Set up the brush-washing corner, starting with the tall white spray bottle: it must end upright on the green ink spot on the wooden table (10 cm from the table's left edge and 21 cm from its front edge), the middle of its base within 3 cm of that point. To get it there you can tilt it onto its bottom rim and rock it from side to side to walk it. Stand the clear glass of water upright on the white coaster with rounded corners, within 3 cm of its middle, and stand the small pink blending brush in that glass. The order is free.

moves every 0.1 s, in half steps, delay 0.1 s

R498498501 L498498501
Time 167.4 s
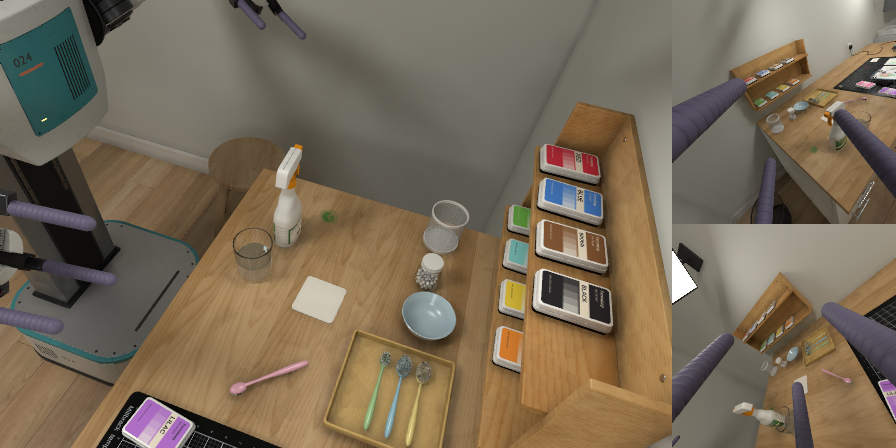C549 R437618328598507484484502401116e283649337 L487609488558514419418509443116e395634614

L499504489505506502500
L502512471514512502495
L505518454521518503500
L505520445525524506492
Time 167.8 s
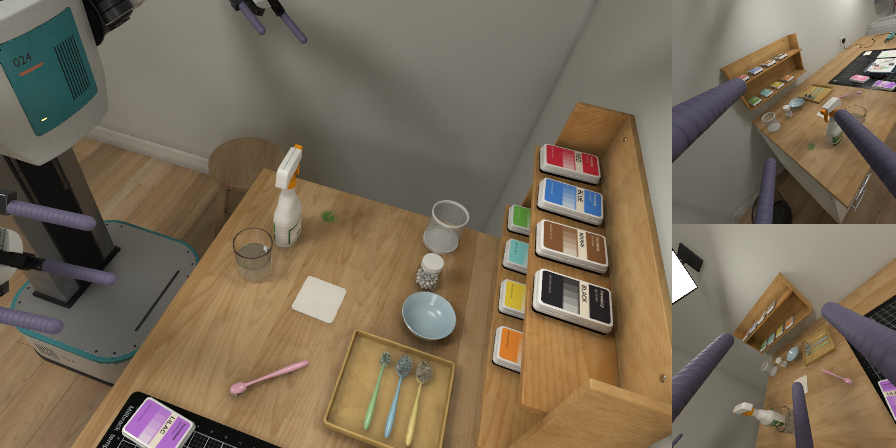C549 R437618328598507484484502401116e283649337 L487612482550523417414513451116e403629612

L504522443528524507500
L504522443527524505497
L504522443527524505500
L503522445527524505497
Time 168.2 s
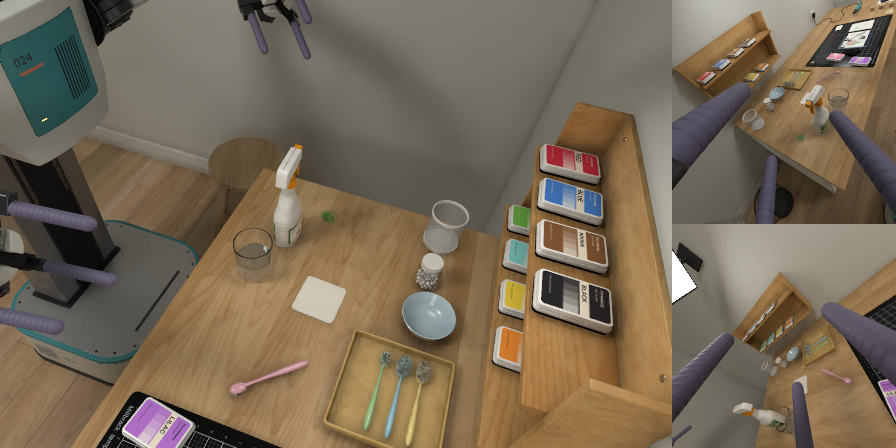C549 R437618328598507484484502401116e283649337 L489617469532542415405516472105e420616604

L503522445527524505500
L506522446527524505497
L506520446529524506500
L504520447529524506497
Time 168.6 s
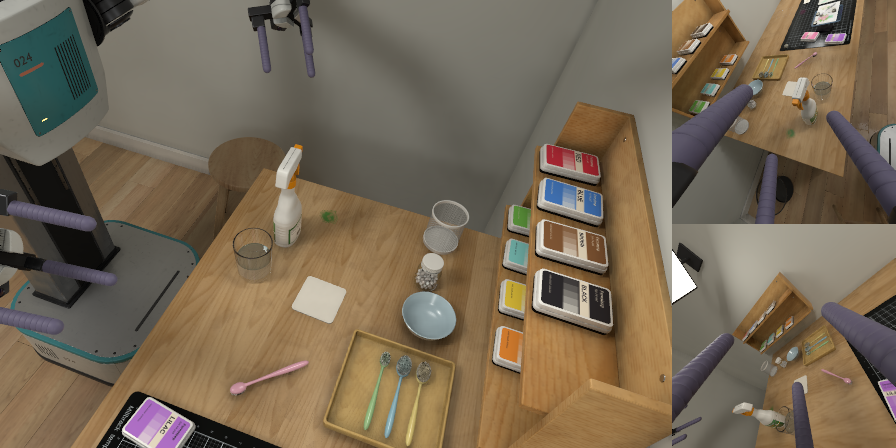C549 R437618328598507484484502401116e283649337 L491623456514561422401515494099e436604591

L505520449527524505500
L506522451527524505497
L505522449527524505500
L505522449527524505497
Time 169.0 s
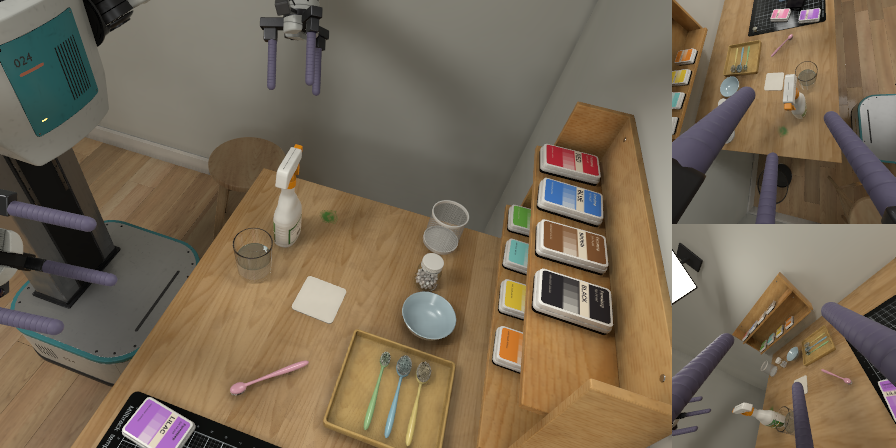C549 R437618328598507484484502401116e282649337 L493628444497576435402509515093e449593571

L506526446527522505500
L504534443527522505500
L498544448521518503500
L492552460509510500500
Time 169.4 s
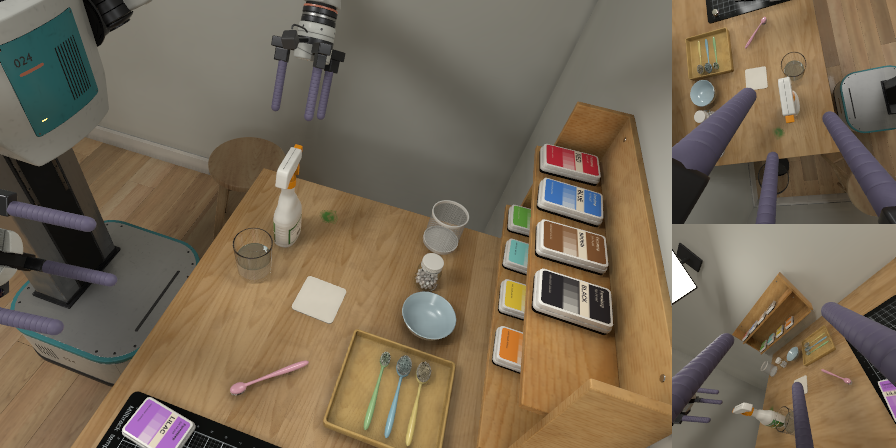C549 R437618327598507484484502401116e282649338 L494636432484587453405500533090e457588548

L492538479502502499500
L496514497
L499500503
hold
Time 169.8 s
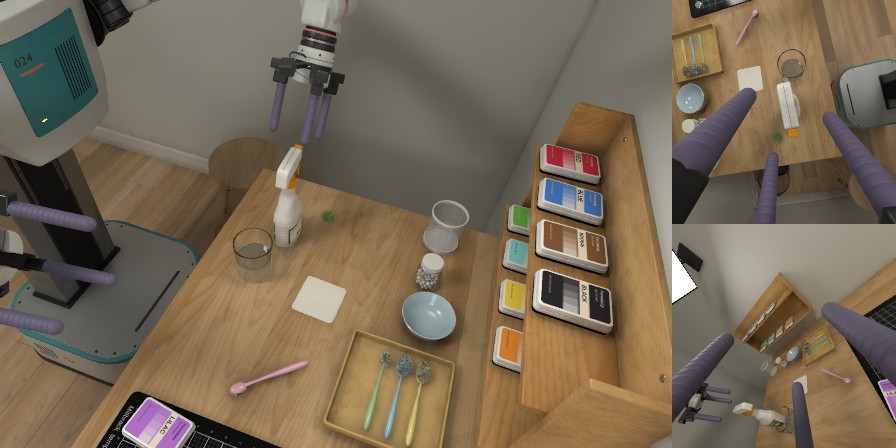C549 R437618328598507484484502401116e282649338 L493641429483587454406500534090e458589546

L498498501500500500495
L497510495
L492532484500500500489
L489548476
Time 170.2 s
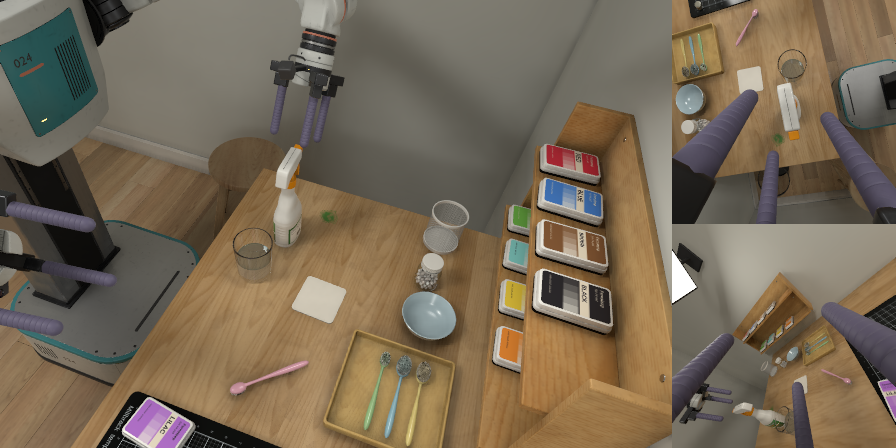C549 R437618328598507484484502401116e282649338 L492645427483587454406500534079e459590544

L488552475499500498496
L489548476499498498500
L488544479
L491530486
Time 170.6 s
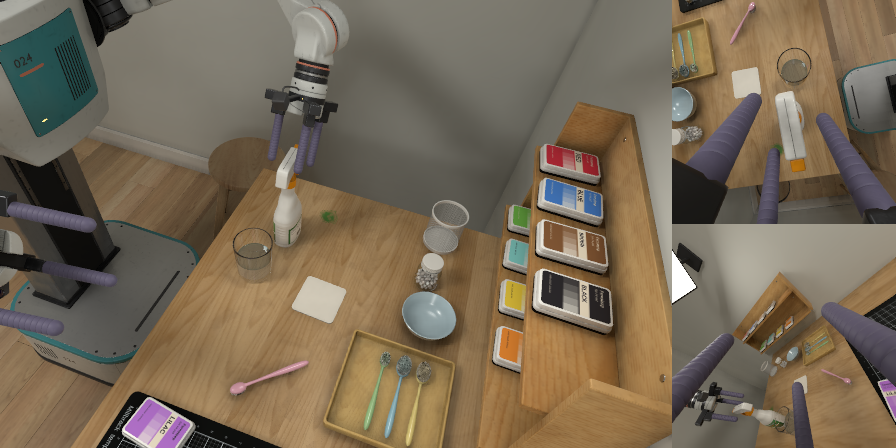C549 R437618328598507484484502401116e282649338 L490656421484588454406500533075e462594540

L496512495
hold
L499496503498500501460
L499498503498500501460
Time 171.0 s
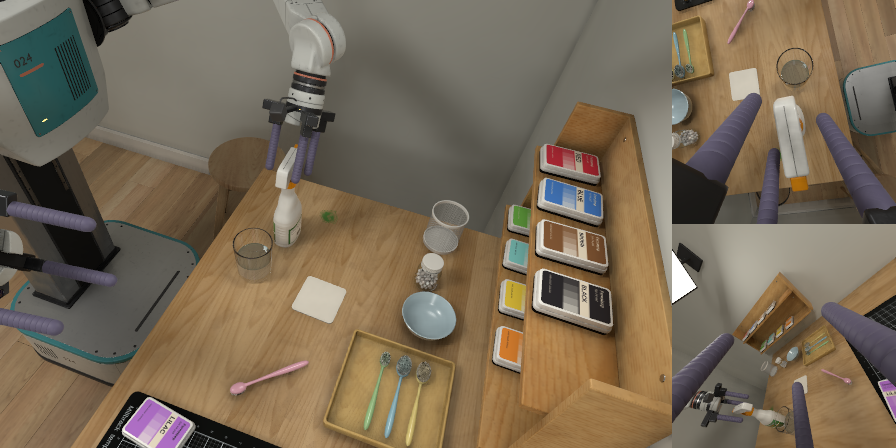C549 R437618328598507484484502401116e282649338 L490657420484587454406500533075e462595540

L499500503500500500460
hold
L499498503500500500466
hold
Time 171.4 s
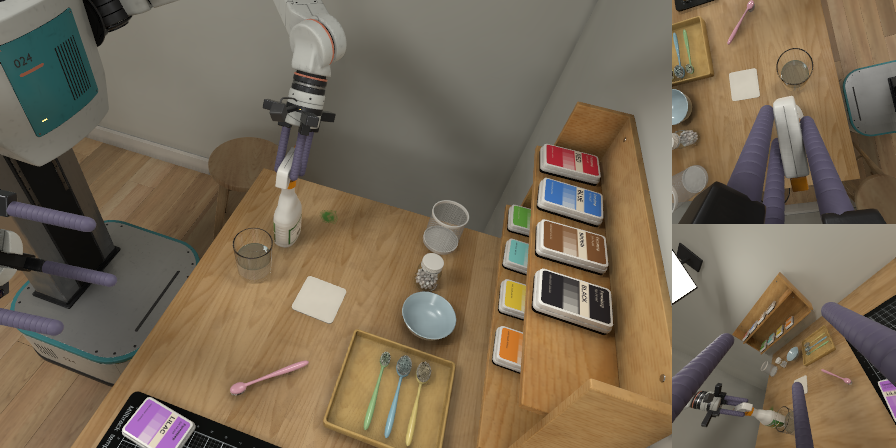C549 R437618327598507484484502401116e282649338 L490658420484587454406500533038e462595540

hold
hold
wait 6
L500498504
L498496505
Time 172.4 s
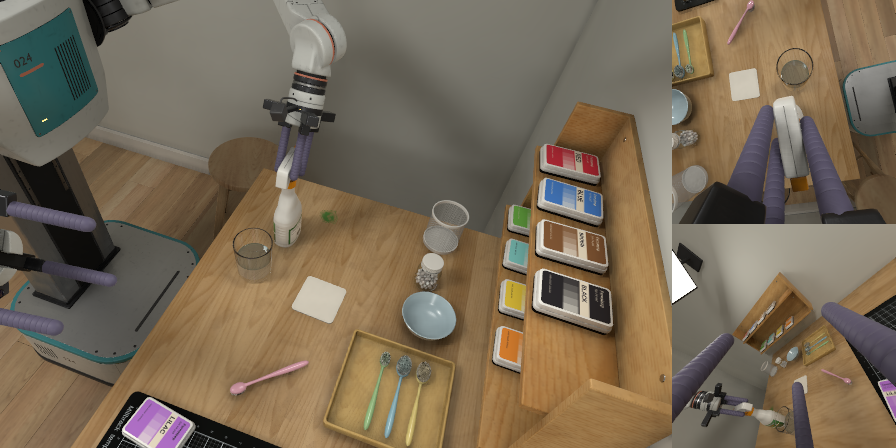C549 R437618328598507484484502401116e282649338 L490658420484587454406500533037e462595540

hold
hold
L499496507499498498500
L499496521490490498500
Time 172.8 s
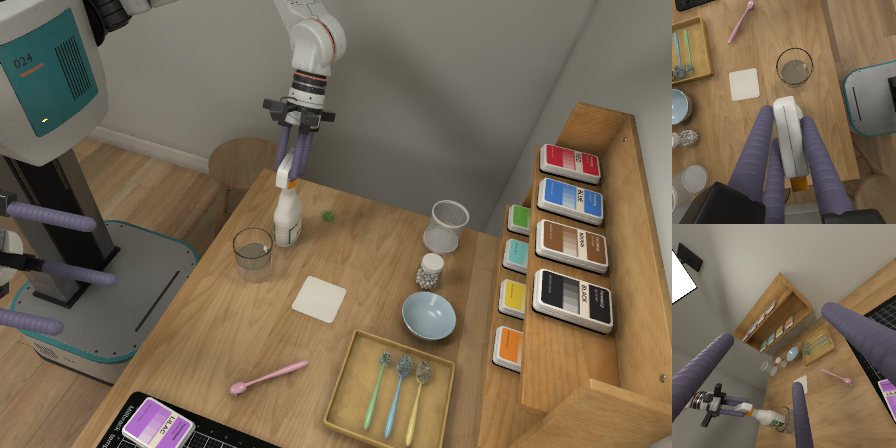C549 R437618327598507484484502401116e282649338 L490658420484587453405500532037e462595541

L498496534482480495500
L496496535482472495500
L497498526489468496500
L498500514495464498500
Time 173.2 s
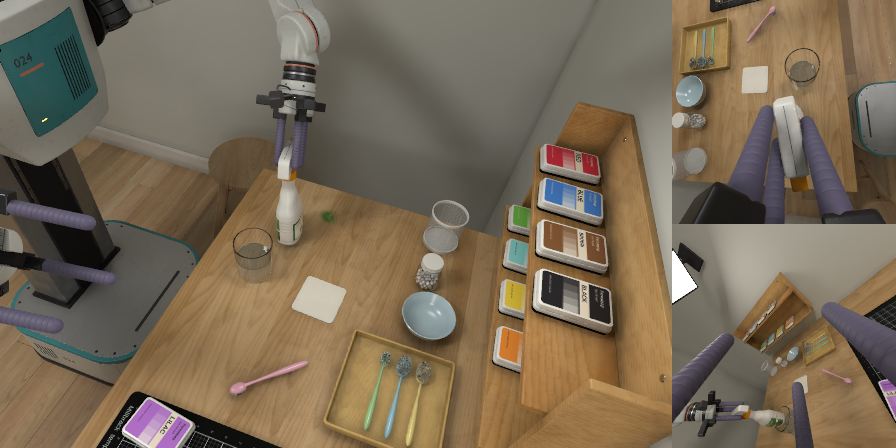C549 R436617328598507484484502401116e282649338 L489657427501580441401507509037e458597556

L498500510497464499500
L497500508498464501500
L499500507498462501500
L500500504501462502500
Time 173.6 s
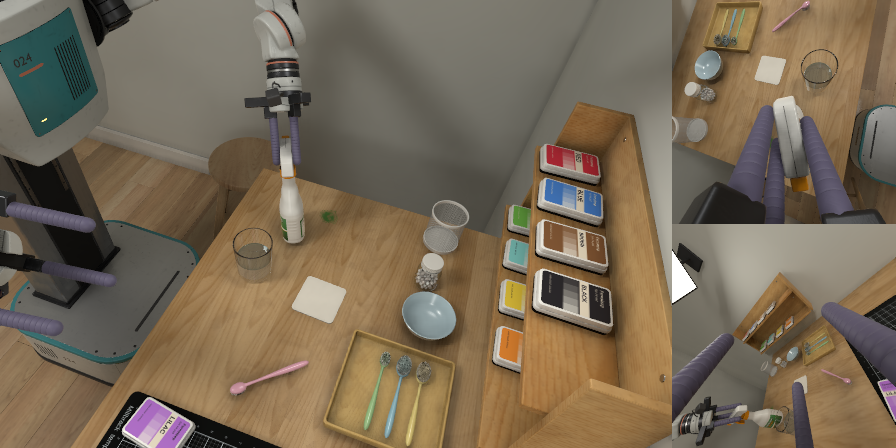C549 R437618328598507484484502401116e282649338 L490657428519579442402508480037e455592559

L501500502501462502500
L504500500502462504500
L508502498503462505500
L513502499503462507500
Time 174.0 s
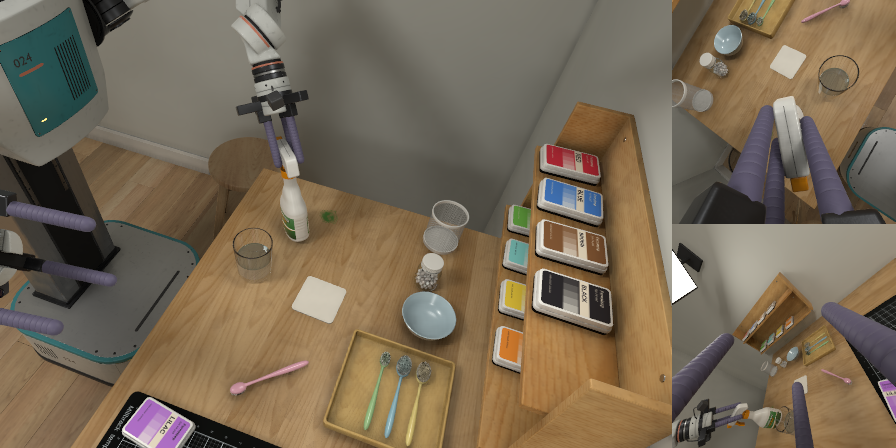C549 R437618328598507484484502401116e282649337 L491657428531581450410507456037e454585554

L517502499504464509500
L527504496507468514500
L534504493509476518500
L535502481513494518500
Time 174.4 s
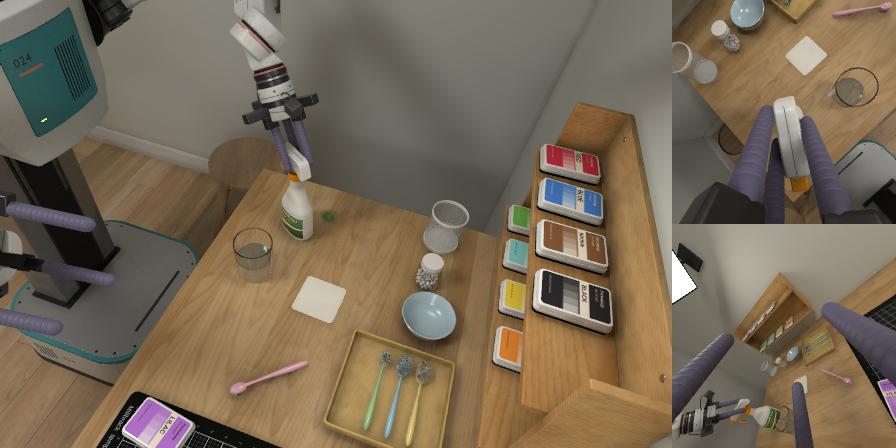C549 R437618327598507484484502401116e282649337 L497658426531587463423501437037e455581544

L531498472516510515500
L523498474515524508500
L515500480510532502500
L506500490503536501500
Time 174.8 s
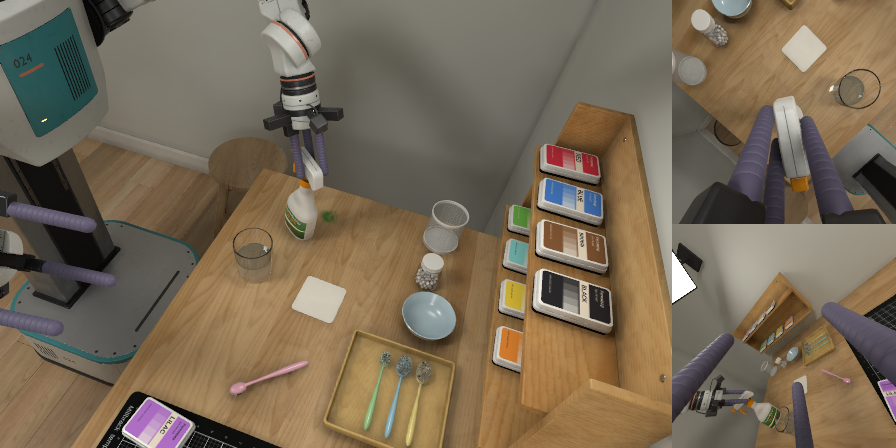C549 R437618327598507484484502401116e282649337 L502657421517594470414500449037e458583532

L502500499497538499500
L500500509492538497500
L497500517489536496500
L495502531482530495500
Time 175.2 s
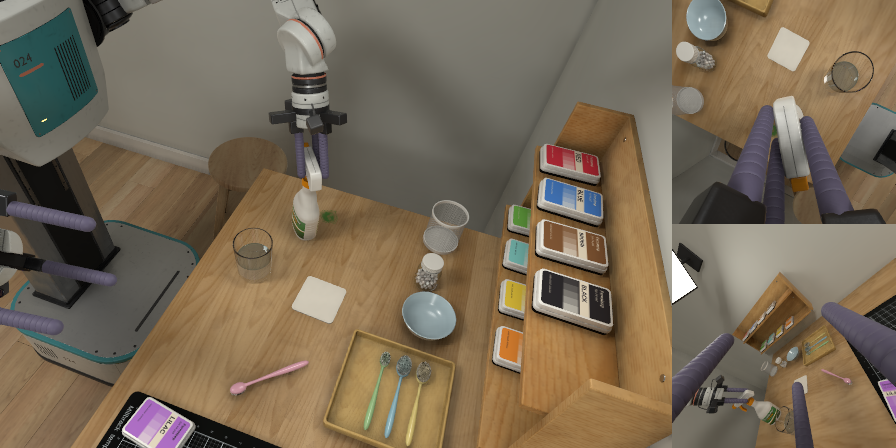C549 R437618328598507484484502401116e282649338 L502657422510592462403500475037e460588537

L494502543478520495500
L495500546476502496500
L498496543480484496500
L496498533487472495500
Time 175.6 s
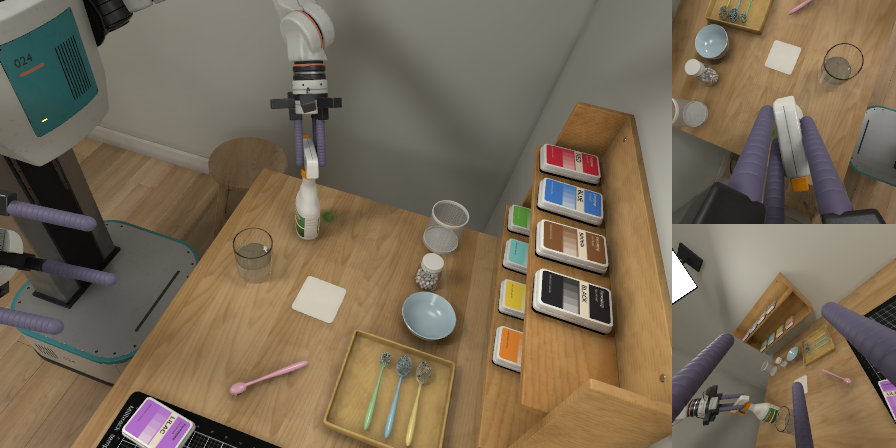C549 R437617328598507484484502401116e282649338 L501657430513583445403500477037e457595556

L496498524491466495500
L498500519495464498500
L498500514496464500500
L497500512497462499500
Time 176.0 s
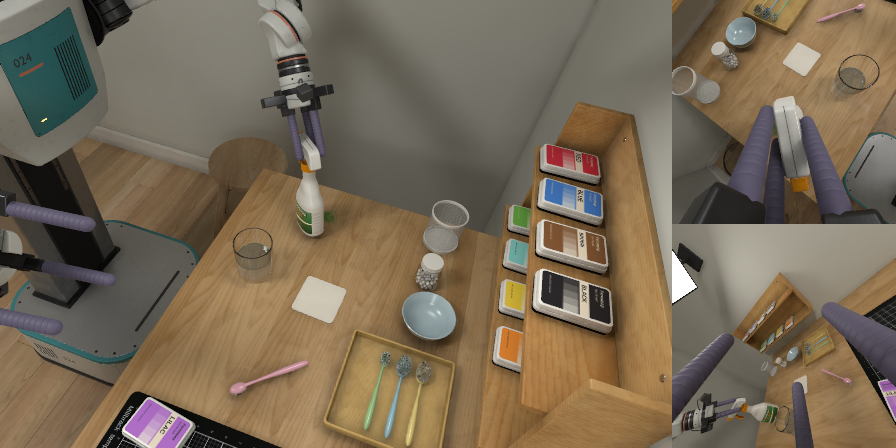C549 R437618328598507484484502401116e282649337 L501657434530579446412501452037e454592562

L497500508498462501500
L498502505501462502500
L499502503501462502500
L501502502502462504500
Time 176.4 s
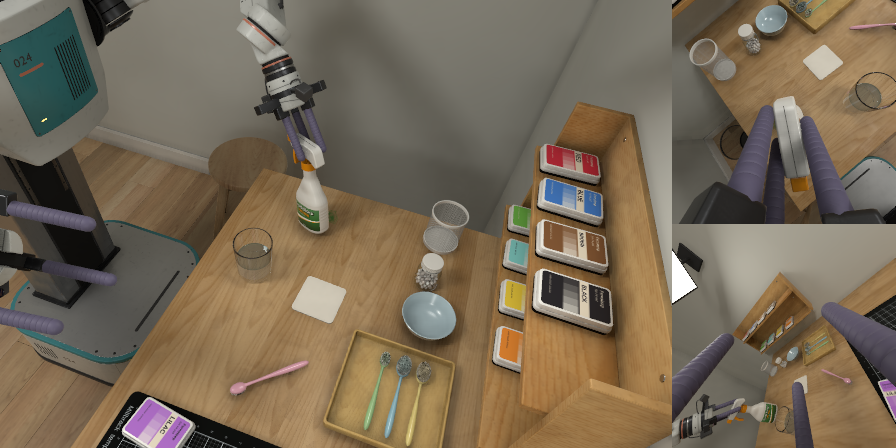C549 R437618328598507484484502401116e283649337 L501657435545579457430501429037e453586557

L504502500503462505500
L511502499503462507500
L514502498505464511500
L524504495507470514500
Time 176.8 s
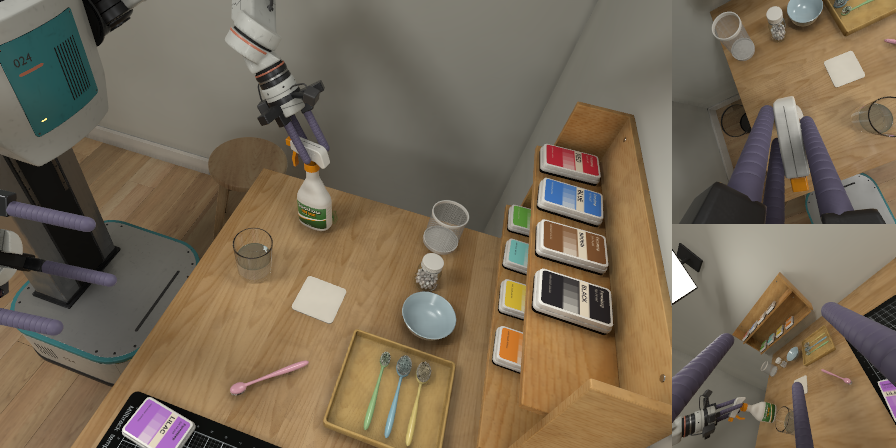C549 R437618327598507484484502401116e282649337 L503657435550583474453501412037e455581546

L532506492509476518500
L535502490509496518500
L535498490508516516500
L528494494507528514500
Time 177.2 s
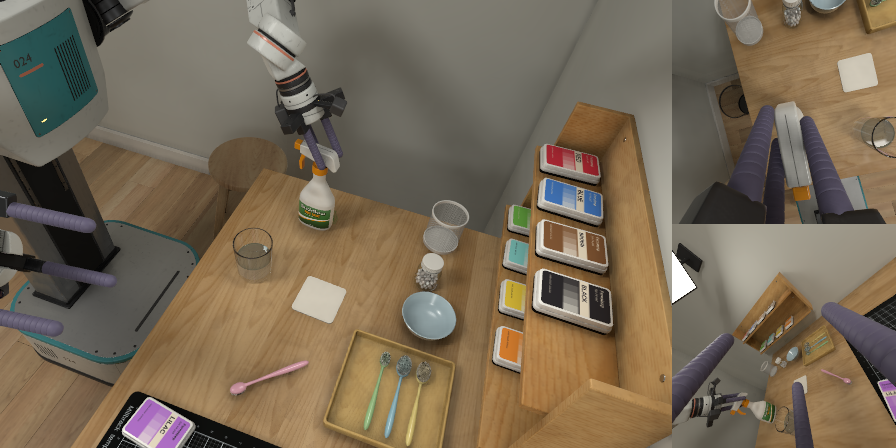C549 R437618327598507484484502401116e283649337 L511658432538591482456500410037e457582537

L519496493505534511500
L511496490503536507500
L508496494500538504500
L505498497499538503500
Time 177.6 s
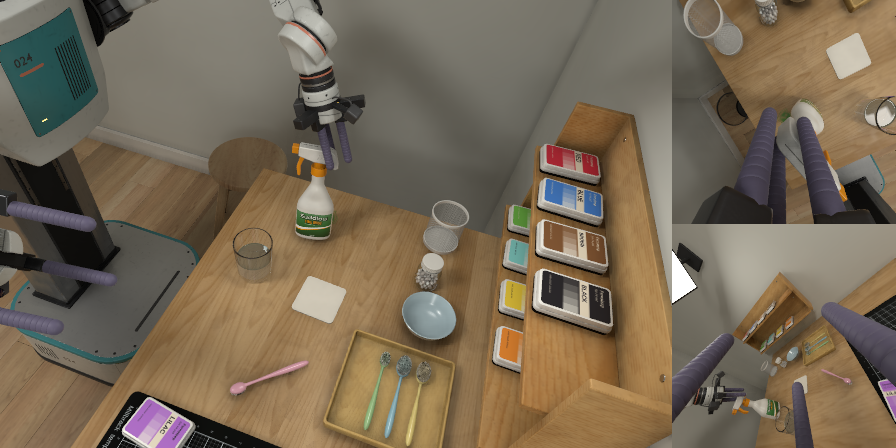C549 R437618327598507484484502401116e282649338 L514658431526594477434500425030e459586536

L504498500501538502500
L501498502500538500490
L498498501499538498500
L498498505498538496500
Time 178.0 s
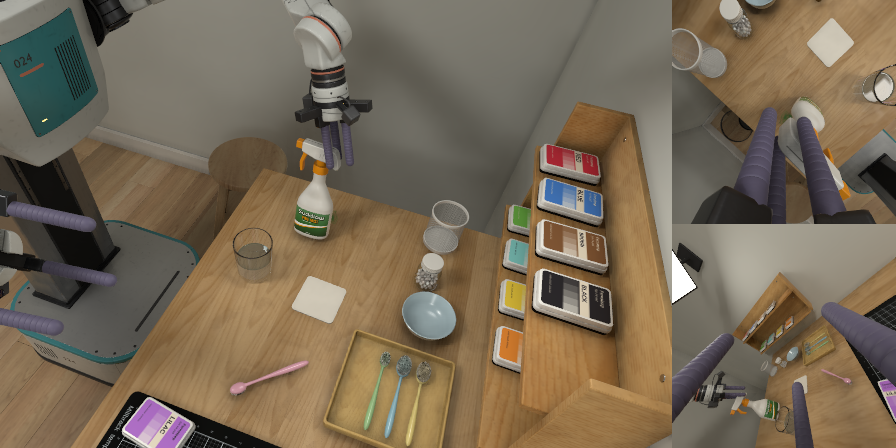C549 R437618328598507484484502401116e282649338 L515657430518594470415500448030e460589538

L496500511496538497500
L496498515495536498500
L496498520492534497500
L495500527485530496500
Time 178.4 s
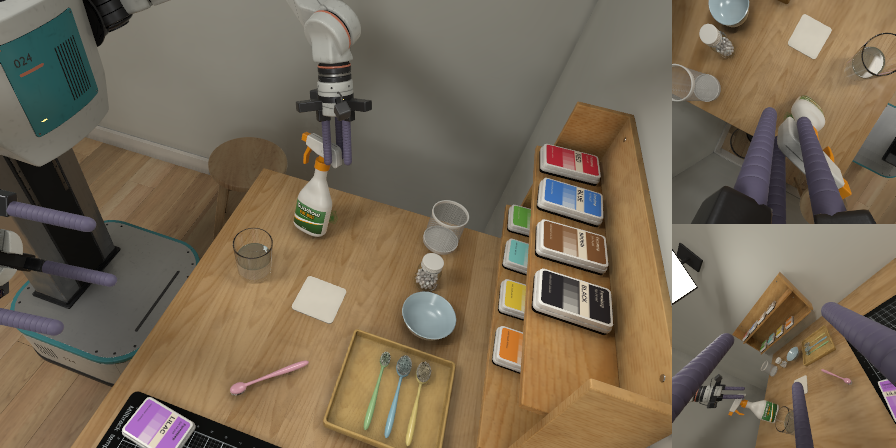C549 R437618328598507484484502401116e282649338 L514657432510591461404499473030e461594544

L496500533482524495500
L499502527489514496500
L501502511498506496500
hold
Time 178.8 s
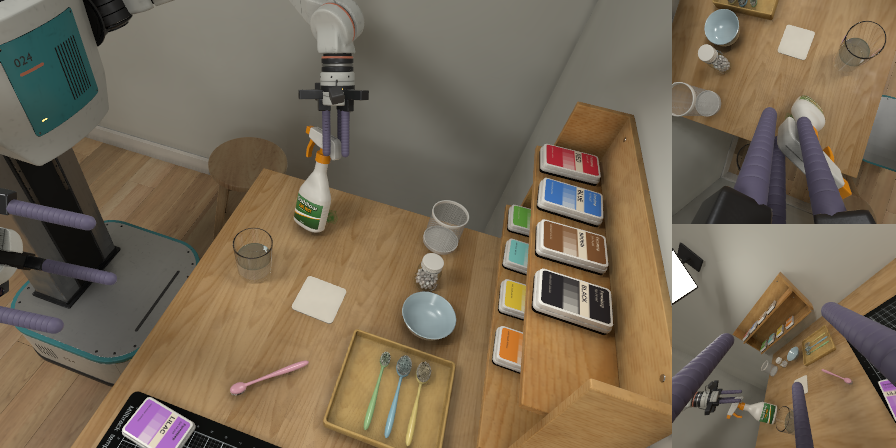C549 R437617328598507484484502401116e282649338 L514657437507587451401499485030e460599553

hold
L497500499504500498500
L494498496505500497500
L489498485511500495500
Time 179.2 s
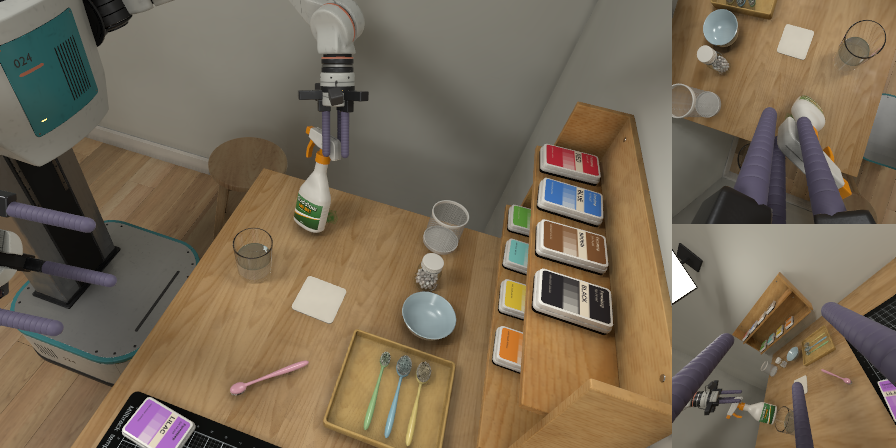C549 R437618328598507484484502401116e282649338 L513657436507588453401500485030e460598552

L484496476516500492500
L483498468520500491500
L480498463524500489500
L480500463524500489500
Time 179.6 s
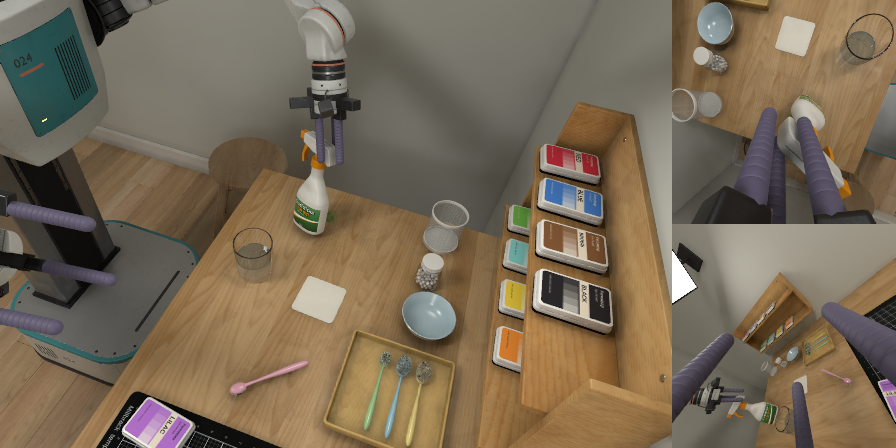C549 R437618327598507484484502401116e282649338 L509657427514594469402510486030e460590539

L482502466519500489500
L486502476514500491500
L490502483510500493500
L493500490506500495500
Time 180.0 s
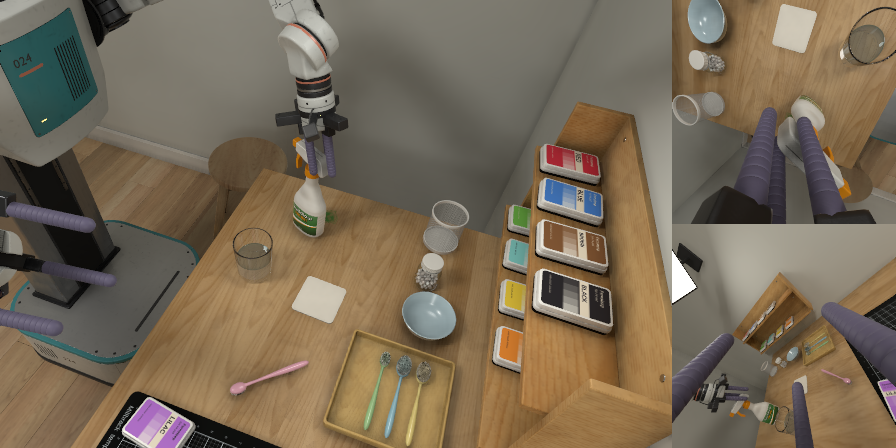C549 R437618328598507484484502401116e282649338 L507658422520596480402517487030e459585527

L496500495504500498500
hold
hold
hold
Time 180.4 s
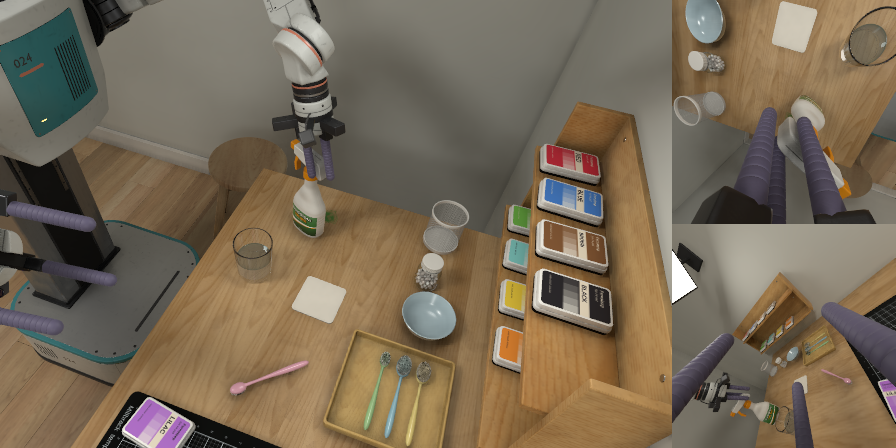C549 R437618328598507484484502401116e282649338 L507658421520596481402518488030e459584525

L498498501500500500540
L498498501500500500540
L498498501500500500540
L499498503499500498540
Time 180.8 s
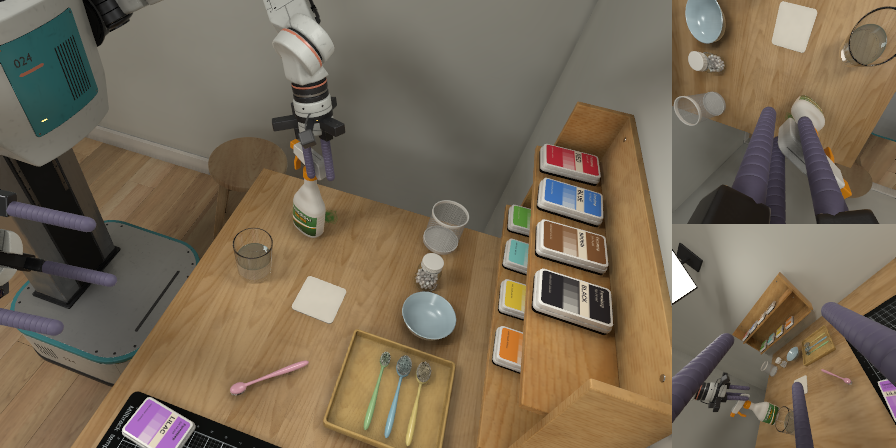C549 R437618327598507484484502401116e282649338 L507658421520596481402518488067e459584525

L499498503497500499525
L499498503498500501500
hold
hold
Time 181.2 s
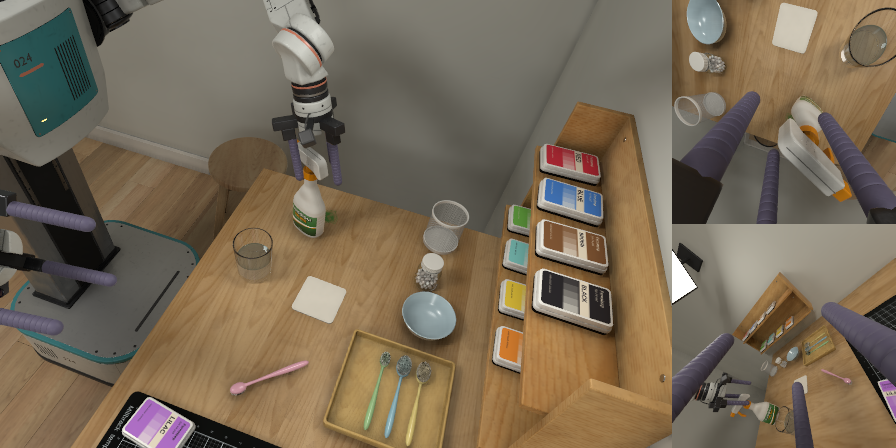C549 R437618328598507484484502401116e282649338 L507658421520596481402518487080e459584525

L498498505498494501500
L495498509494486501500
L493498512490478502500
L490498516488472503500
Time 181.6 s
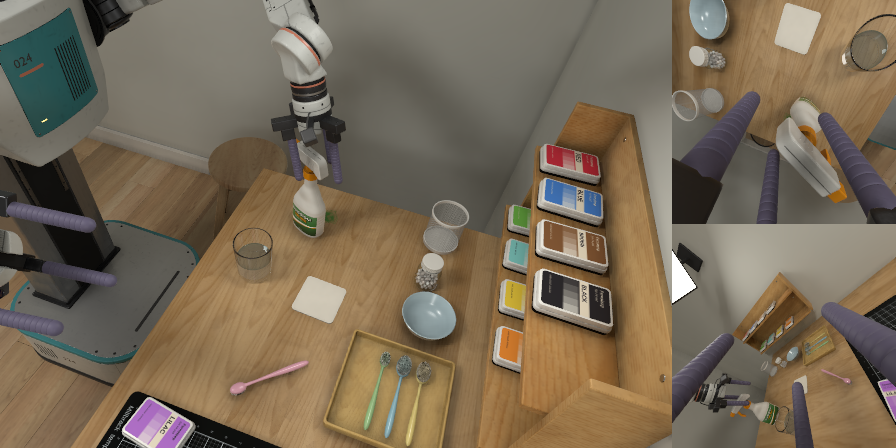C549 R437618328598507484484502401116e282649338 L506658423521595478405515474080e459585528

L492498517486470502500
L492500515486470502500
L490500516486470504500
L492498515486470504500
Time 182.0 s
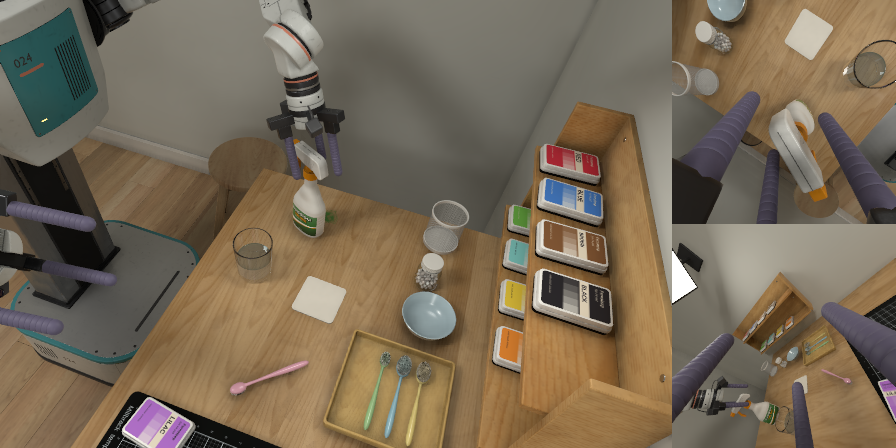C549 R437618328598507484484502401116e282649338 L504658425524593474412510454080e459585535

L492498515486470504500
L492500517486470504500
L492500515488472503500
L493498512490478502500
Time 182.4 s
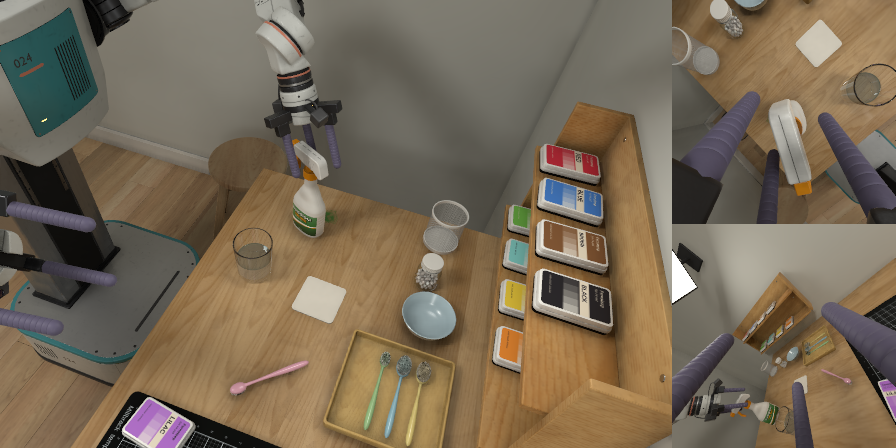C549 R437618328598507484484502401116e282649338 L503658428528591471425502434080e458586541

L494498510494486501500
hold
L499498503500498500500
hold
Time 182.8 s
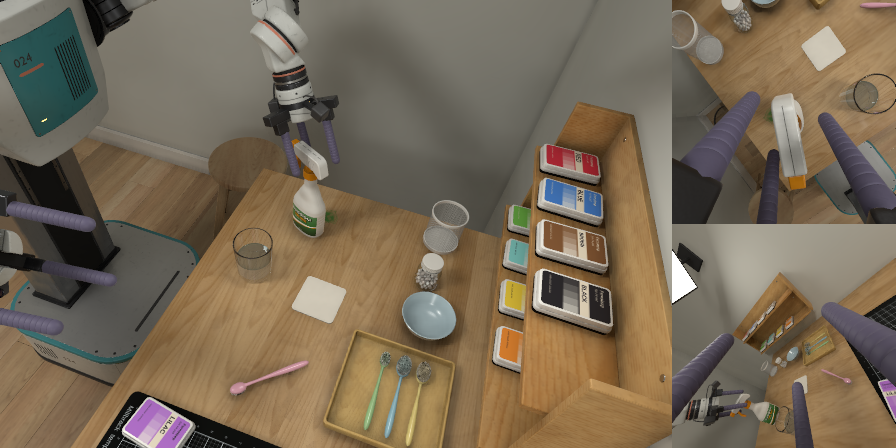C549 R437618328598507484484502401116e282649338 L502658429530591470429500429080e458586542

L499498503500500500460
L499498503500500500460
L499498503500500500460
L499500503500500500460
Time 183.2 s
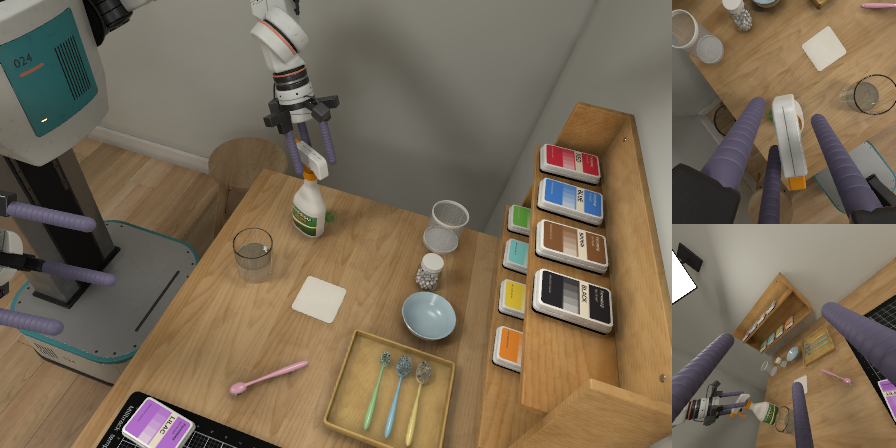C549 R437618328598507484484502401116e282649338 L502658429530591471429500429041e458586542

L499500503498500501479
hold
hold
hold
L495498518489492496500
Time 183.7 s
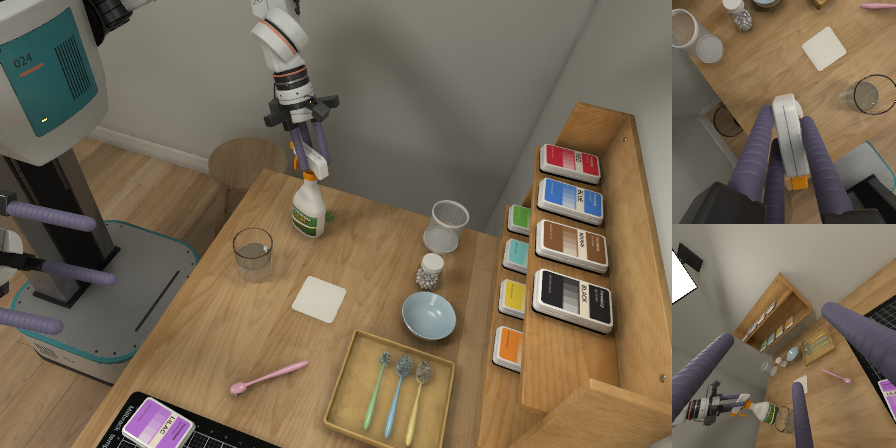C549 R437618328598507484484502401116e282649338 L502658429530591470429500429037e458586542

L492496535481480493500
L491496537481472493500
L493498528489468496500
L494500516495464498500
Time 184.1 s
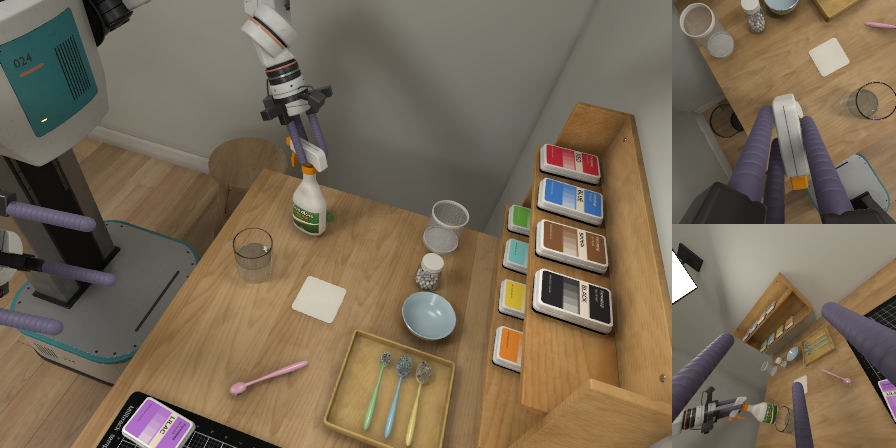C549 R436617328598507484484502401116e282649338 L501658435539585465442494419037e456587552

L495500509499462498500
L496500506500462500500
L500500504501464502500
L504500500503464505500
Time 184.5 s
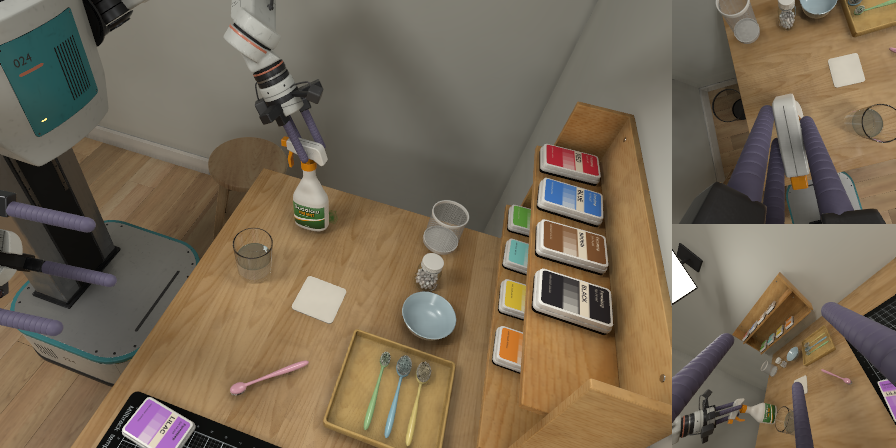C549 R437618327598507484484502401116e282649337 L500658437548585478467494406037e455582545

L512502497506464508500
L520502491510470511500
L525504488509478514500
L517502494504488509500
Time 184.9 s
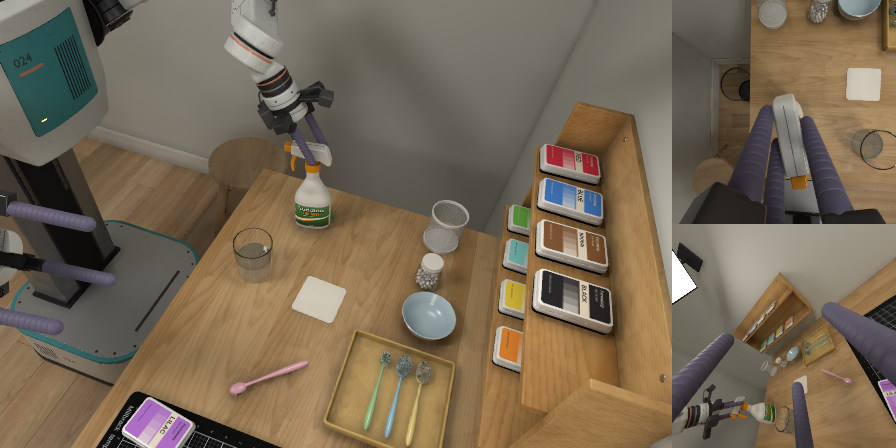C549 R437618327598507484484502401116e283649337 L503658435544590495491499400037e457580531

L506500499500496500500
hold
hold
L514500496505512506500
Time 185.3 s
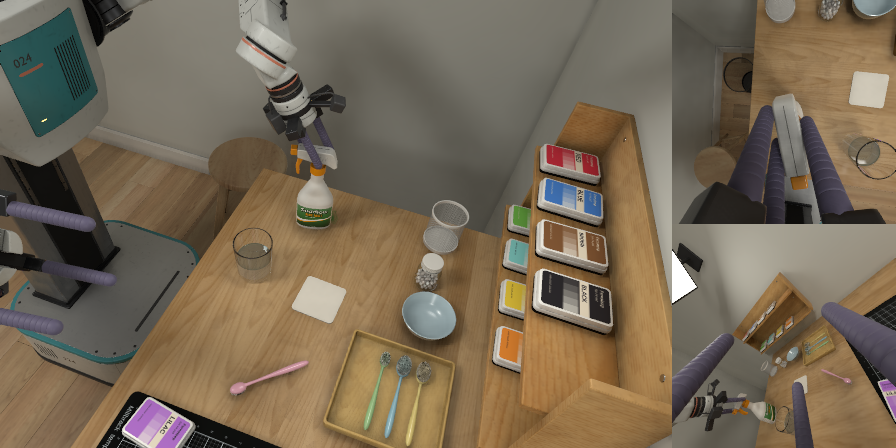C549 R436618328598507484484502401116e282649338 L505658434542591498495500400037e457580530

L525498488510522513500
L525498488510530511500
L517500494505534506500
L513500499504536503500
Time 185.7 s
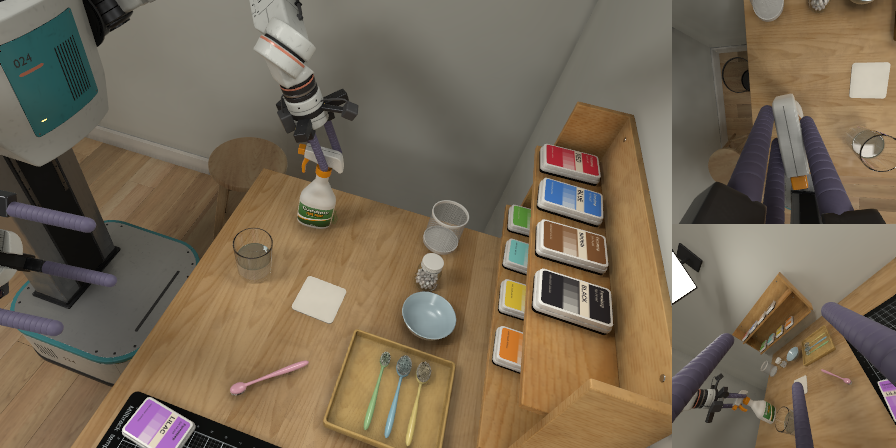C549 R437618327598507484484502401116e283649337 L509658432533594497477505403037e458582527

L508500498503538501500
L506500499503540501500
L504500500501538502500
L501500502500538500500
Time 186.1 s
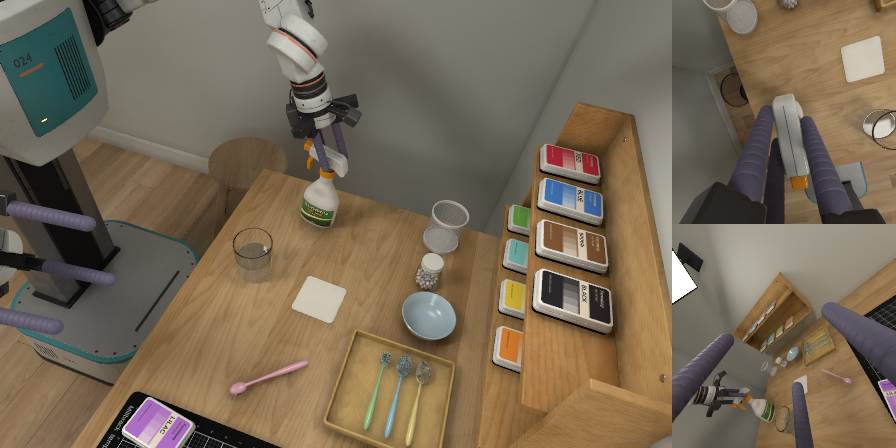C549 R437618328598507484484502401116e282649338 L511658431530595490450507413037e459584530

L500500504499538498500
L499500507497538499500
L501500511496538500500
L500500513493536499500
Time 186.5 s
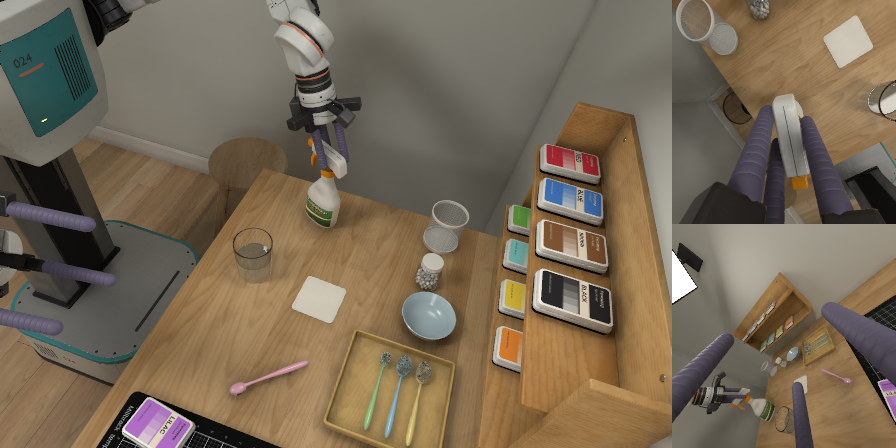C549 R437618328598507484484502401116e282649338 L512658432527594480428506431037e459587537

L500502518491534500500
L501502526488532499500
L504502531485526501500
L502502523489514501500
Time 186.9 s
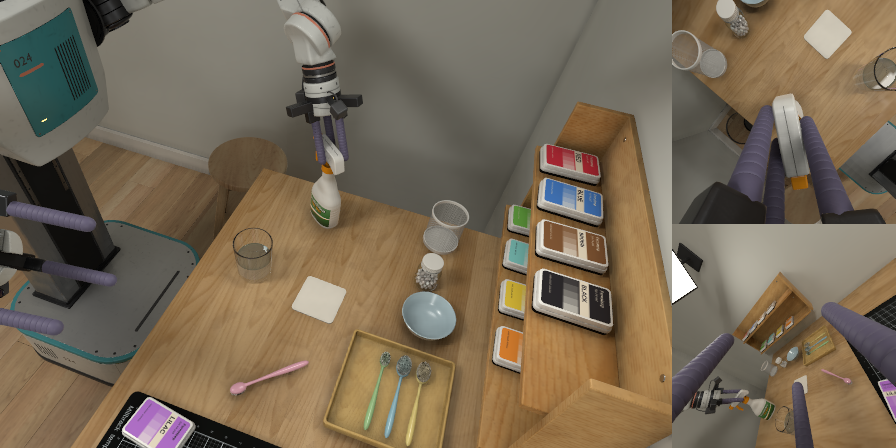C549 R437618328598507484484502401116e282649338 L512658437520591463412500453037e459594550

L501500511
hold
hold
L500500504502500499538
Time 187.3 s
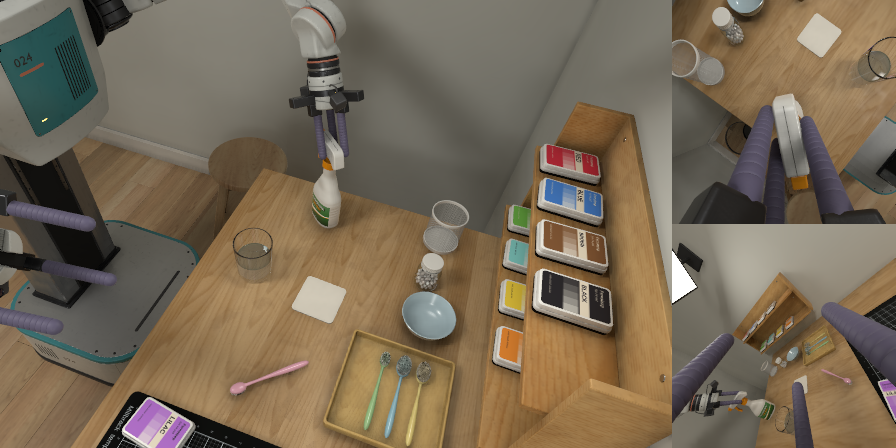C549 R436618327598507484484502401116e282649338 L512658437519590462411500454037e459595551

hold
L500500504
hold
hold
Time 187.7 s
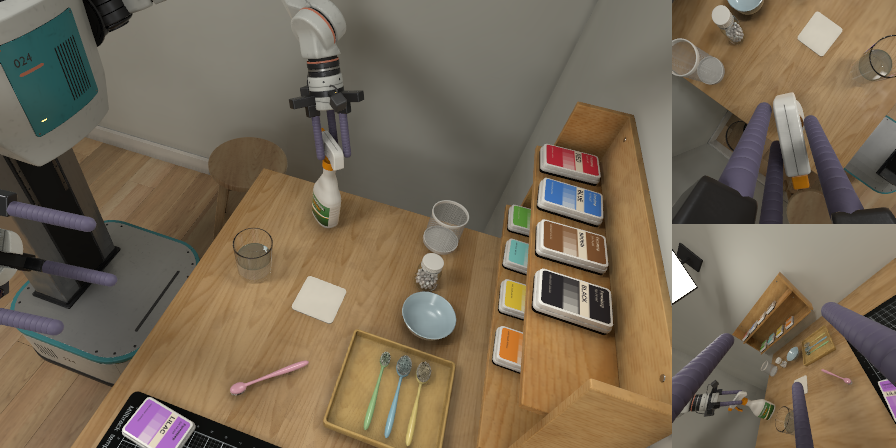C549 R437618328598507484484502401116e283649338 L512659438519591462411500454072e459595551

hold
hold
L499498503
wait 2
L494464510500500500507
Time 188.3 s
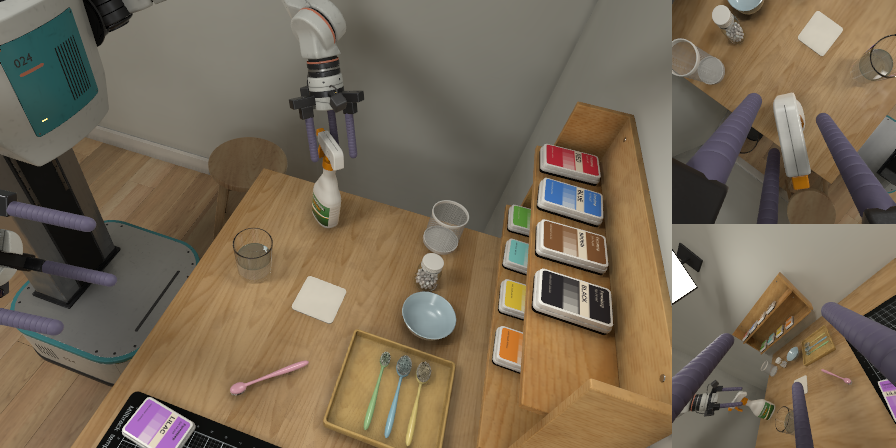C549 R437618328598507484484502401116e282649338 L512658438519591462411500454075e459595551

L488426517500502500515
L477408513499504498500
L465414501501508497500
L443446472502520495500
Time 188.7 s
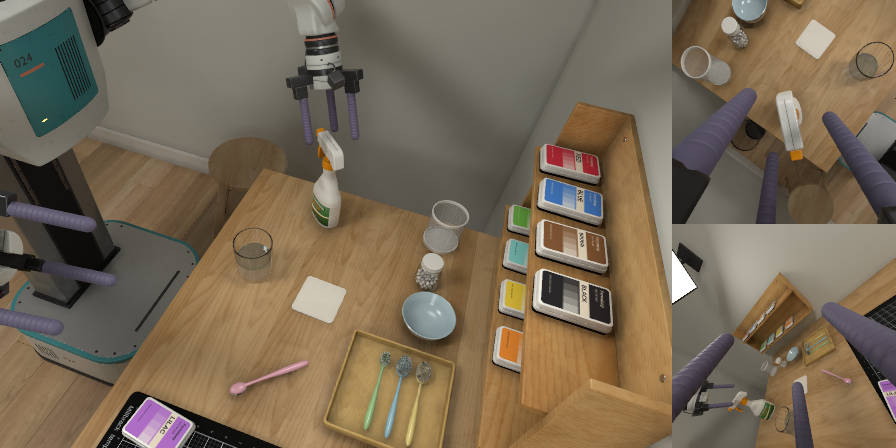C549 R436618328598507484484502401116e282649338 L508641439519590462409501458090e455587553

L424484441502528490503
L417512431503532488500
L418526433503534488507
L423544439502534490500
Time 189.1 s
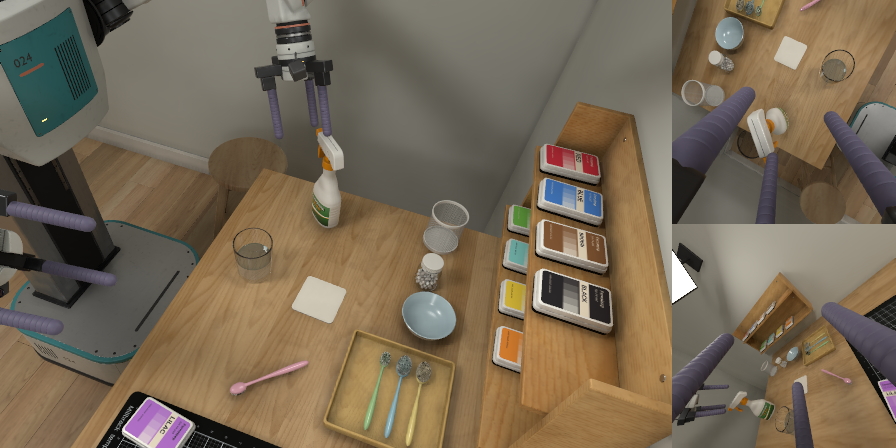C549 R437618327598507484484502401116e282649338 L493641427518590460403509477098e456585546

L430558445502532490509
L434568449501530488500
L439572449501530488507
L444578451500528491500
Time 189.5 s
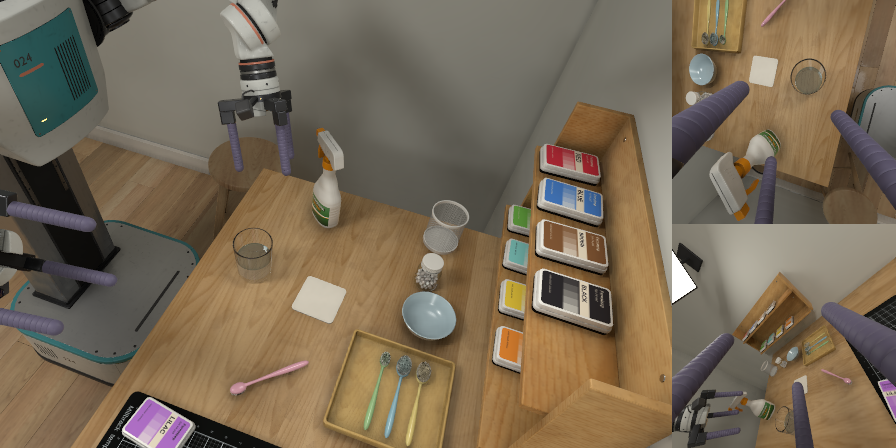C549 R437618328598507484484502401116e283649337 L478655413516589458402518501114e460588536

L454580453500524491500
L475572461499516494500
L494560469
L502534486
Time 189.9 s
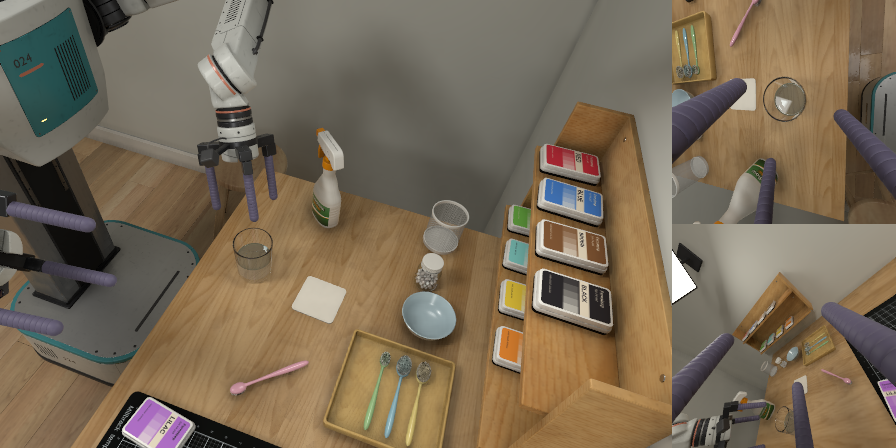C549 R437618327598507484484502401116e283649337 L470672403514589457404523516116e463594526

hold
hold
hold
L502520490
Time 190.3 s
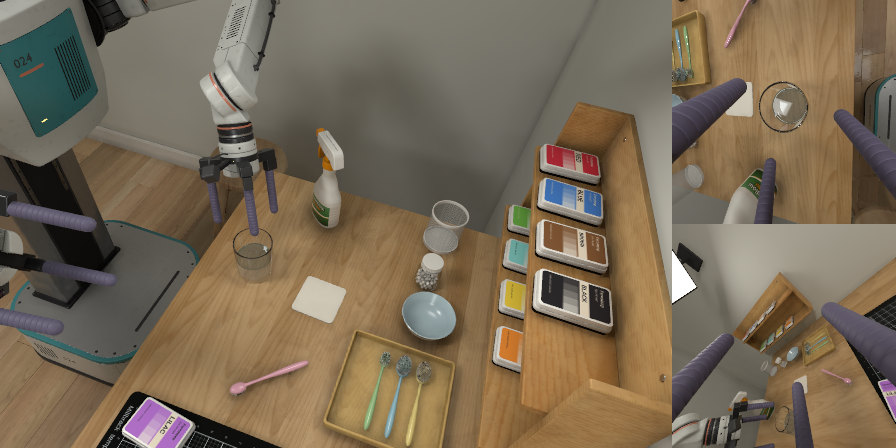C549 R437618328598507484484502401116e282649338 L471674402514589456404523516116e464595526

L506544480
L509554476
L509552476
L505548478
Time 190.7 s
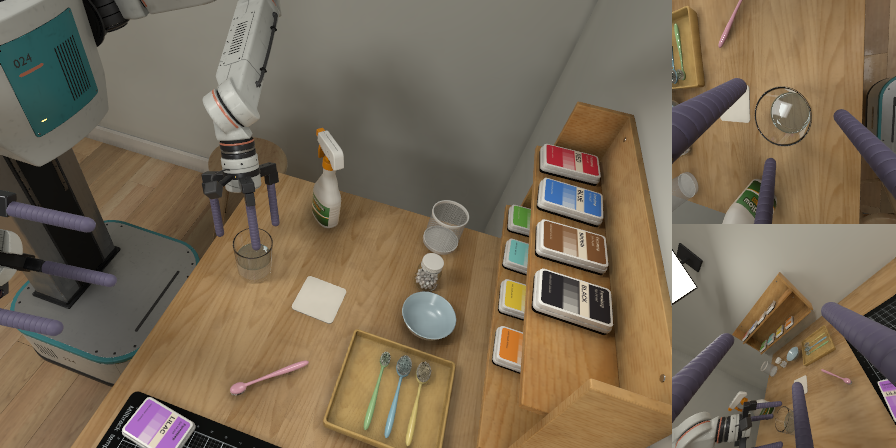C549 R437618327598507484484502401116e283649337 L472684397514589457404523516116e465601519

L504540480
L502524490
hold
hold
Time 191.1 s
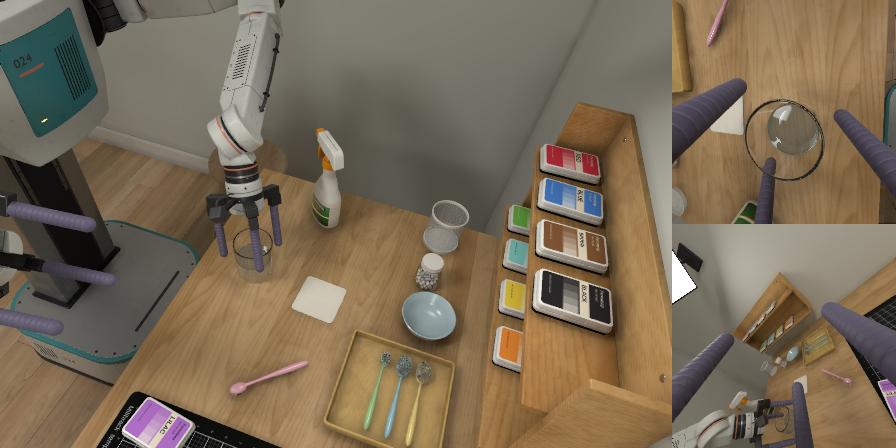C549 R437618327598507484484502401116e282649337 L473692393514589457404523516116e466604515

L497496504500502500460
L499498503500502500460
L501498502500500500460
L499498503500500500460
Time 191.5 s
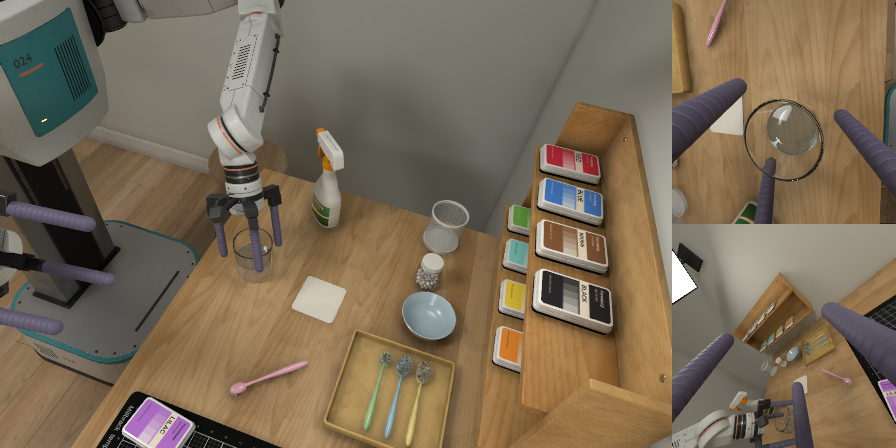C549 R437618328598507484484502401116e282649338 L473691394514589456404523517106e466604515

L499498503500500500476
L499498503
hold
hold
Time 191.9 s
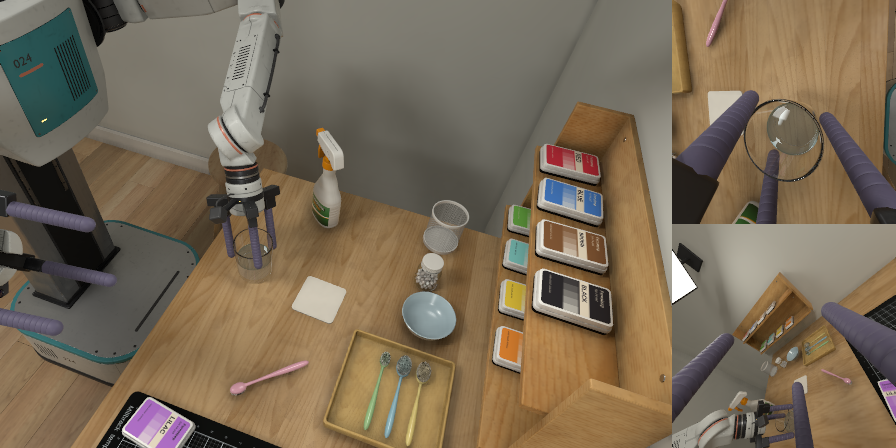C549 R437618327598507484484502401116e282649338 L473691394514589457404523517083e466604515

hold
hold
L501476502
L503458501
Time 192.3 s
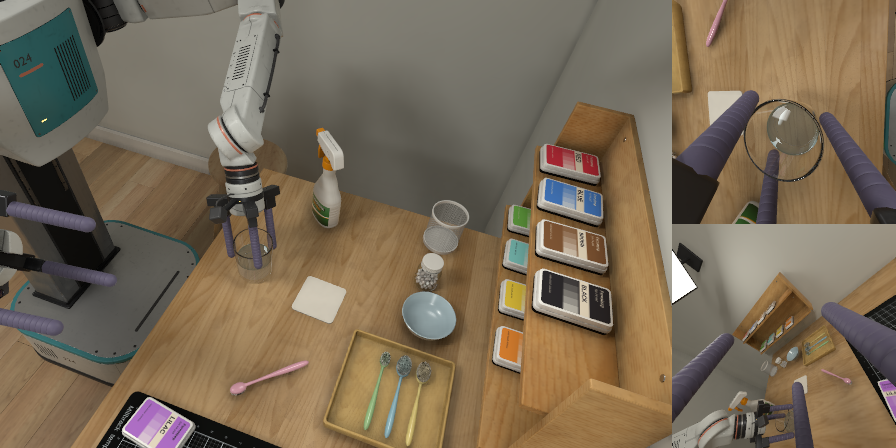C549 R437618327598507484484502401116e282649337 L473691394514589457404523517083e466604515

L500464500
L496482502
L499492503
hold
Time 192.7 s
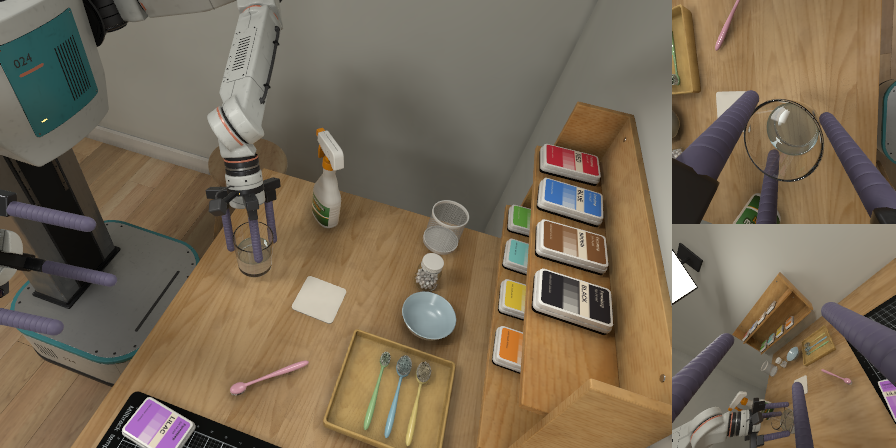C549 R437618328598507484484502401116e282649338 L474686393514589457404523517083e465602516

L499496503
hold
L513494494500494500500
L539494484500484500500
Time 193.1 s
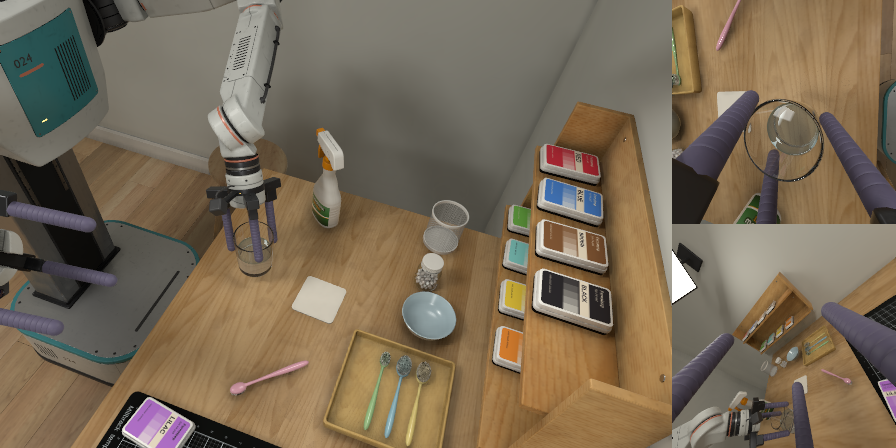C549 R437618328598507484484502401116e282649338 L475686393514589457404523515083e465602515

L561494474500476500500
L572494466497472499500
L576492464497470499500
L577492466499468498500
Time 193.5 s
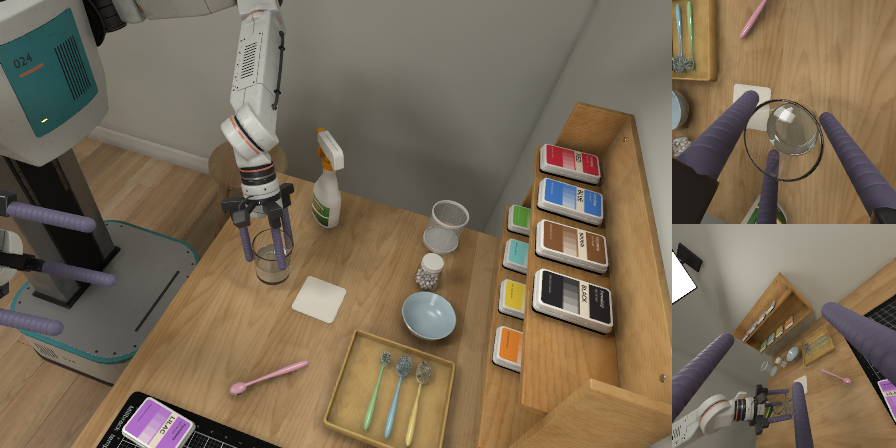C549 R437618327598507484484502401116e282649337 L488686387521589460402522498083e464604506

L575494467499470498500
L570498469499474498500
L557506475499480498500
L542514482499490498500
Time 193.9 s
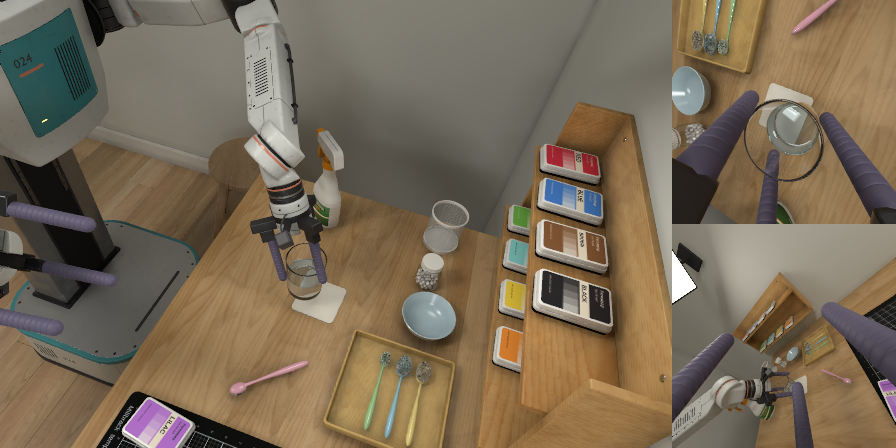C549 R437618327598507484484502401116e282649338 L505686379529589465405522478083e462607493

L524518491499496498500
L508516498
L499510503
hold
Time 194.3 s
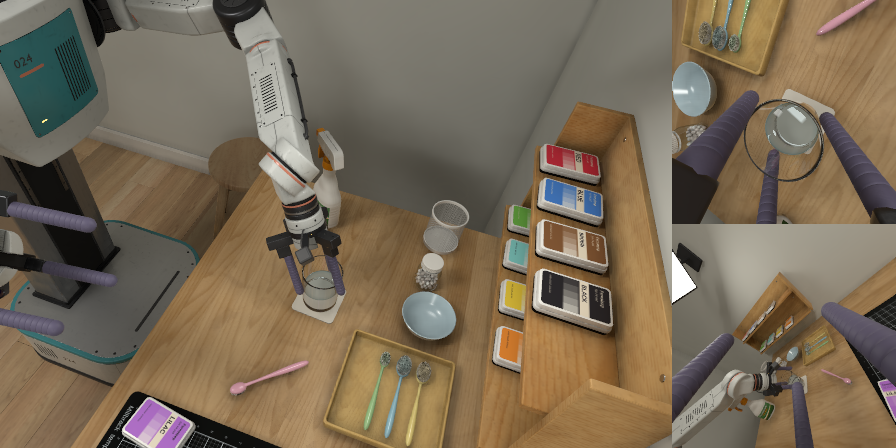C549 R437618328598507484484502401116e282649338 L509691377531589466406523475083e461611490

hold
hold
L499500503500500500533
hold
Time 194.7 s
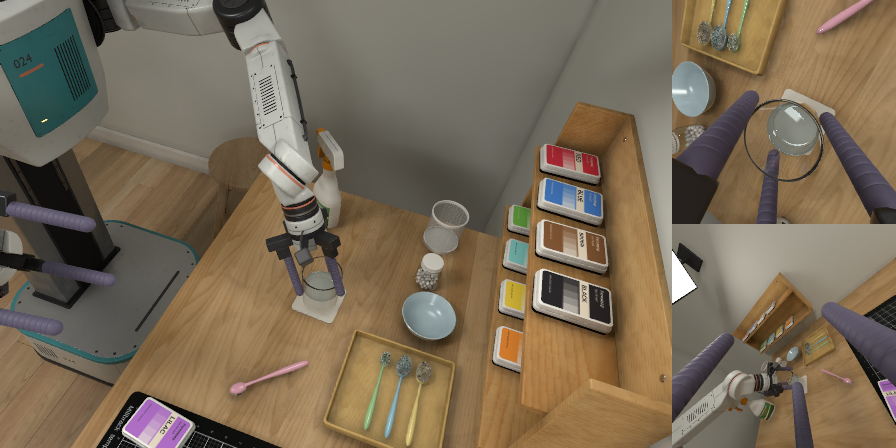C549 R437618327598507484484502401116e282649338 L509691377531589466406523475083e461611490

hold
hold
hold
hold
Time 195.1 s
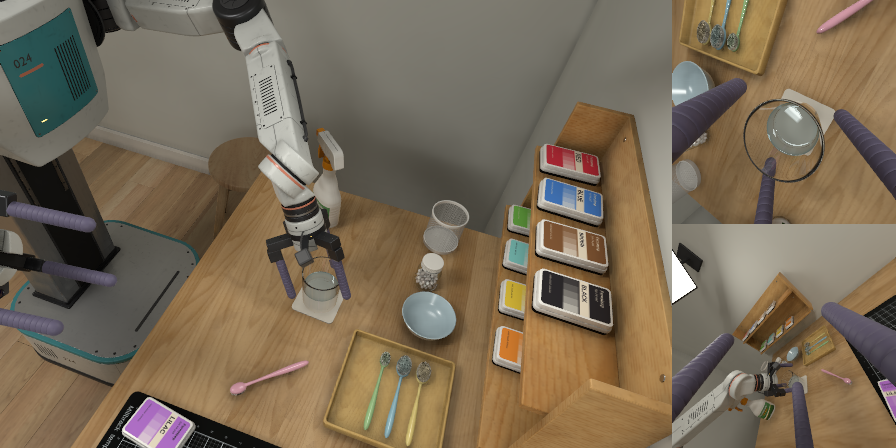C549 R437618327598507484484502401116e282649338 L510691377531589466406523475116e461611490

hold
hold
R514514507498496510495 L494466510
R529532511497492521489 L486432518
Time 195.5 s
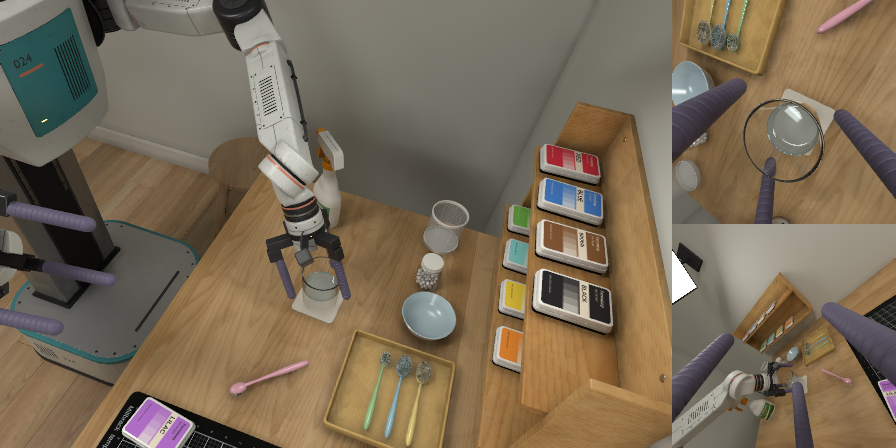C549 R437618328598508484484502401116e283647336 L509691377531589466406523475116e461609491

R537540513496490529500 L482412524
R542546514496490533493 L477410531
R544548513496490533500 L470420549499498498500
R542548514496490533493 L465440572500498496500
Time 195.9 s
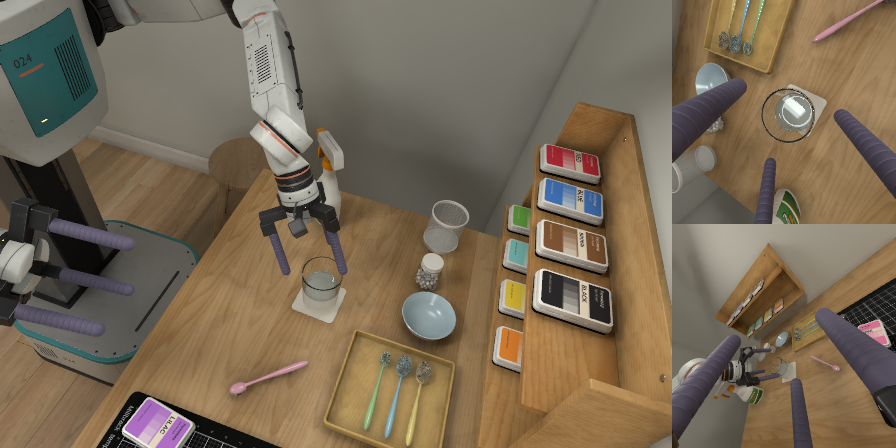C549 R446628330595529491492496400098e293636328 L505672383531589466406523474116e461597501

R542548514496490533500 L462454584
R542546514494490534494 L460460589501498497500
R541546512494490534500 L460464589500498496500
R538546511496490533493 L460464589502498495500
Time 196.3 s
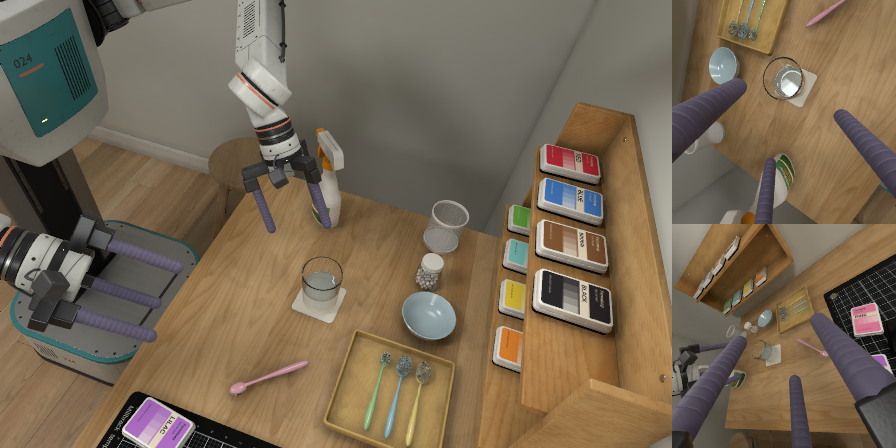C549 R457641332584555497503491401085e308625321 L495661403536587466408527473116e460587521

R538548511496490533500 L460464589503498496500
R538546511496490533494 L460464589501498497500
R539546513496490533500 L460466589500498496500
R539544513496490533493 L460464589502496495500
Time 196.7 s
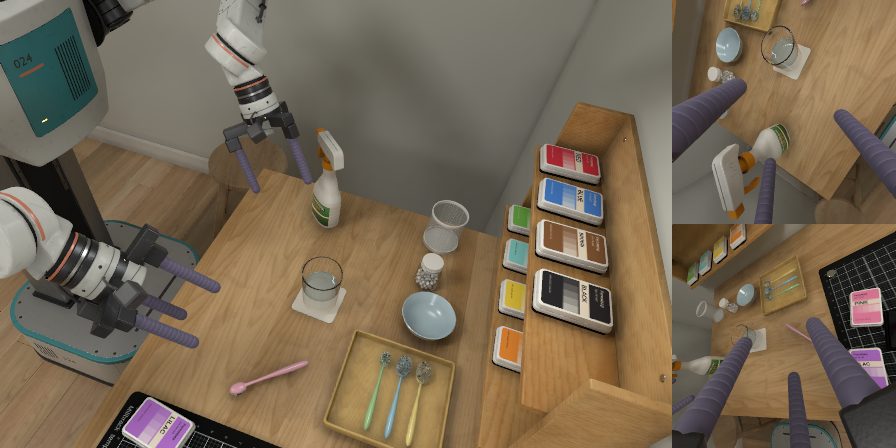C549 R465651334570572501513490401072e326614318 L488654420539586466409530472116e455580540

R538544511494490534500 L458464590503496496500
R537544509494490534494 L460464589501498497500
R536544510496490533500 L461464591500498496500
R536544512496490533493 L461464591502498495500
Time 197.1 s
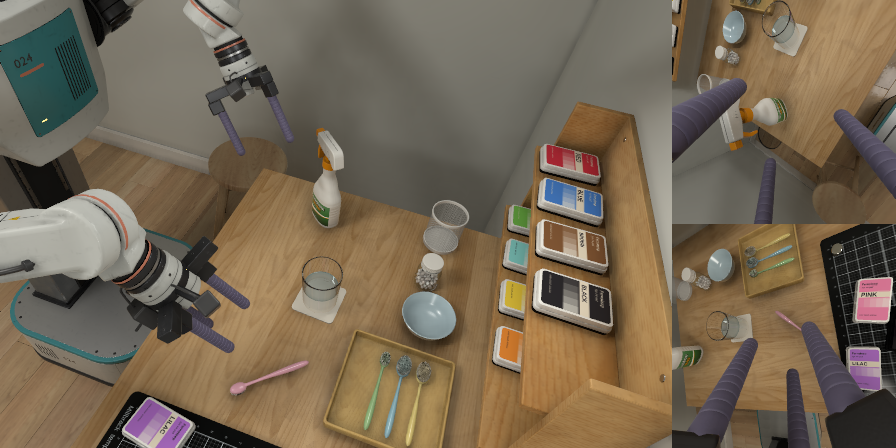C549 R474661336548587503523490403060e348605320 L478646439543584467411534470116e447578560

R537542509495490531500 L460464589502498495500
R537542509495488531494 L461466587501498497500
R537544509496488533500 L467470575501498497500
R537546509493490532493 L474476558501498497500
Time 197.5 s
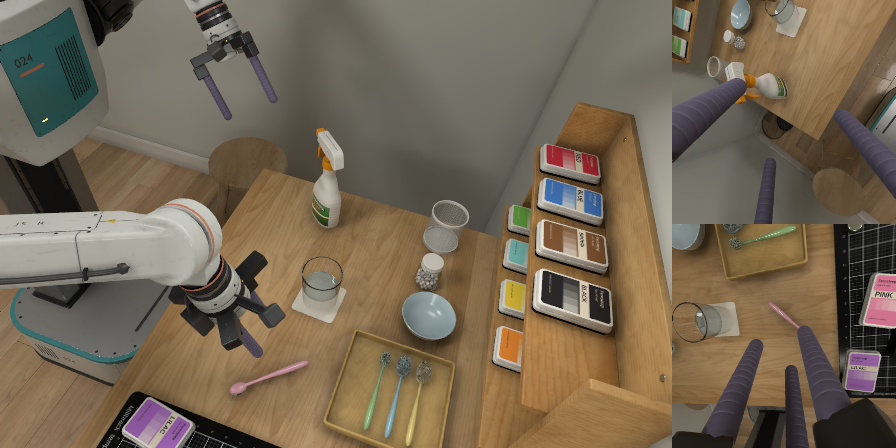C549 R483673338521598503535496406047e372600328 L469638459547582467413538469116e436580578

R535554508495490531500 L486488531502498499500
R532560507496490529500
R521562503495494518500
R507558501496498506500 L498498501
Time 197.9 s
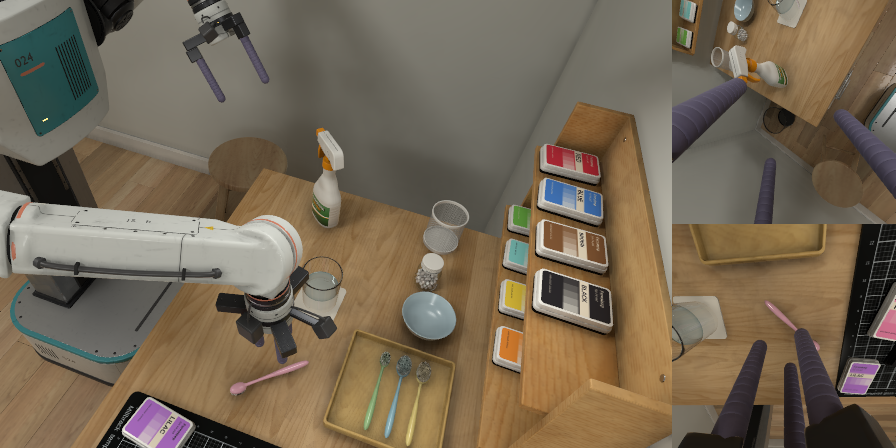C549 R490684340501600501542500409040e393604340 L467637463548582468413538468116e434581581

R497534499
hold
R498498501
R500498500500500500500
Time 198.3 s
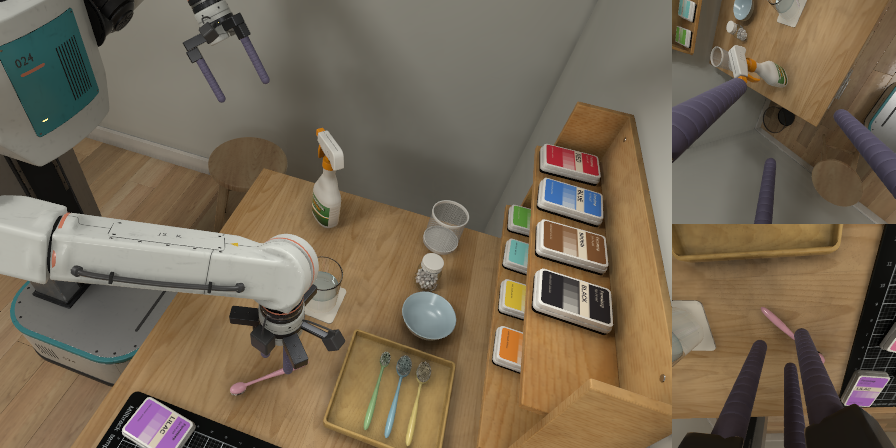C549 R490691340500600500542500409040e394606340 L467636463548582468413539468116e434581582

hold
R498498501
hold
hold
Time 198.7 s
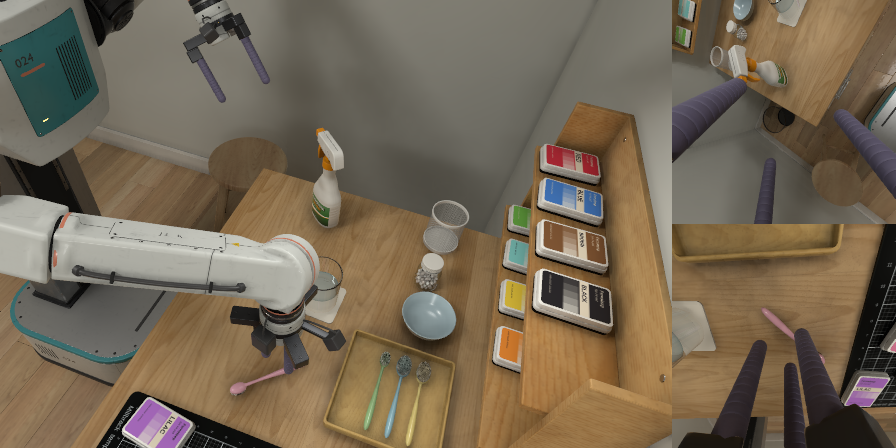C549 R491691340500600500542500409040e394606340 L467637463548582468413538468116e434581582

R496496502
R496494502 L497498499
hold
hold
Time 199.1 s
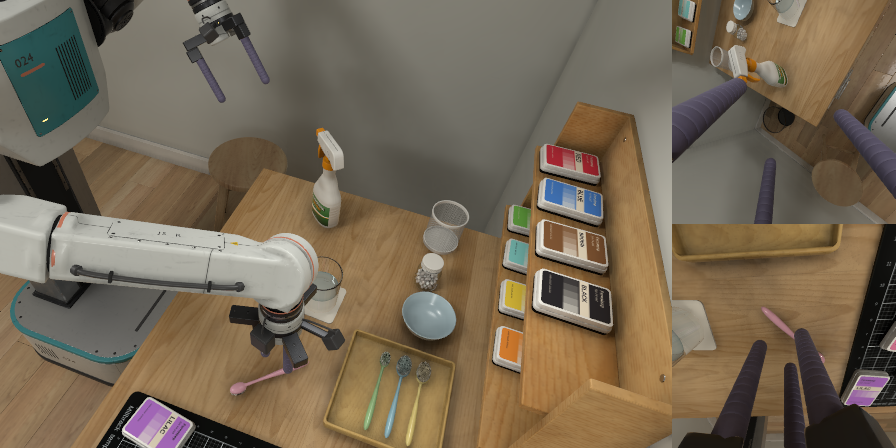C549 R490690340500600500542500409040e394606340 L467636463548582468413538468116e434581581

hold
R496524502
R497548504500500500497
R497556504 L497498499
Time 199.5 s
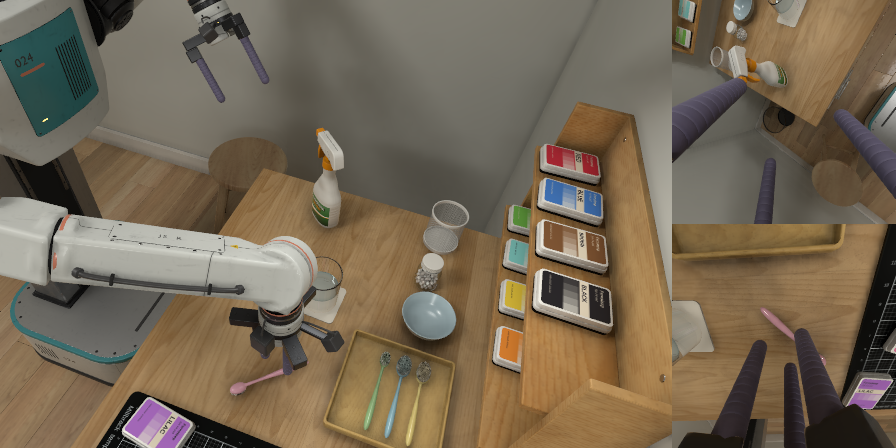C549 R490697340500600500542500409037e394608340 L467636463548582468413538468116e434581581

R499550503
R496540502
R496528502499500498463
R499514498
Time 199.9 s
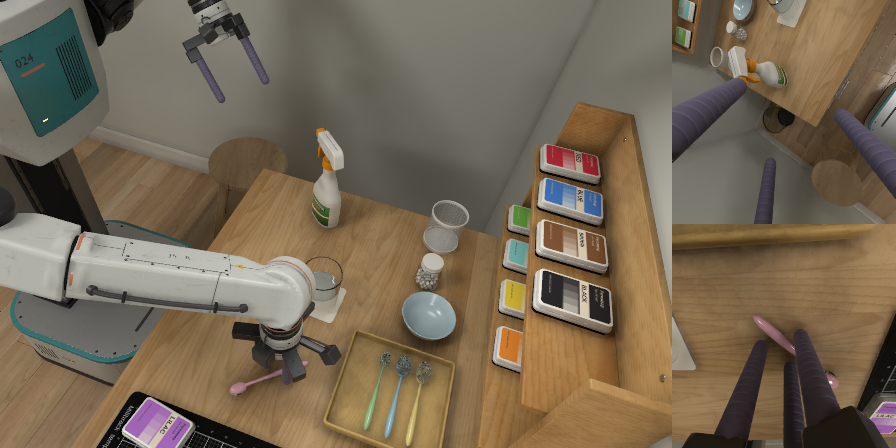C549 R490705340500600500542500409018e395613340 L467636463548582468413538468116e434581581

R500506496500500500500
hold
hold
hold
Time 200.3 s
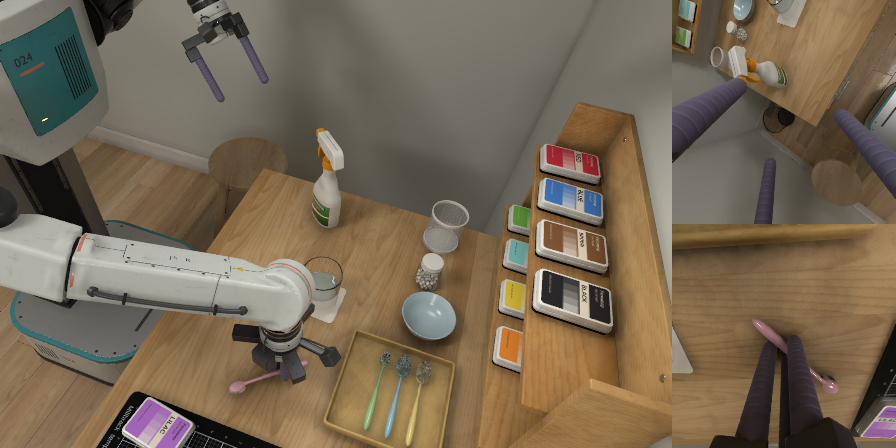C549 R490705340500600500542500409017e396614340 L467636463548582468413538468116e434581581

hold
R500472500499502494500
R504438503502506486500
R511418515504512476500
R517418527503514470500 L495496503
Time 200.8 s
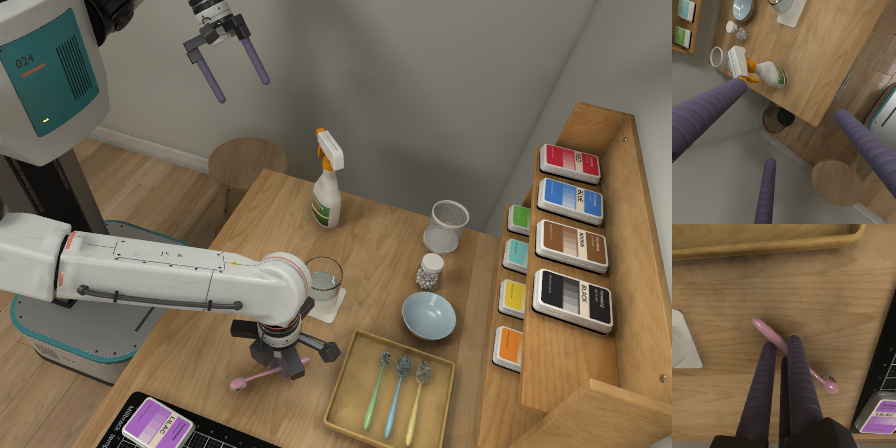C549 R492697341508600501539498408017e389609336 L468637463548582468413538468116e434581581

R522422534504514467500
R528430536504514467500e460498477
R529436537504516467500e465498481
R526438536504516465500e468496484
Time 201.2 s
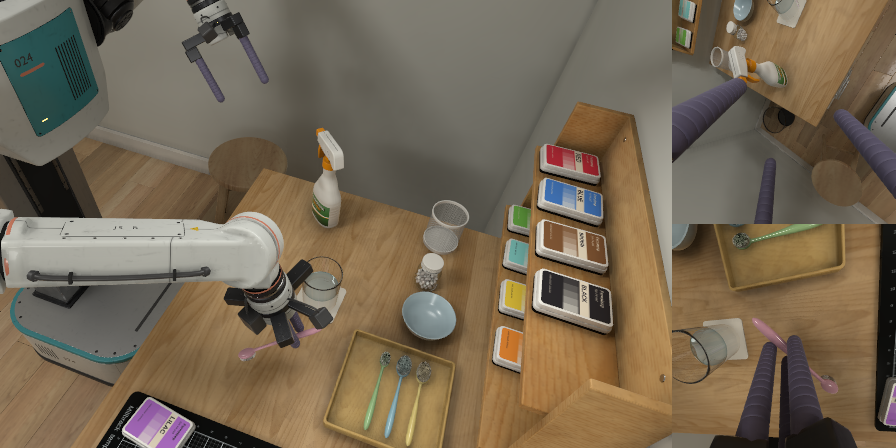C549 R497681348532595501527492404017e379606330 L467636463548582468413538468116e434581581

R526436536504514465500
R526438536506514466500
R527442538504514467500
R527448538504516465500
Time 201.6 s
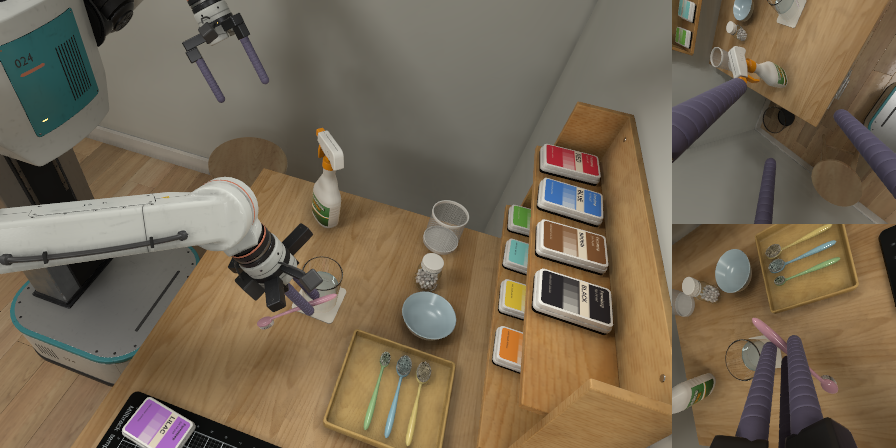C549 R503668356555583499513491401017e374605328 L467636463548582468413538468116e434581581

R528454540504516465500
R528460540504514465500
R529468542504514465500
R528476545504516465500
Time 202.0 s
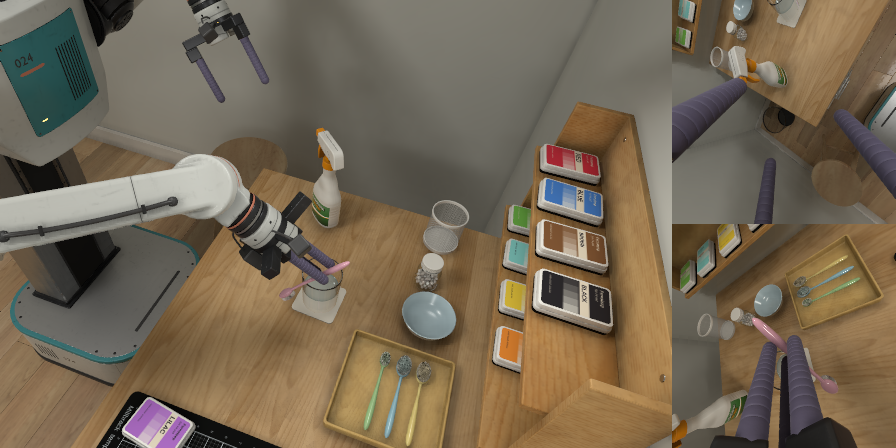C549 R510658365575566494499492400017e374606327 L467636463548582468413538468116e434581581

R528486545504516465500
R527492543504514467500e532520512
R525496539504512471500e536514516
R521496534501510475500e536522516
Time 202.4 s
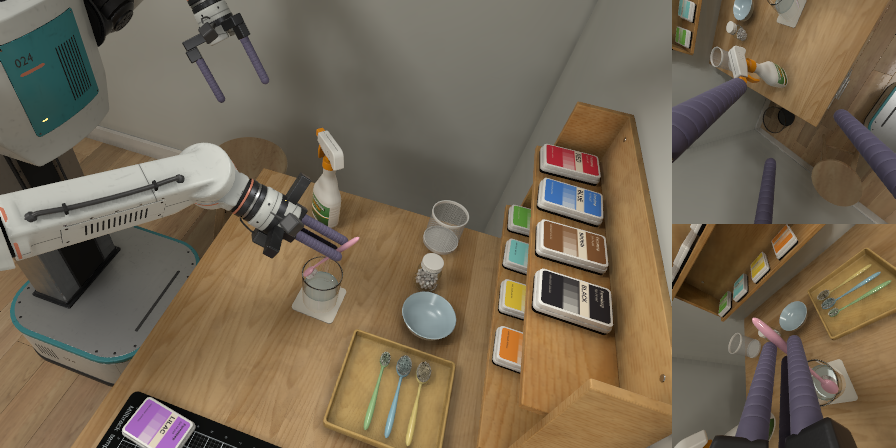C549 R517656375588545486486498401017e380609330 L467636463548582468413538468116e434581581

R509496520501508484500
R501496506
hold
R497498499
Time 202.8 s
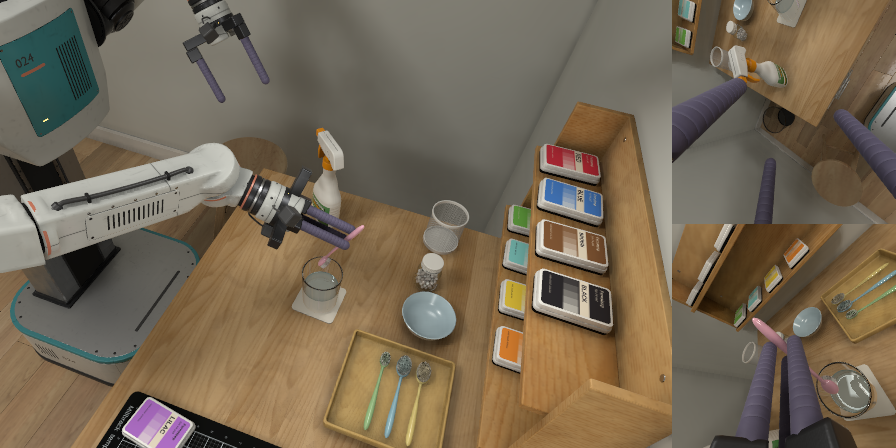C549 R518656378591538484482500402017e383612331 L467636463548582468413538468116e434581581

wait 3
R498498501
hold
hold
R494526501
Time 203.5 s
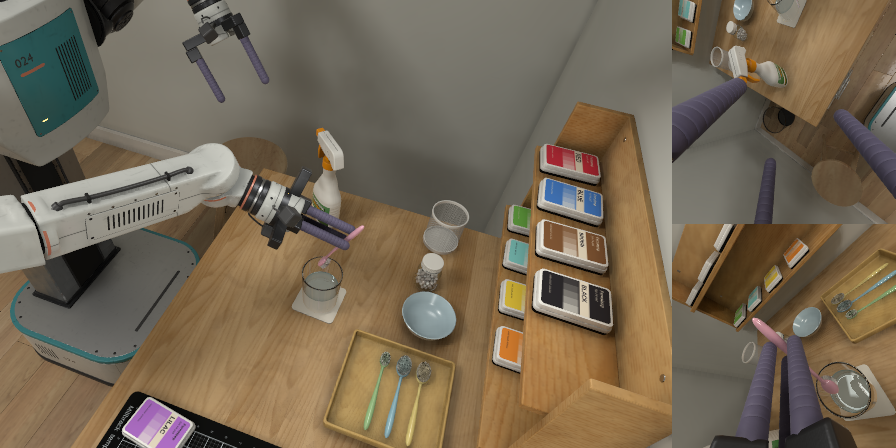C549 R518656378591539484482500402017e383612331 L467636463548582468413538468116e434581581

R489556501499500498500
R486570502
R486570502
R487560501
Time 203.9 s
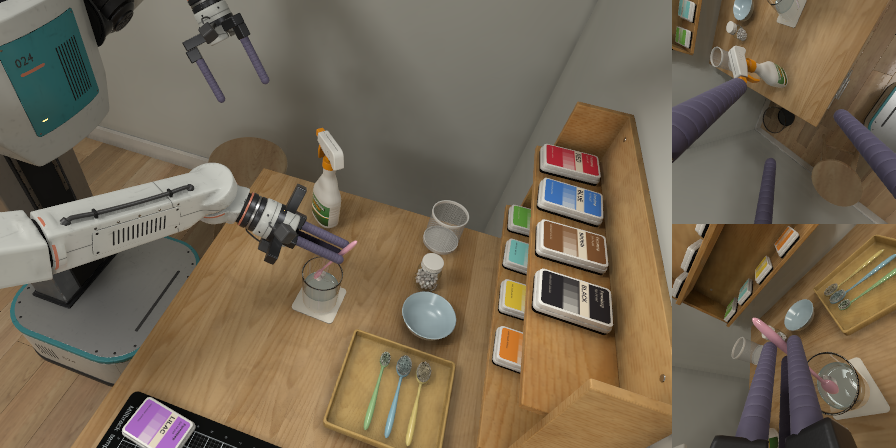C549 R516670378591538483482500402017e383619330 L467636463548582468413538468116e434581581

R490548502499498498500
R492538502
R494528501
R494514501
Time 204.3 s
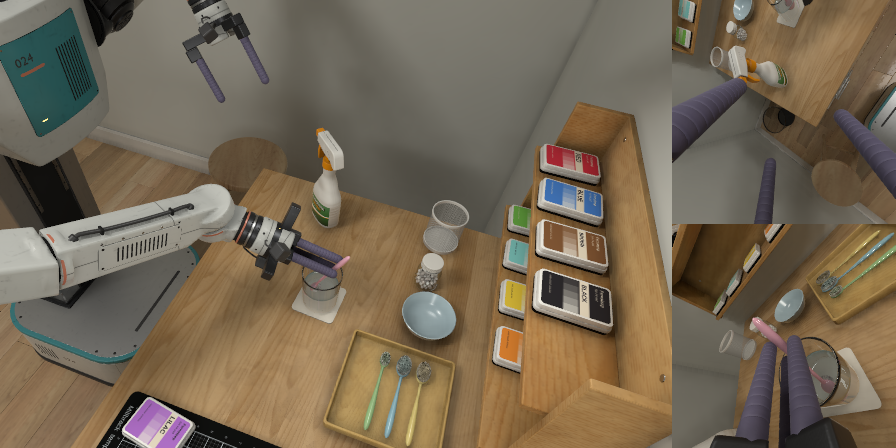C549 R514679379591537484483500401017e384624330 L467636463548582468413538468116e434581581

hold
hold
hold
R500498500500500500514
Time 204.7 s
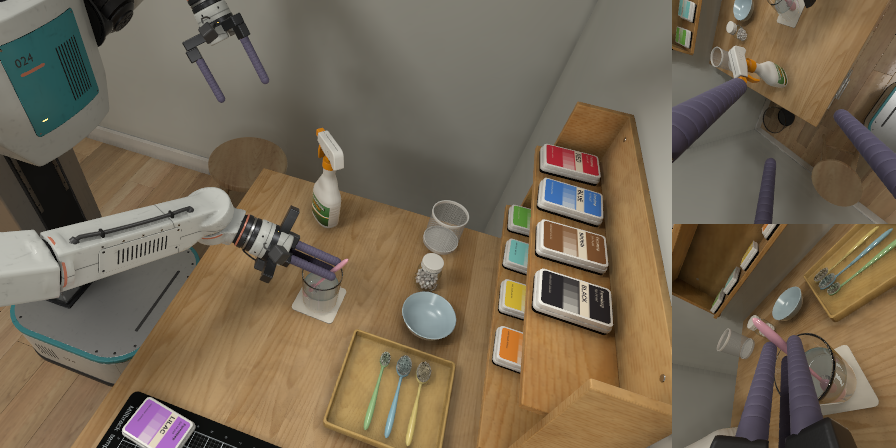C549 R514680379591537484483500401017e383624330 L467636463548582468413538468116e434581581

R500498500500500500510
hold
hold
R487490501
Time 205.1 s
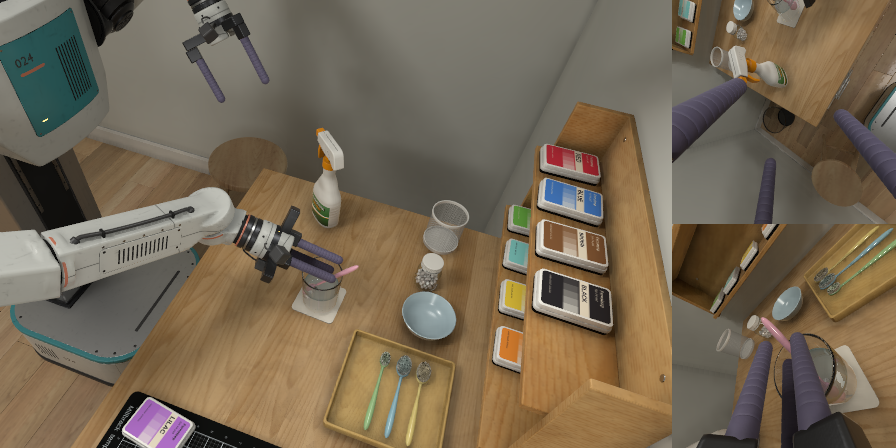C549 R514680379591537484483500401027e384624330 L467636463548582468413538468116e434581581

R469476506
R456464510500500500505
R450458510
R445456510500502500520
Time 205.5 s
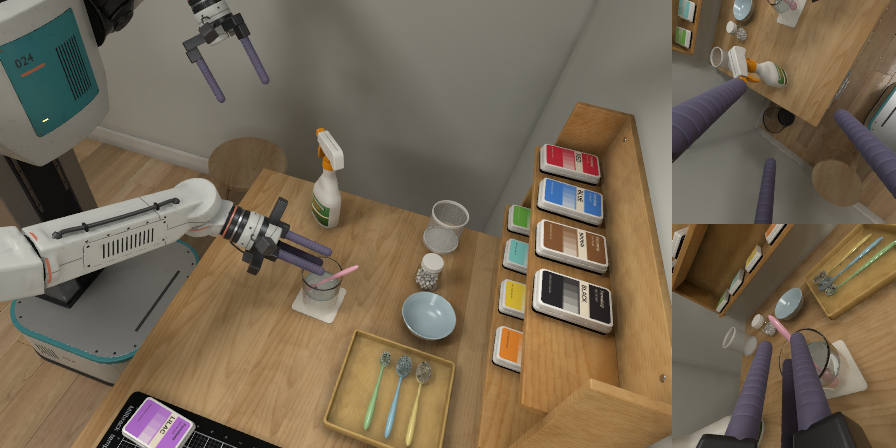C549 R506673380591537484483500401032e378620327 L467636463548582468413538468116e434581581

R442450512
R440446513500500500522
R437442512
R441446510500500500517
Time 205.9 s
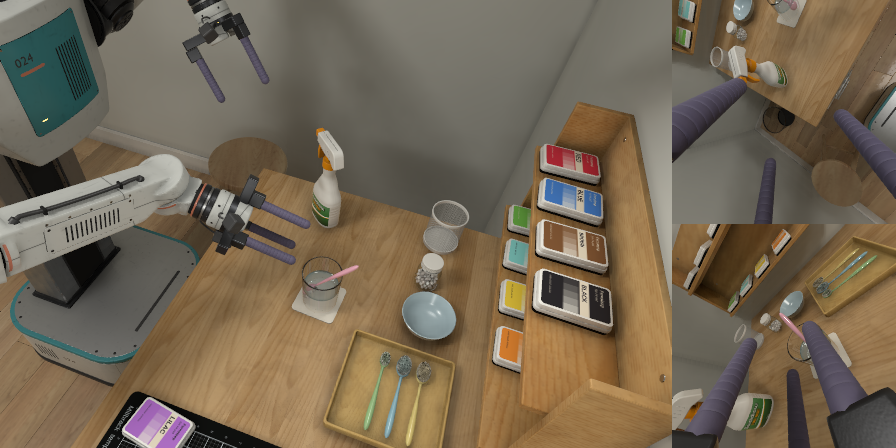C549 R493662383591537484483500402068e369615324 L467636463548582468413538468116e434581581

R451456510
R468472508
hold
R498496501
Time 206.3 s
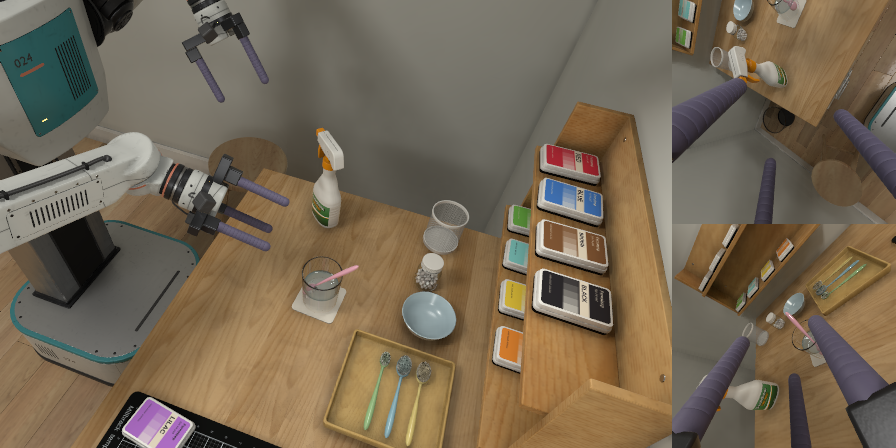C549 R486656384591537484483500402080e364612322 L467636463548582468413538468116e434581581

hold
hold
hold
hold
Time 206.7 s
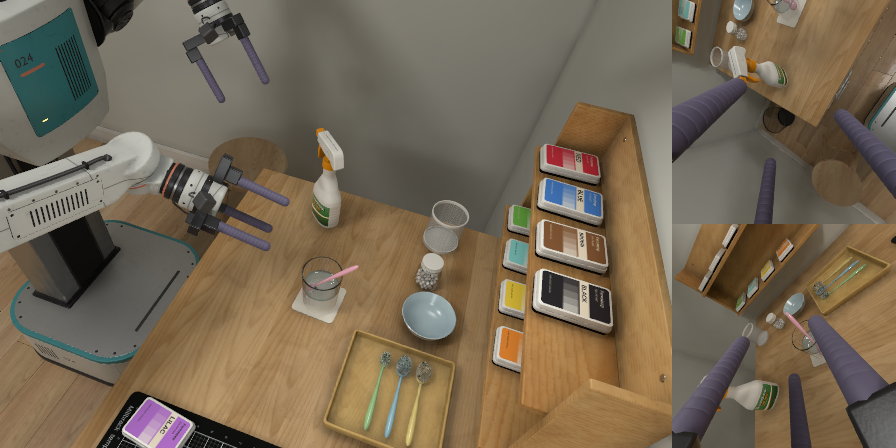C549 R486656384591537484483500402080e364612322 L467636463548582468413538468116e434581581

hold
hold
hold
hold
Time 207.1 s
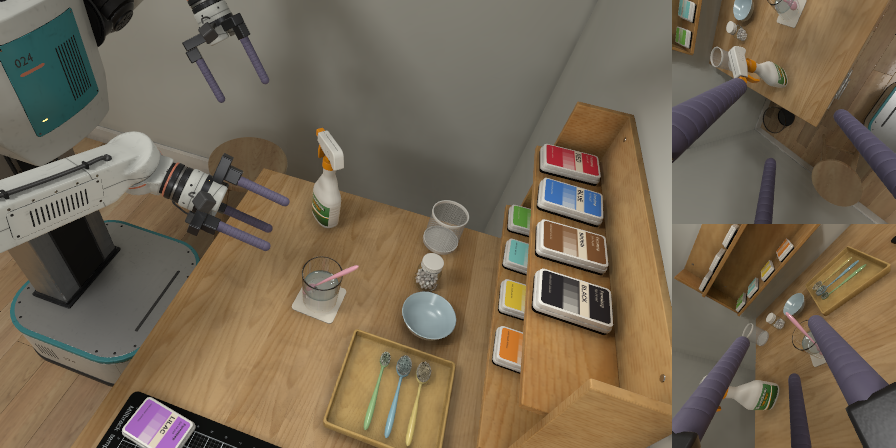C549 R486656384591537484483500402080e364612322 L467636463548582468413538468116e434581581

done
